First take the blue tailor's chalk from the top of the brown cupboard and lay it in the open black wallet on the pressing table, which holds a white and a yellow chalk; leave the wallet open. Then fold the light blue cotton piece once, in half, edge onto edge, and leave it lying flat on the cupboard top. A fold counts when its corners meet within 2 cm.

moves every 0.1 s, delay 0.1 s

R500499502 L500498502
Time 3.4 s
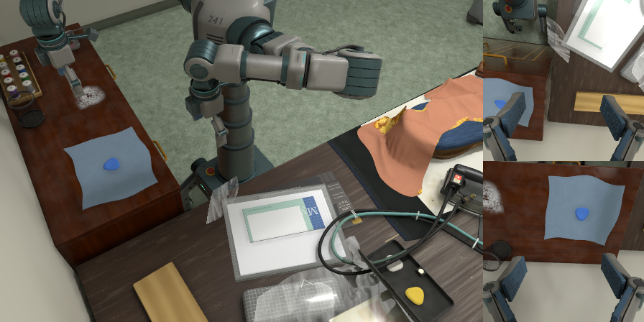C552 R383684457500600500559500419096e383642537 L474693422500600499559499419096e554642417

R494499510
R486498522
R477498534
R471498542
R469499545
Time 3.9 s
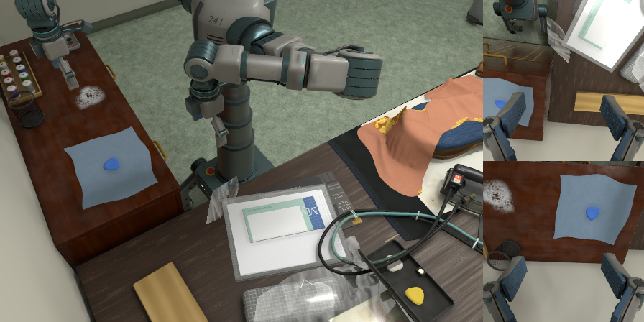C552 R376685467499600500559500419096e378642545 L474693422500600500559500419096e553642417

R469499545e486502537
R472498541e490502533 L501499501
R477498535e493503527
R485499523
R494498510
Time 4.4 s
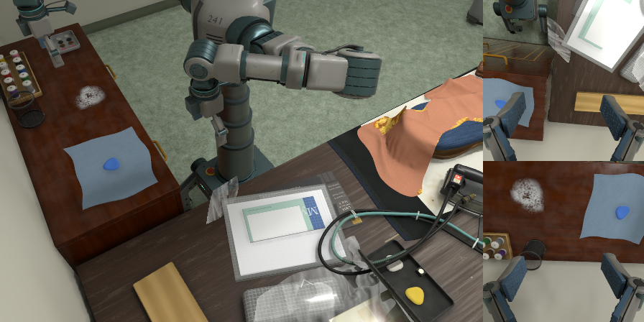C552 R361685489500600500559500419096e371643566 L474693422500600500559500419096e554643417

hold
hold
hold
R500499502
hold
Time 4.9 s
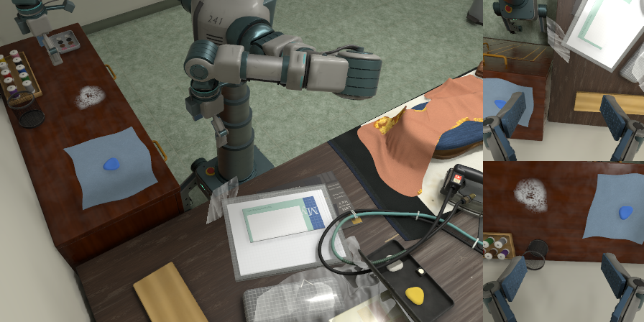C552 R360684489500600500559500419096e371643568 L474693422500600500559500419096e554643417

R499498504
hold
hold
hold
hold
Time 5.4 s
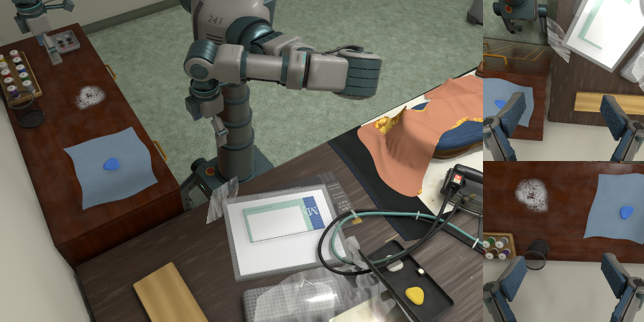C552 R360684490500600500559500419096e371643568 L474693422500600500559500419096e554643417

L500499502501499501500
L499499504503496502500
L498500506505493502500
L497501508507490503500e502503499
L495502510510487505500e504506499
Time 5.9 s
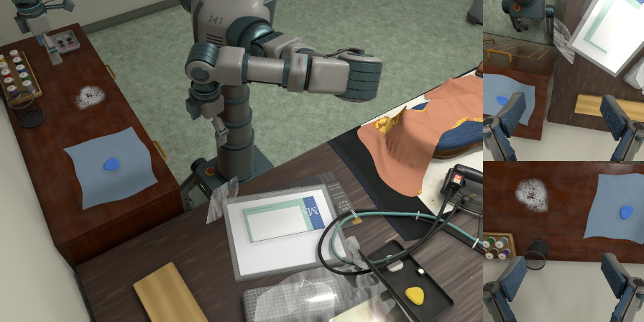C552 R360684490500600500559500419096e371643568 L473694423497600505565506424096e554644417

L493501511512484506500e505509498
L492500513515481505500e505512497
L490499514518479505500e506514497
L487498515521477505500e506517496
L485494515524474505500e506519496
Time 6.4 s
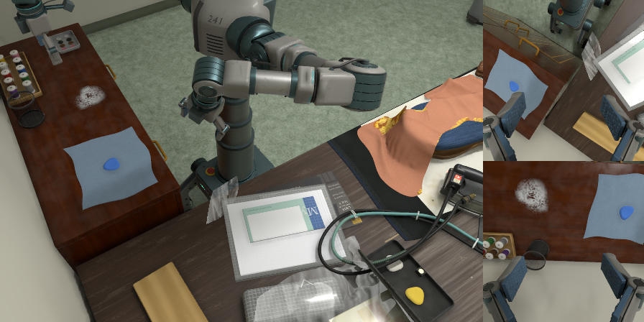C552 R360684490500600500559500419096e371643568 L468695429482594529585530456096e558650416

L483492515528472503500e506520496
L481489514531471502500e505524495
L479485511535470500500e504526495
L477481508539470497500e503528494
L476479505543471494500e500531493
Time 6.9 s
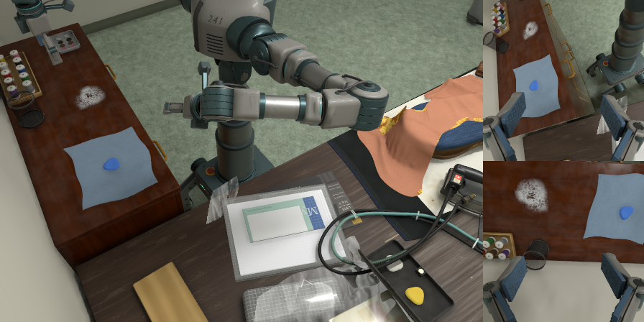C552 R360684490500600500559500419096e371643568 L458689436455566560589536527096e561662414

L474476501548472492500e498532493
L473475495551474490500e496534493
L473476490555477487500e494534493
L472478485558480484500e491535493
L470482480561484482500e488536493
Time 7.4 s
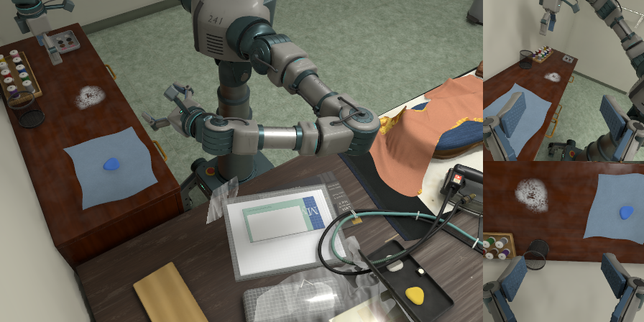C552 R360684490500600500559500419096e371643568 L443677433430514570562464570096e560678410

L468486477564488481500e484535493
L466494474566492479500e480534493
L464501474567496478500e476531493
L461509477568500477500e473529493
R501498502 L458518482568503476500e470528494
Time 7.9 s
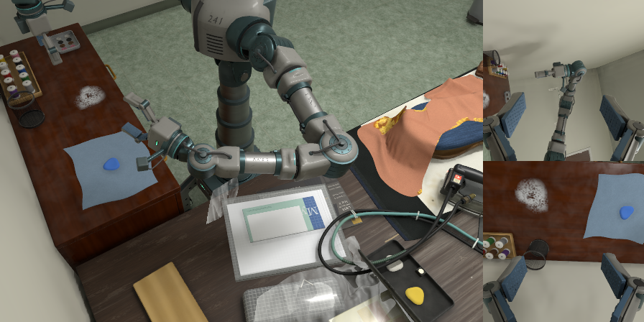C552 R360684490500600500559501419096e371643569 L424674419415472545523404484096e550695407

L455527488568506475500e467524494
L454535496568508473500
L453541505566509472500
L454546515564509471500
L456550525562508469500
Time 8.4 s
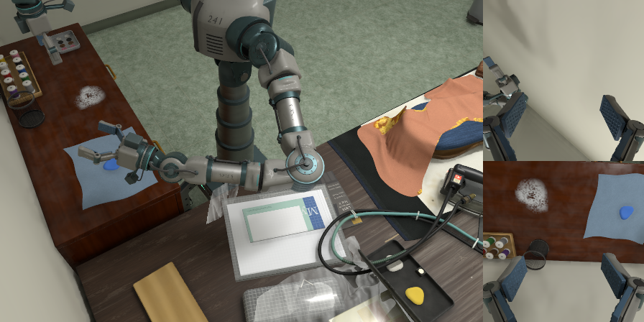C552 R360684490500600500559501419096e371643569 L399693415405477522480489403096e532707404

L457556534559506465500
L458560539552503460500e451501498
L465558537539499458500e450493498
L476550530523497460500e453486499
L486541524512497463500e458482500
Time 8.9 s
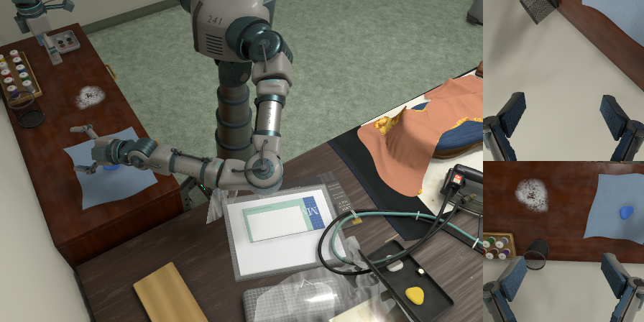C552 R360684490500600500559501419096e371643568 L377724432406525524506580440096e509711403

L495532520505497465500e460481502
L502527517501498467500e461481504
L507522514500498469500e464480505
L511517512498497471500e467480506
L515511510496497473500e469479507
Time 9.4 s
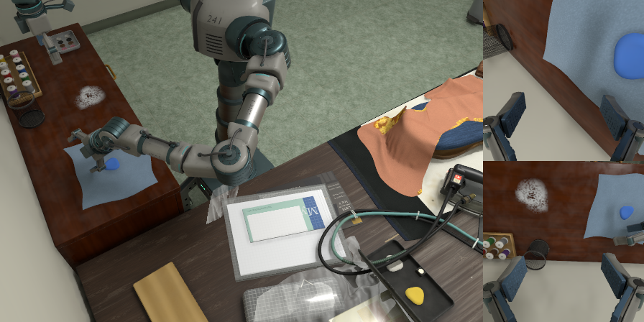C552 R359684490500600500559501419096e371643569 L376741442436573523555565448096e489701405

L518507508496497475500e473479507
L519503505495497477500e475480508
L519499503494498478500e476482509
L518496501494498480500e479484509
L517494500494497483500e481485509
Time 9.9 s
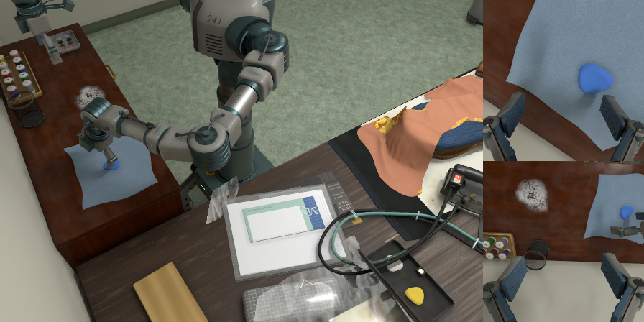C552 R360684490500600500559500419096e371643569 L385744445472595512580530447096e476690408

L515493500494497486500e484485508
L514493500495498488500
L512493499496499489500
L509493499496499492500
L507494500497499494500
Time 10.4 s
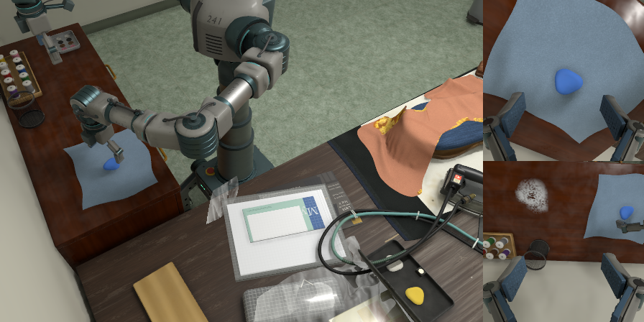C552 R359684490500600500559500419096e371643569 L392741444496600503586505449096e469683411

L505495500498499496500
hold
hold
hold
hold
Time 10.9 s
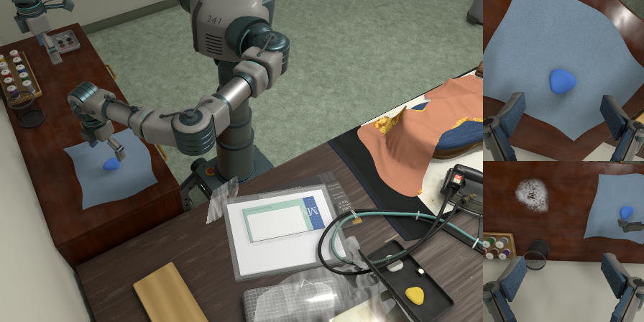C552 R359684490500600500559500419096e371643569 L394740444500600500587500450096e467681413

hold
L502498501
hold
L502498500
L502498500
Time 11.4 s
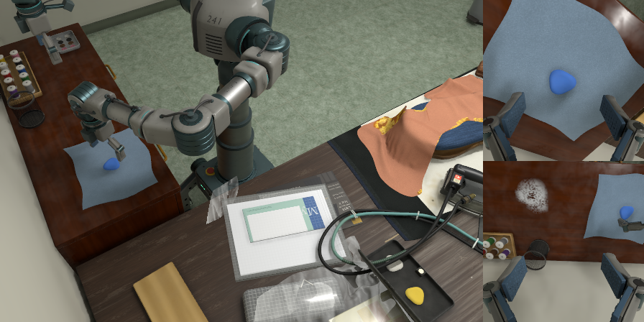C552 R359684490500600500559500419096e371643569 L394740444500600500587500450096e467681413

hold
L501500500500500500463
L500507499500499500500
L499515499500498500500
L500518500500498500500
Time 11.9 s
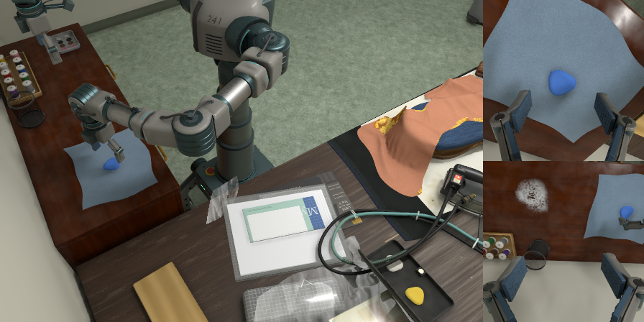C552 R359684490500600500559500419096e371643569 L394742444500600500587500451074e467682413

L500517500500498501500
L501513500e497505502
L501509500500499501500
hold
hold
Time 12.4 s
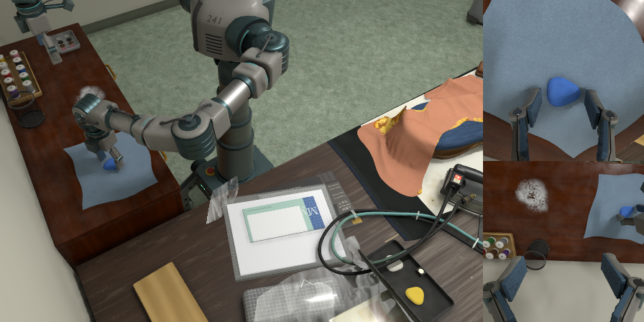C552 R359684490500600500559500419096e371643569 L393751444500600500589500454059e467685413

hold
hold
L501502500
L501507500
L502509501
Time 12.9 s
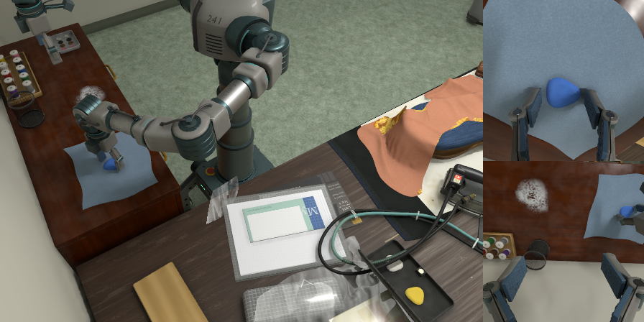C552 R359684490500600500559500419096e371643569 L393752443499600500589501454059e467686413

L502508501
L502507500
L501505501500500499500
hold
L502505500
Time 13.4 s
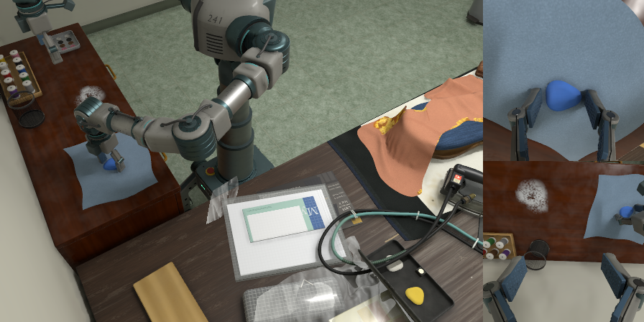C552 R360684490500600500559500419096e371643569 L393753443499600500589500454060e467687413

hold
hold
hold
L502504500
L502503500500500500494
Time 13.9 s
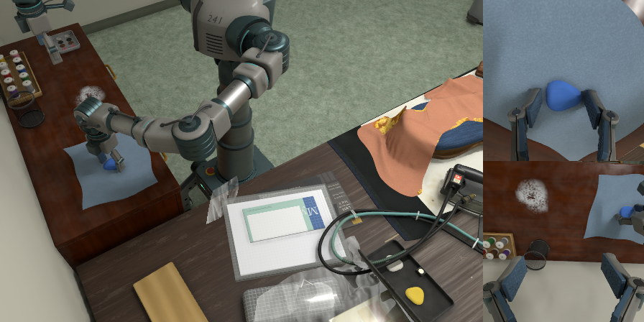C552 R360684490500600500559500419096e371643568 L393753443499600500589500454060e467687413

L502502500
hold
hold
L502503500500500500495
L502502500
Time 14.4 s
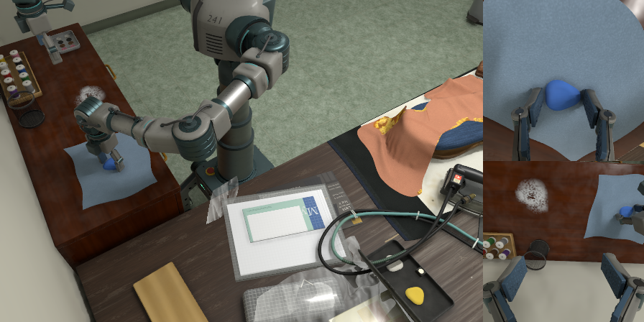C552 R360684490500600500559500419096e371643568 L393753443499600500589501454054e467687413

L502502500500500500494
hold
hold
hold
L501490500
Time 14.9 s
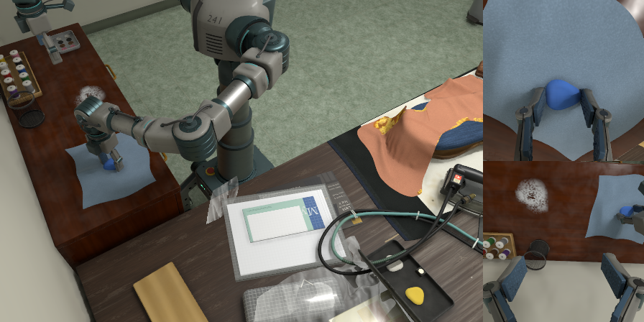C552 R360684490500600500559500419096e371643568 L393752443499600500589501454048e467687413

L501480501
L501474501
L502475501
L502483501500500500496
L502494500500500499508
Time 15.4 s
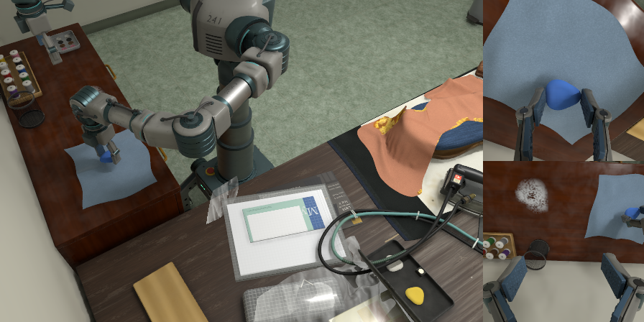C552 R359684490500600500559500419096e371643569 L393742444499600500589501454048e468683412

hold
hold
hold
hold
L511498495500498501500
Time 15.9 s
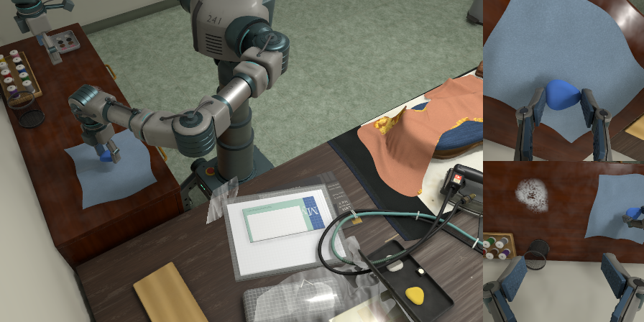C552 R359684490500600500559500419096e371643569 L393742443500600500589500454048e467682412

L521497488500497501500
L531496481500496500500
L538496477500495499500e534496483
L543496474500494500500e540496483
L546496473500494499500e545498484
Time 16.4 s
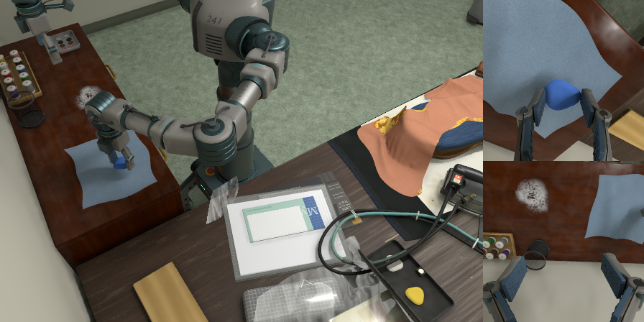C552 R359684490500600500559500419096e371643569 L407741434498600499592501460048e480681405

L547496473500494499500e546499487
L547497473500494499500e547500490
L547496473500494499500e549499493
L548497474500494499500
L548497476499494500500
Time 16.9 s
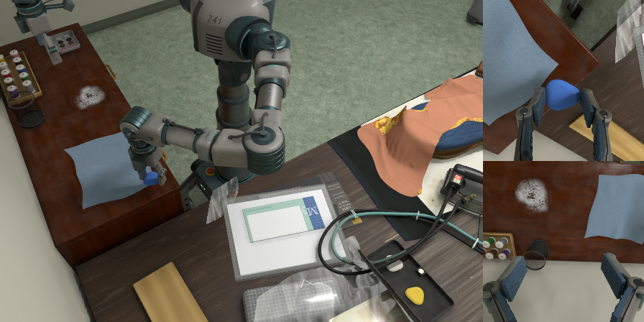C552 R360684490500600500559500419096e371643569 L433740419498600499596501471048e507680398

L548497477499494499500
L548497477500493499500
L548497477500493499500
L549498478499494499500
L549498480499494499500
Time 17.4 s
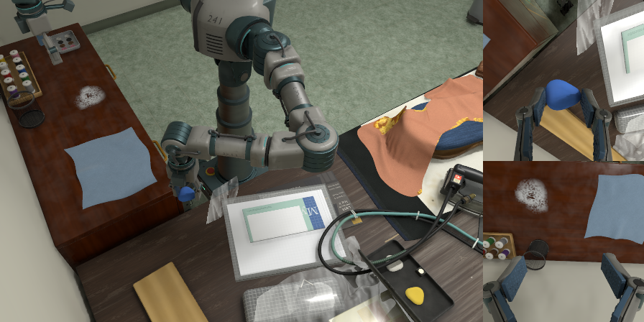C552 R360684490500600500559500419096e371643569 L459739405498600498598501482048e537681401

L549498481500494500500
L549498481500494500500
L549498482499494499500
L549498482499494499500
Re500501496 L549499483499494499500e534504526
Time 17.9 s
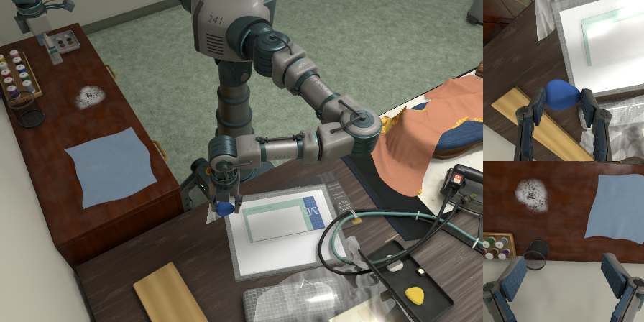C552 R360684490500600500559500419096e371643569 L486739394499600497600501494048e562681412

L550499484499494499500
L550498485499494499500
L550498486500493500500
L551498487500493500500
L551499487499494499500e521503526
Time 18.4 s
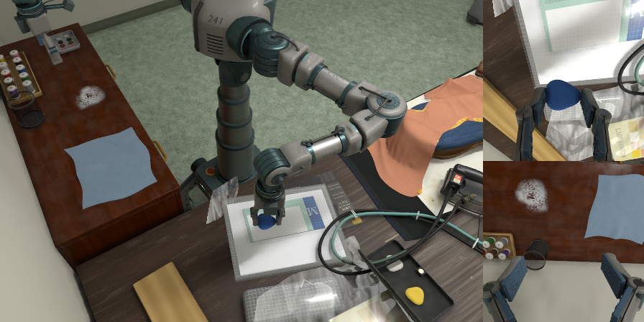C552 R360684490500600500559500419096e371643569 L513739385499600496600501506048e580683428

L551498488499494499500
L551498489499494499500
L551498489499494499500
L551499489499494499500e510503518
L552499490499494500500
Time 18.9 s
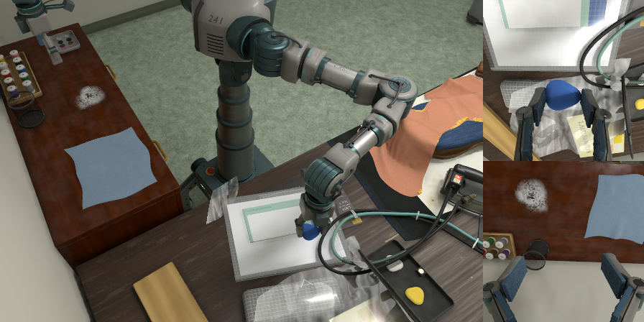C552 R360684490500600500559500419096e371643569 L542739377500600495599501517048e590683442

L552498490499494500500
L551498490499494499500
L551498490499493499500
L552499490499493499500e502502505
L552499490499494499500e500504500
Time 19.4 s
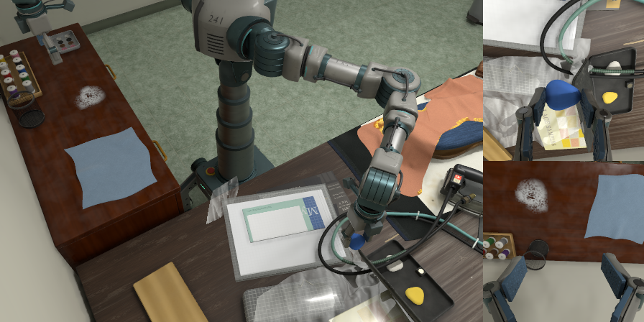C552 R360684490500600500559500419096e371643569 L571739371500600495596501529048e594683450

L551500490499494499500
L551501489499494499500
L549502490499494499500
L544502491499495498500
L536502493499496498500
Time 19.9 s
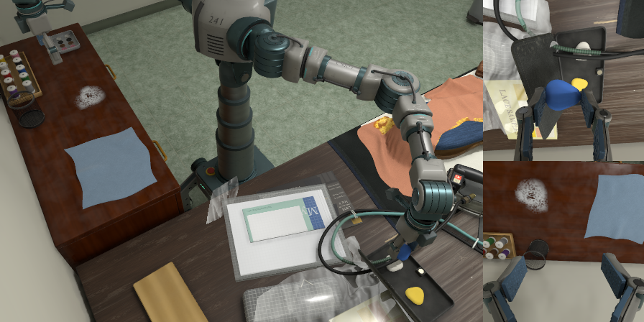C552 R360684490500600500559500419096e371644568 L599741365501600494592501539048e594684449

L526502495499497499500
L514500497499498499500
hold
L499498501
hold
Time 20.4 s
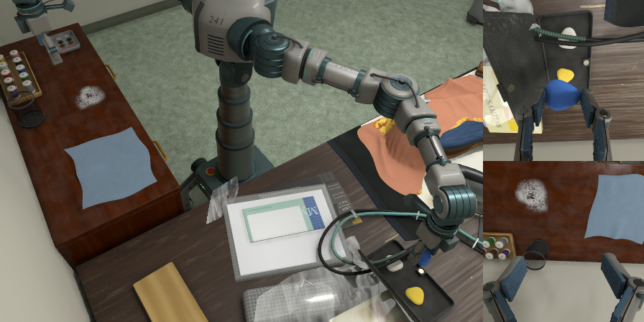C552 R360684490500600500559501419096e371644568 L608742363503600494590500543048e592684445

hold
hold
L499498501
hold
hold
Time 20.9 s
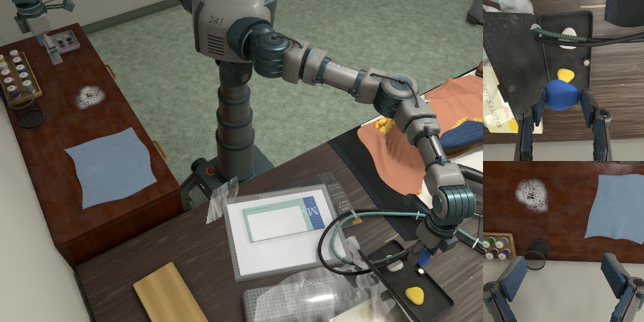C552 R360684490500600500559500419096e371644568 L608742363503600494590500543048e592684445

hold
L499509502
L500522502
L500532501
L500538501
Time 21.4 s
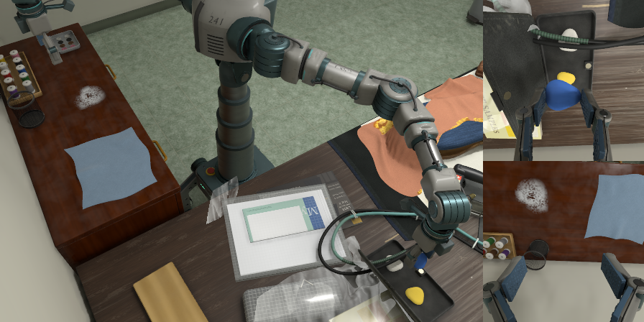C552 R360684490500600500559500419096e371644568 L608749363503600494590500543048e592686445

L500541502
L501541502
L501537502
L500531502
L500523502e493516494
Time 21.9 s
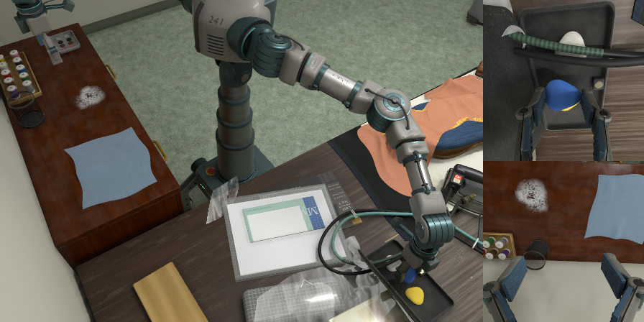C552 R360684490500600500559500419096e371644568 L608772363503600494590500543048e589694442

L500515501
L500507502
hold
hold
hold
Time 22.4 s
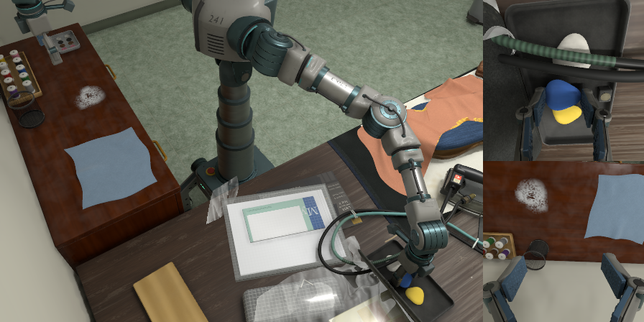C552 R360684490500600500559501419096e371643569 L608778363503600494590500543048e588699441

hold
hold
L500499501
L500501502
L500502502
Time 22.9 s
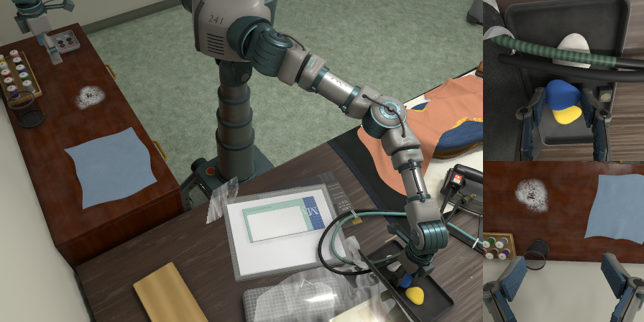C552 R360684490500600500559500419096e371643569 L608779363503600494590500543048e587699440

L500502502
L500502502
L500502501
L500503501
L499503502
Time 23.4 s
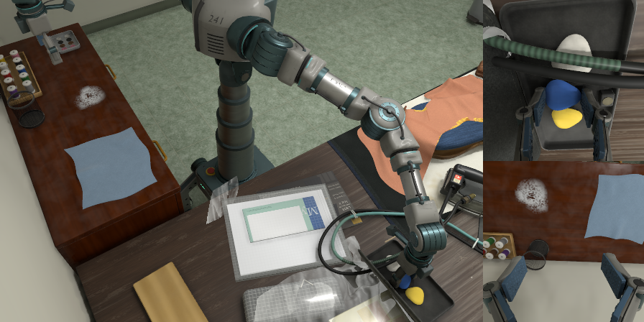C552 R360684490500600500559500419096e371643569 L608781363503600494590500543048e587700440

L500502502
L500502501
L500498502
hold
L500498501
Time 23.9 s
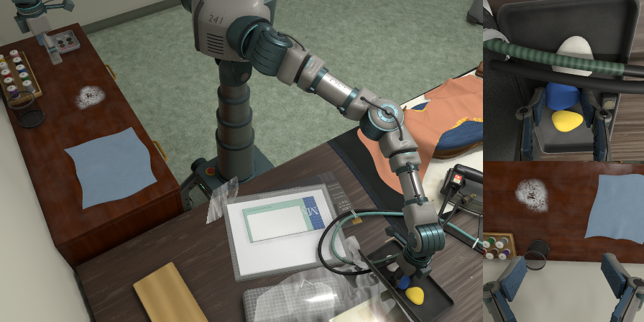C552 R360684490500600500559500419096e371643569 L608782363503600494590500543048e586701440

hold
L500498501
hold
L500498501500500500510
L500498501500500500508
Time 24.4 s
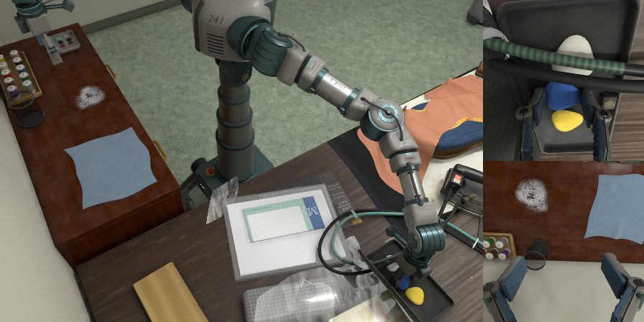C552 R360684490500600500559500419096e371643568 L608782363503600494590500543048e586701439

L500497502
L500497502
L500496502
L500492502
L500486502
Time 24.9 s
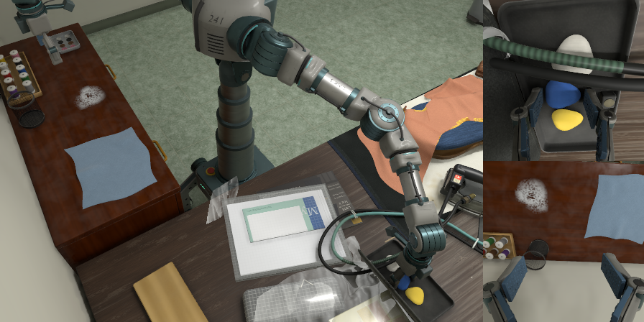C552 R360684490500600500559500419096e371643569 L608781363503600494590500543056e586700440

L500480502
L500475502
L500468502
L499461502
L499455502
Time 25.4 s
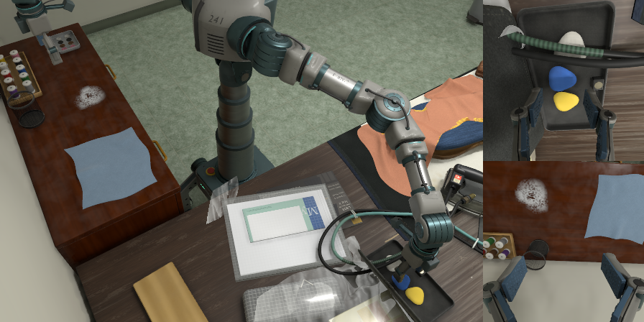C552 R360684490500600500559501419096e371643569 L608768363503600494590500543056e589695442

L498453502500502500500
L497452501500508500500
L493453501500514501500
L485456502501517501500
L476463502501518500500
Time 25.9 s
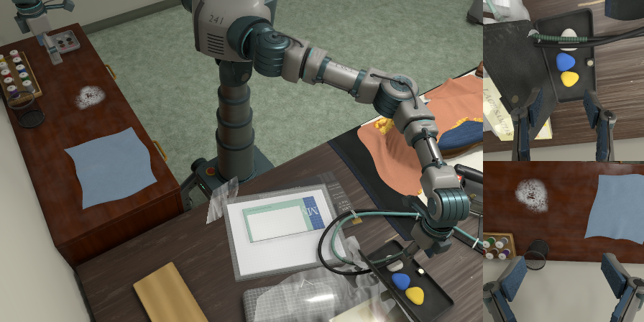C552 R360684490500600500559501419096e371643569 L606743363502600493596500529056e593685446

L465477502501518500500
L457490502501519501516
L453497501501519501500
R501499501500501500476 L452499500501519501500e496504492
R503503499500504500500 L452499500501519501500e495505490
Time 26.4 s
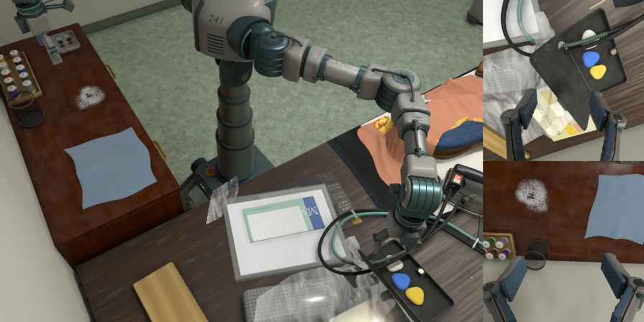C552 R360684490500600500559501419096e371643569 L585735363500600494600500495072e593681447

R505507497500508500500 L452498500500518501500
R507510495500512500500 L452498501500518500500
R508513494500514500500 L453499501501519500500
R508515493499516500500 L453498500501519501500
R509516492499517500500 L454498501501518501500e488503480
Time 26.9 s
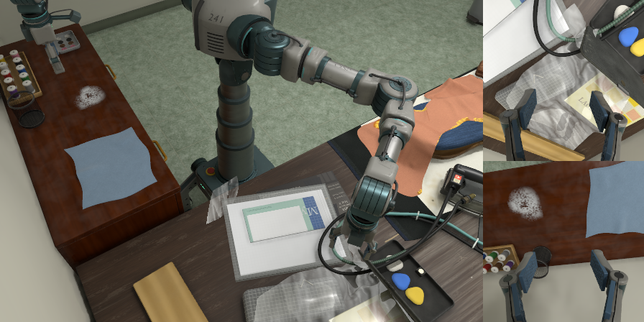C552 R363690487500600501541501409072e370644566 L559735363499600495592499461072e590682441

R510516492500518500500 L454498502500518501500
R509516492500518500500 L453498503500518500500
R509516493499517500500 L453498504500518500500
R509517493499517500500 L454498505501518500500
R509517493500518500500 L454498507501518501500
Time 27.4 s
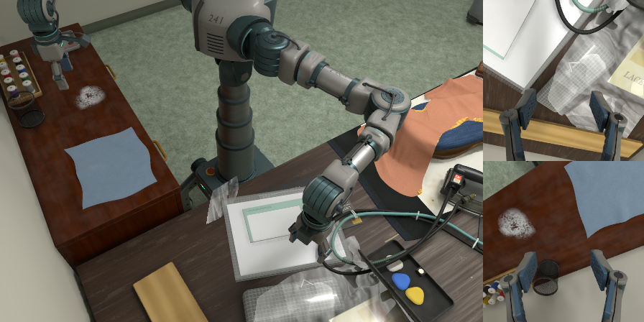C552 R368700481500600500509500400072e370646562 L533735364497600497573500432072e583682431

R508517493500518500500e503502488 L454498507500518501500
R508517493499517500500e503501489 L454498508500518500500
R508517494499517500500 L454497509500519500500
R508517494500518500500 L454497510500519500500
R508518494500518500500 L455498511500518500500
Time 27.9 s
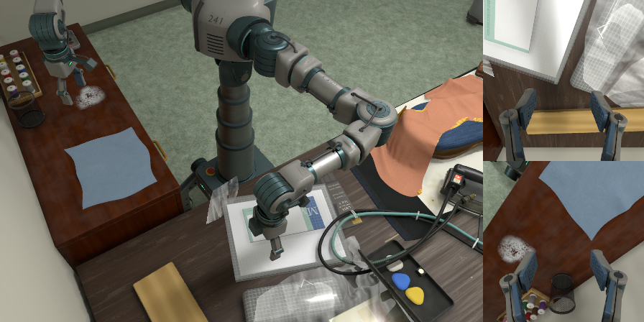C552 R372710477500600501475501403072e371647557 L507735367497600498545500411072e572681420

R508518494499517500500 L455499512500518500500
R507518495499517500500 L455499513500518500500
R506518495500518500500 L456498514500518500500
R506518496500518500500 L456498516500518501500
R506519496499517500500 L456499518500518501500
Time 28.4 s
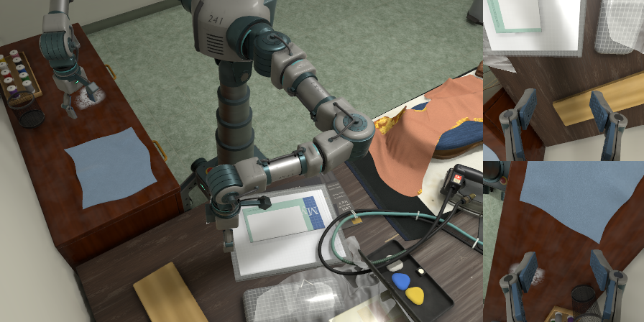C552 R375721472500600501444501417072e372650552 L482735374498600500512500401072e557681409

R506519497499517500500 L457499519500518500500
R505519497500518500500e503505488 L458499520500518500500e465498486
R504520498500517500500e503505488 L459499521500518500500e465497487
R503519499499516500500 L459499523500518500500e463498489
R503517500499515500500 L460499524500518500500
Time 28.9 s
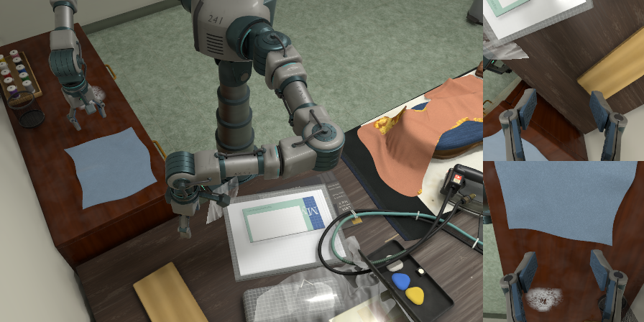C552 R378732470500600501420501440072e372653547 L458736384498600501478500403072e540680401

R502513500500512500500 L460499524500518500500
R501509501500509501500 L460500525500518500500
L461500526500518500500
R500500502 L461500527500519501500
L462500527500519501500e461499500
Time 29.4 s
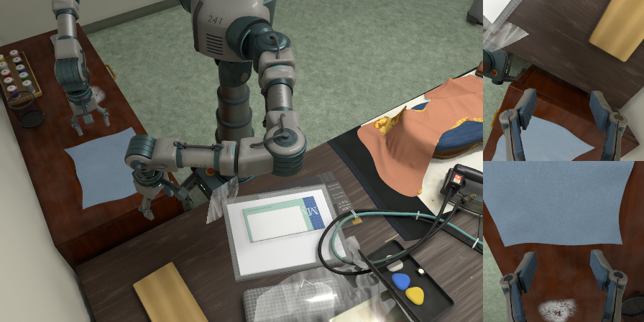C552 R378738469499600500411500454072e373655545 L436737398500600501446501416072e518681398

Re500503498 L462500527499518500500
L461499526499518500500
L461499527500518501500
L465502526500517500500
L468500523499515500500
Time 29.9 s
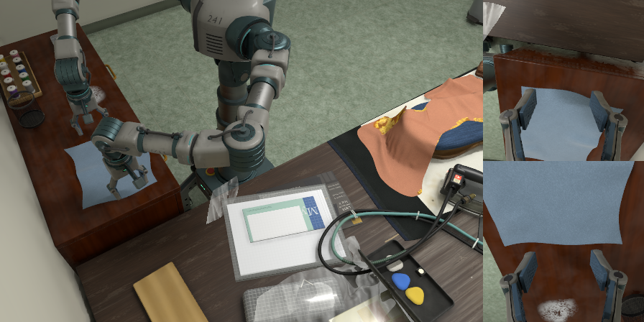C552 R378738470499600500411500454072e373655545 L415738412500600501420501440072e496679400

L473499519499512501500
L481499515500509501500
L491498508500505501500
L498498503
hold
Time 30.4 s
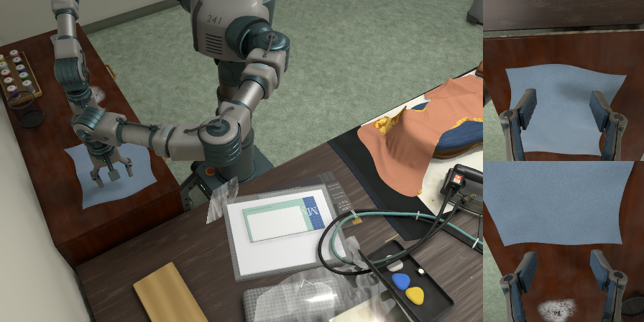C552 R378738470500600500411500454072e373655544 L404738419500600500411501455072e483680404

hold
hold
hold
R501498501 L501499502
hold
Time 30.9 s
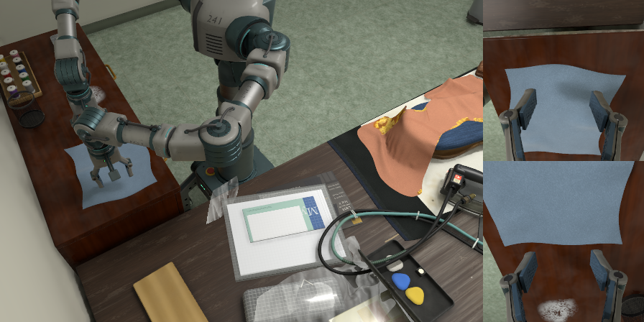C552 R378738469499600500411500454072e373655544 L404738419500600500411500454072e483680404

hold
R501500501 L501500501
R501509501500501499500 L501508498
R501518501 L501517494500501500500
R501522501499501500500 L501522494
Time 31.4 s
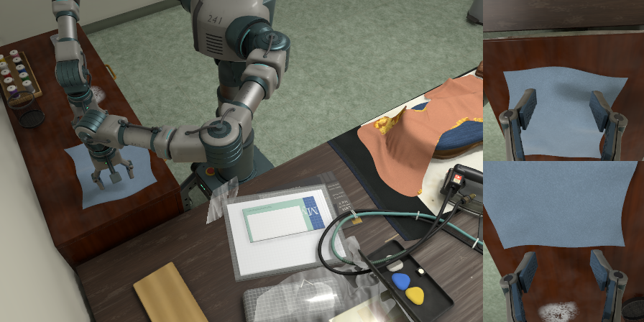C552 R379741469500600501411501455072e373656544 L405741418500600500411500455072e483681404

R501521501499501500500 L501522495
R501517501 L501518498499501500500
R501511501 L501512501
R501505502 L500506502
hold
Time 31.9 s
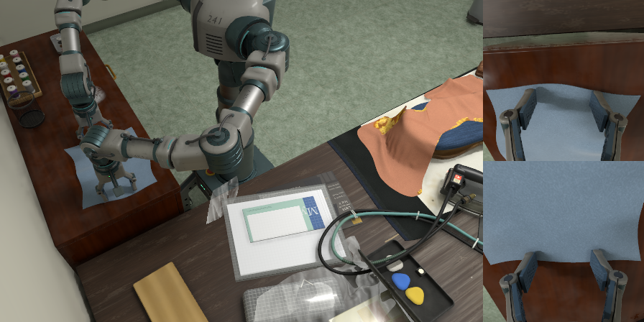C552 R379751469501600500410501456072e372662542 L405752416500600500410500456072e483687404

hold
R500499502500501500500
hold
hold
hold
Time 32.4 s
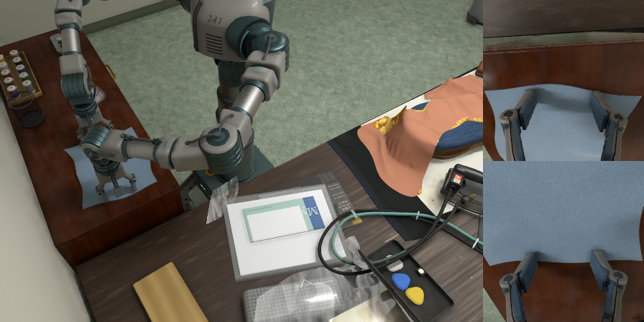C552 R379751469501600500410501456072e372663542 L405752416500600500410500456072e483687404

R501503501 L501503501
R501508501 L501507501
R500508502 L501508501
R500507502 L500507502
R500506502 L500506501
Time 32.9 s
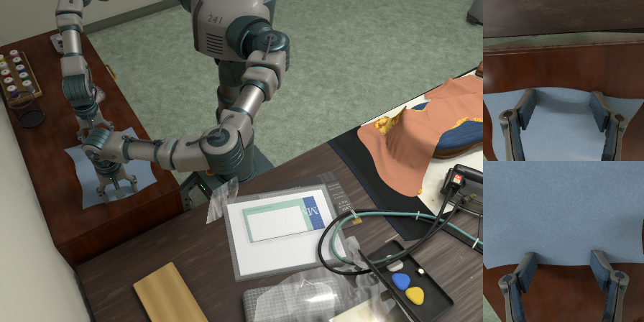C552 R379753469500600500410500456073e372664541 L405754416500600499410499456073e483688404

R500504502 L500504501
hold
hold
hold
R500503503500500500500 L501503501
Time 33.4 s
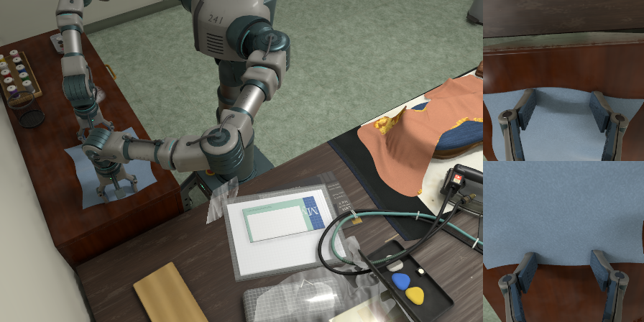C552 R379753469500600500410500456073e372664541 L405754416500600500410500456073e483688405

R499502503500500500490 L501502500500500500490
R499501504500500500490 L501501499500500500490
R499501504500500500490 L501500499500500499490
R499502503500500500490 L501501500500500499490
R499502502500500500490 L501502500500500500490
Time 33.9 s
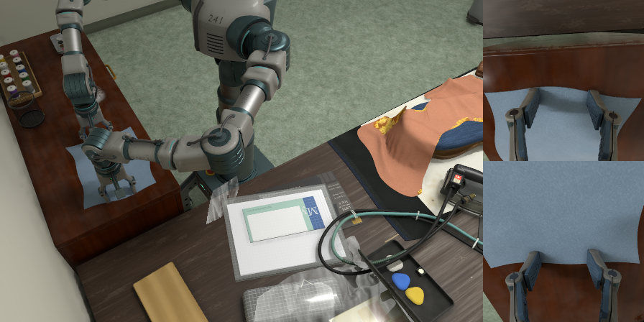C552 R379752470500600499410499456062e372663542 L405753415500600500410500456062e483688404

R499502502500499500490 L501503501500500499490
R499502502500499500490 L501503501500500499490
R499503501500500500490 L500503501500500499490
R500503501501500500490 L501503501500500499490
R500503502501500500490 L501503501500501499490
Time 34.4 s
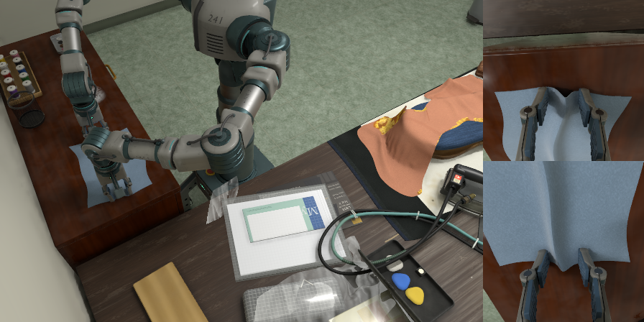C552 R378751470500600499410500456038e371663542 L405752415500600500410500456038e483688404

R500503502500500500500
L501503501
R500503502500500500490 L501503501500500500490
R500502502
L501502500
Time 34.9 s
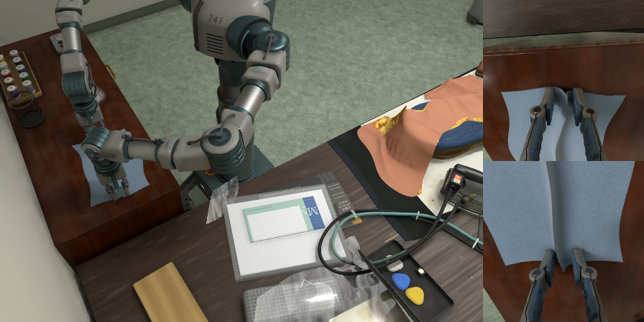C552 R379751470500600499410499456022e371663542 L405752415499600500410499456022e484688404

L501502500500500499500
R499503502500500500490 L501503501500500499490
hold
R500502502
L501502501500500499497
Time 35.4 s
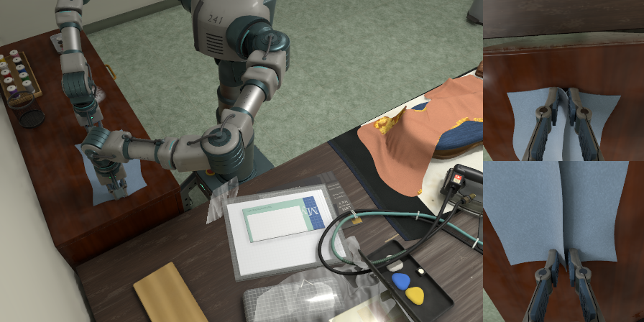C552 R378751470500600499410499456012e371662542 L405752415500600500410500456012e484688404

hold
hold
hold
R500502501500500500494 L501502501500500500495
R500501501500500500494 L501501501500500500495
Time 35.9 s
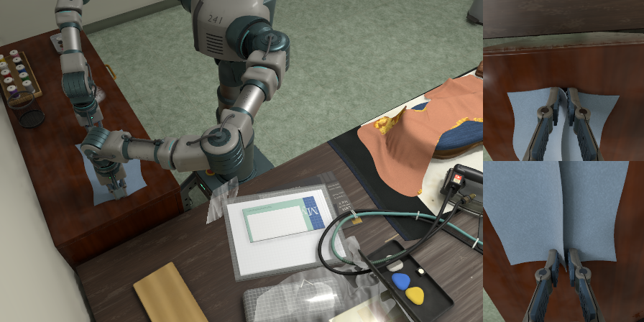C552 R378751470500600499410499456012e371662542 L405752415500600500410500456007e484688404

R500501502500500500494
L501500501
R500500502
L501499501
hold
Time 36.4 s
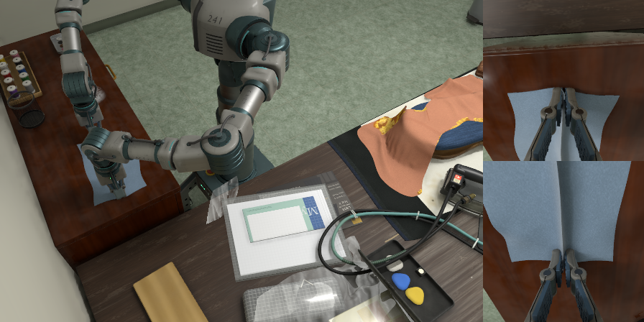C552 R379751470500600499410499456003e371662543 L405752415500600500410500456003e484688404

R500499502
hold
hold
R499492501 L500492501
R498483501 L499483500
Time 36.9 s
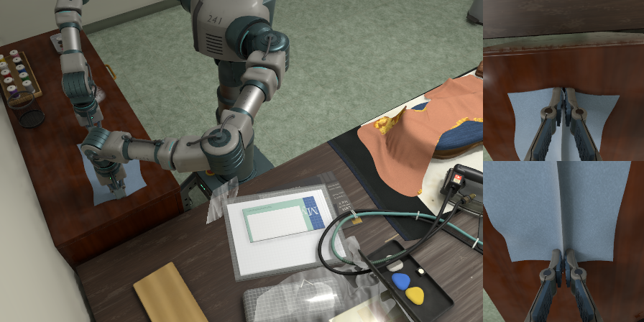C552 R379751470500600499410499456003e371662543 L405752415500600501410500456003e484688404

R497476500 L497475499
R495473499 L495472499499500500500
R491471497 L492471498
R489472496 L490471496
R487473495 L487473494
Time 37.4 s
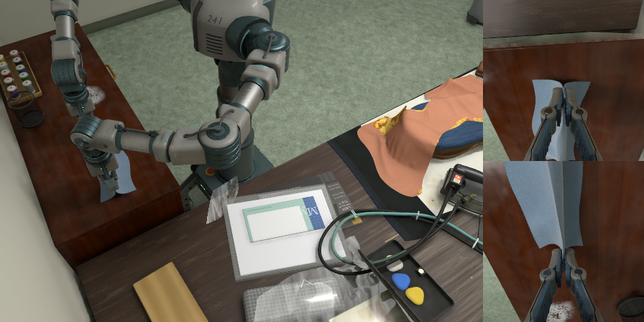C552 R375738468500600499410499456003e372657545 L402739414500600500410500456003e482683405

R486474495 L486474494
R487478495 L487477495
R489482496 L489481496e486490507
R493489498e503499494 L494489498e490493505
hold
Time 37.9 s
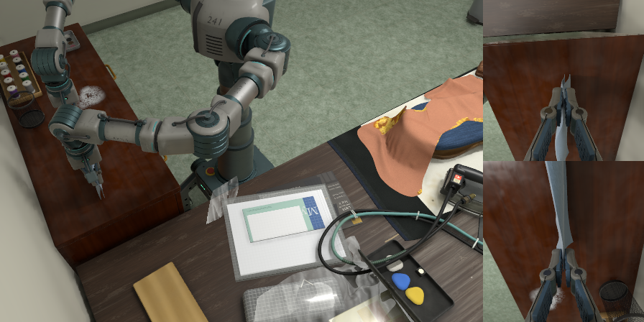C552 R369727465500600499410500456003e373655544 L395728410500600500410500456003e476677408

hold
hold
L500498501
hold
hold
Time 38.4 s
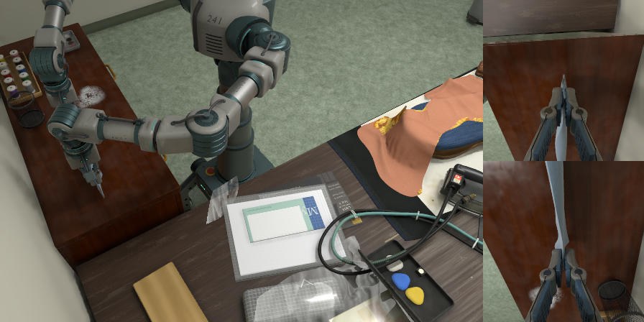C552 R368726465500600499410499456003e373654544 L395727410500600500410500456003e475676408

hold
hold
hold
hold
R507500505498500505500 L507500504498500504500
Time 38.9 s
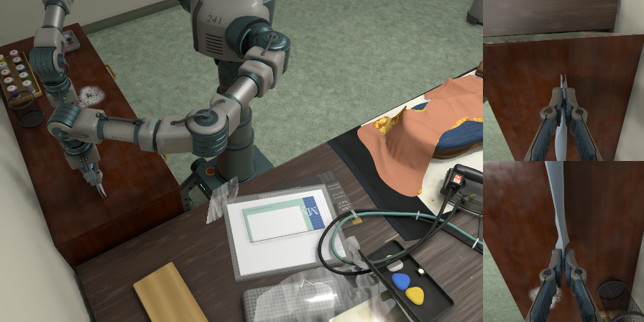C552 R368726465500600499410499456003e374654544 L395727410500600500410500456003e475676408

R515502509496500509500 L514502507496500509500
R520503511494500512500 L520503510494500513500
R522505512493500514500 L522506511493500514500
R522508512493500514500 L522509511493500514500
R521510511493500514500 L521511511493500515500
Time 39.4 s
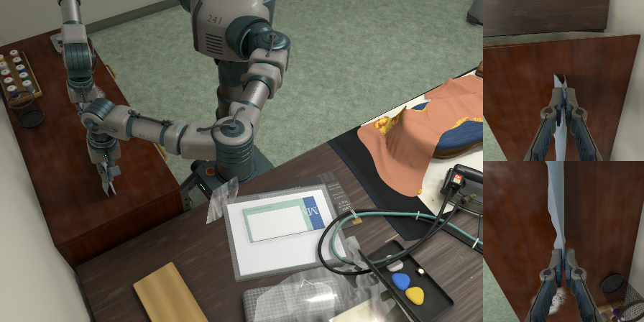C552 R377729469479597490412477458003e375646548 L403730414480598490412478457003e490678402

R520512511493500514500 L520512511493500515500
R520513512493500514500e515488484 L520514511493500514500
R519513512493500514500 L519514511493500514500
R518514511494500514500 L518515510493500515500
R517516511494500514500 L517516510493500515500
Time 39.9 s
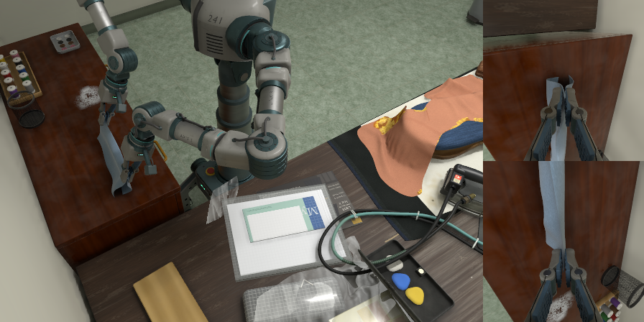C552 R387736474454586477423449462003e382638542 L414737419455586478423449462003e509684398

R516517510493500515500 L516516510493500514500
R515516509493501514500 L515516509493500514500
R513515509494501512500 L513515507494500513500
R510513507495500510500 L510512506495500510500
R507510505496500508500 L507509505496500508500
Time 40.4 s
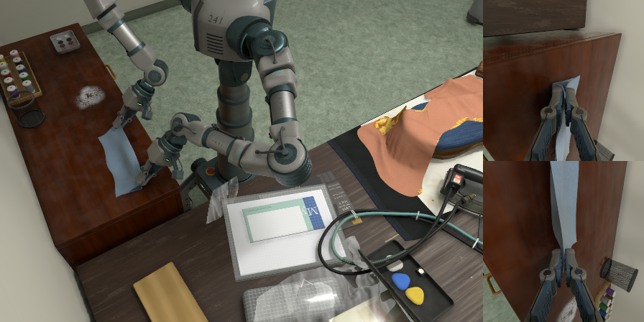C552 R396746478435569468438427470003e389645526 L422747423435569469438427469003e523694399

R504505504497500505500e502514490 L504505504
Re499507497 L502502502499500501500e502499499
hold
hold
R500497502500500500513 L500496501500500500513
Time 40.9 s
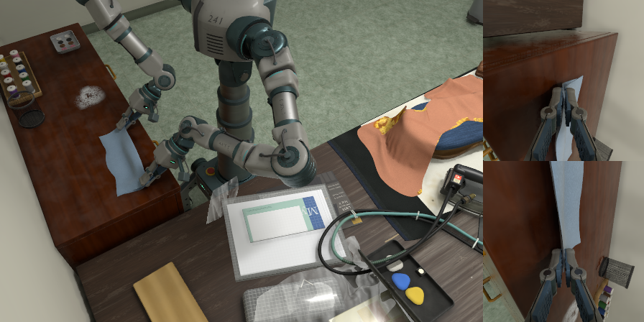C552 R397748479431563465443423472003e391651521 L423749424431564467442423471003e526696400

R500495502500500500519 L501494501500500500519
R499494504 L502494499
R498495506 L503495496
R496497510 L504496492
R494498514501501499500 L506498489500500499500
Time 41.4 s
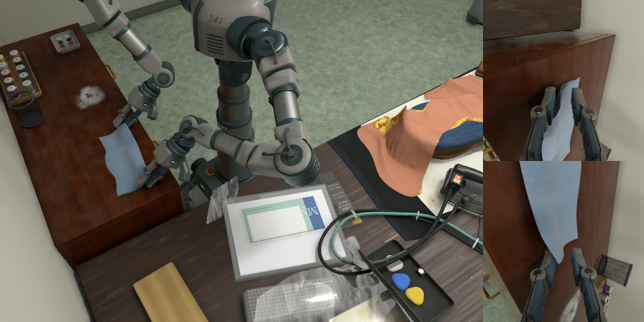C552 R396746480431564465443423472022e390649522 L424747422431564467442423471022e527695400

R493499516503501494500 L508499488502500494500
R493499516506500489500 L508499487505500489500
R493497516507500486500e478490536 L507497488507500486500
R494495514508500485500e473497542 L506494489507500484500
R495490509508500484500e475500543 L503489492507500484500
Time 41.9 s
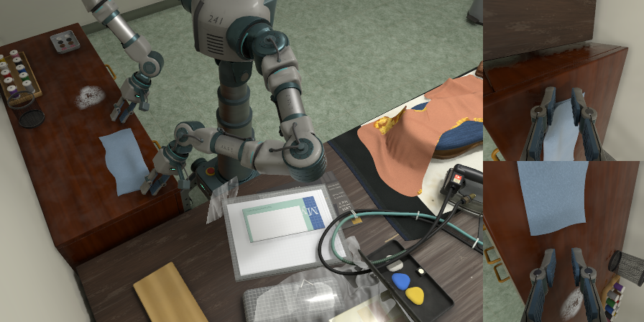C552 R393746488443577472431436466022e383645534 L428747415443577472431437466022e531690400

R496487504508500484500e481502537 L500486497508500484500
R498486499508500484500 L498485502508500484500
R501487495508500484500 L496486506507500484500
R504489490507500484500 L495490510507500484500
R507494488507500484500 L495494513508500483500
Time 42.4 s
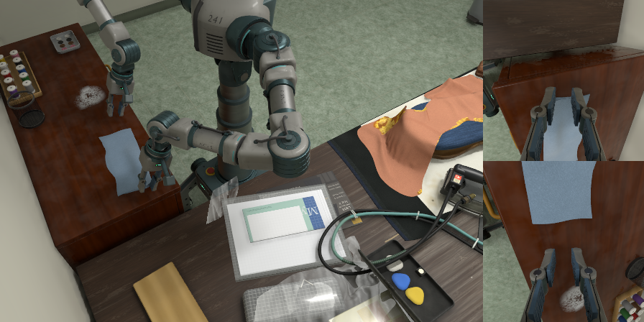C552 R392740488469594485416465458022e374644552 L427741415468594485416465459022e521683398

R508498488508501484500 L494497515508500483500e463492500
R508499488508500485500 L494498515507500484500
R507500490507500486500 L496499514506500486500
R507499492505500489500 L497499512505500489500
R505499496503500494500 L498499508503500494500
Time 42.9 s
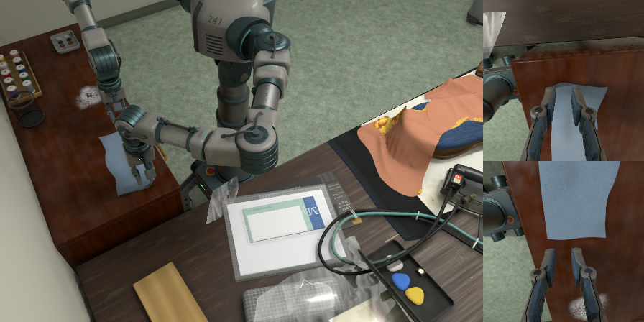C552 R395739481497600499410497456022e372651550 L424740422496600498410496456022e503680399

hold
hold
R500499502499500500500
R500499502
L500500502
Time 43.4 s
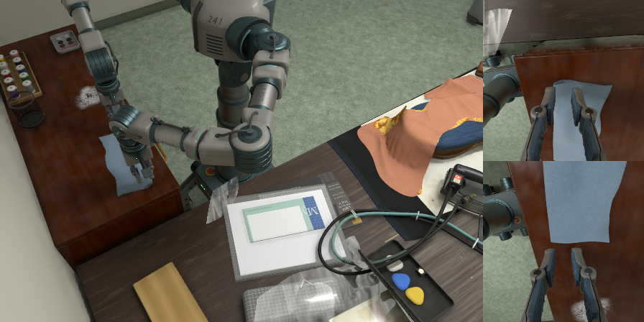C552 R396739480500600501410500456022e372653549 L424740423500600500410500456022e500680399

L497508504
L494517506
L496520504
L501518502
L504514501
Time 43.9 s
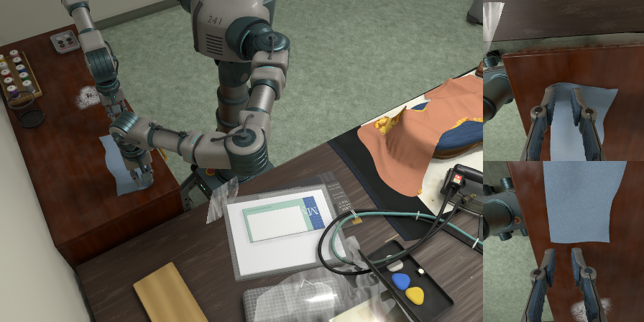C552 R396739480500600500410500456022e372653549 L422748424500600500410500456022e498683400

L505510501
L503504501
L502500501
hold
hold
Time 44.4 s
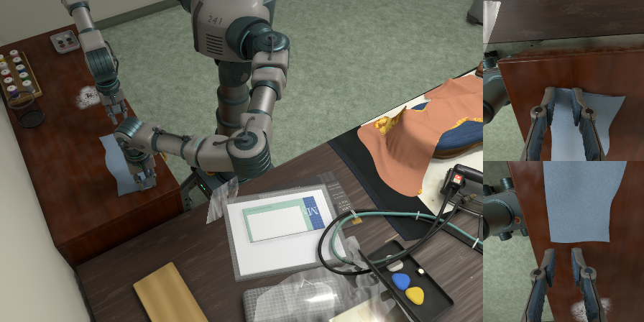C552 R396739480500600500410500456022e372653549 L424752424499600500410499456022e499685400

R499491501 L501487501
R498482501e502491502 L500474500
R495476501 L498463499
R492474502 L497458497
R488475502 L494458494
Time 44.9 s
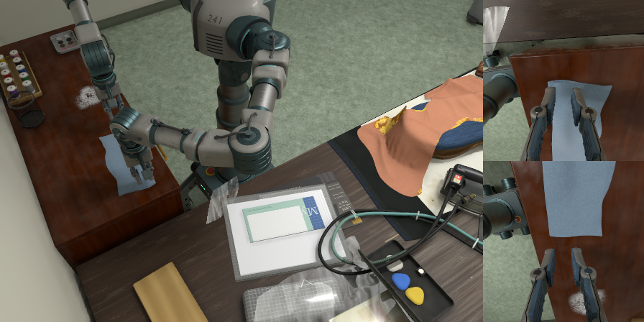C552 R395732480500600500410500456022e372649551 L423740423499600500410499456022e500681399

R486476501 L492460491e491482502
R486481501 L491467489e491485503
R489486502 L491476489e491489503
R494492501 L495488494e492496502
R498497501 L499495499
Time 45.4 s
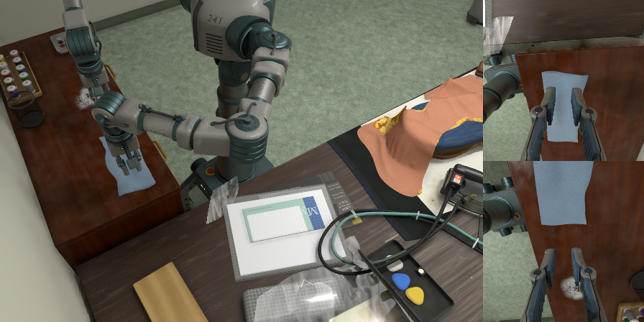C552 R388722480500600500410500456022e372646556 L419723417500600500410500456022e497673400

hold
hold
hold
hold
hold
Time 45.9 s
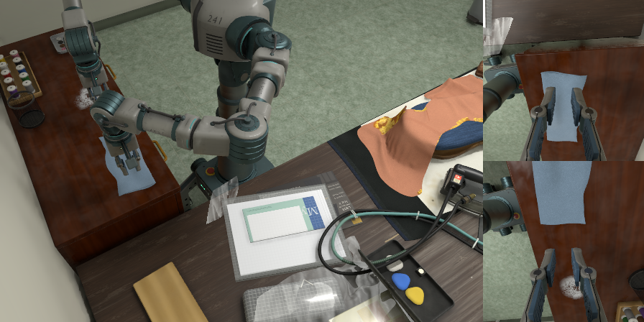C552 R388722480500600500410500456022e372646556 L419723417500600500410500456022e497673400

hold
hold
hold
hold
hold
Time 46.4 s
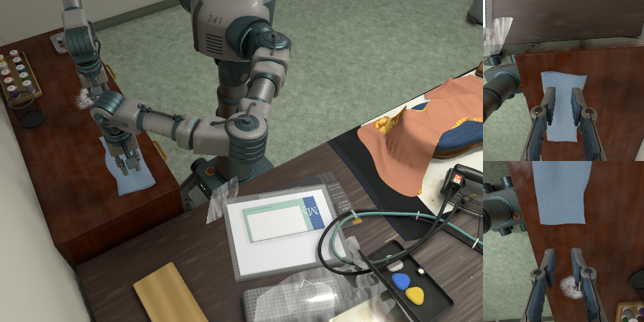C552 R388722480500600500410500456022e372646556 L419723417500600500410500456022e497673400

hold
hold
hold
hold
hold
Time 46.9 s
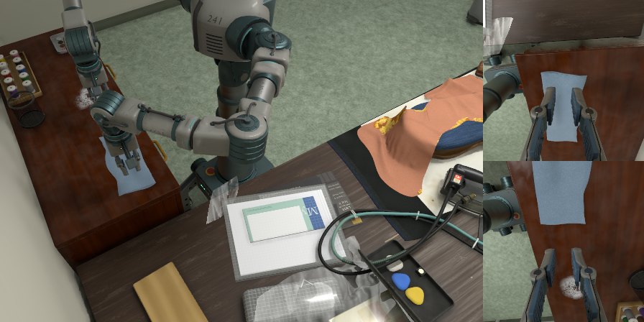C552 R388722480500600500410500456022e372646556 L419723417500600500410500456022e497673400

hold
hold
hold
hold
hold
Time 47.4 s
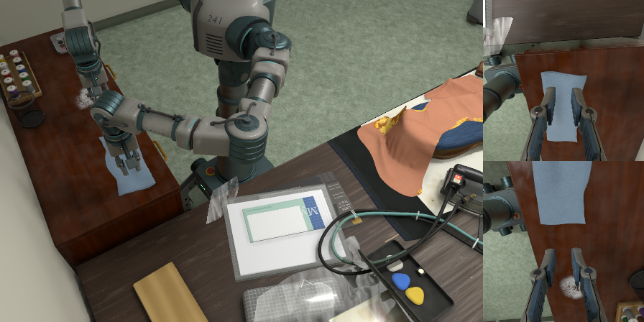C552 R388722480500600500410500456022e372646556 L419723417500600500410500456022e497673400

done
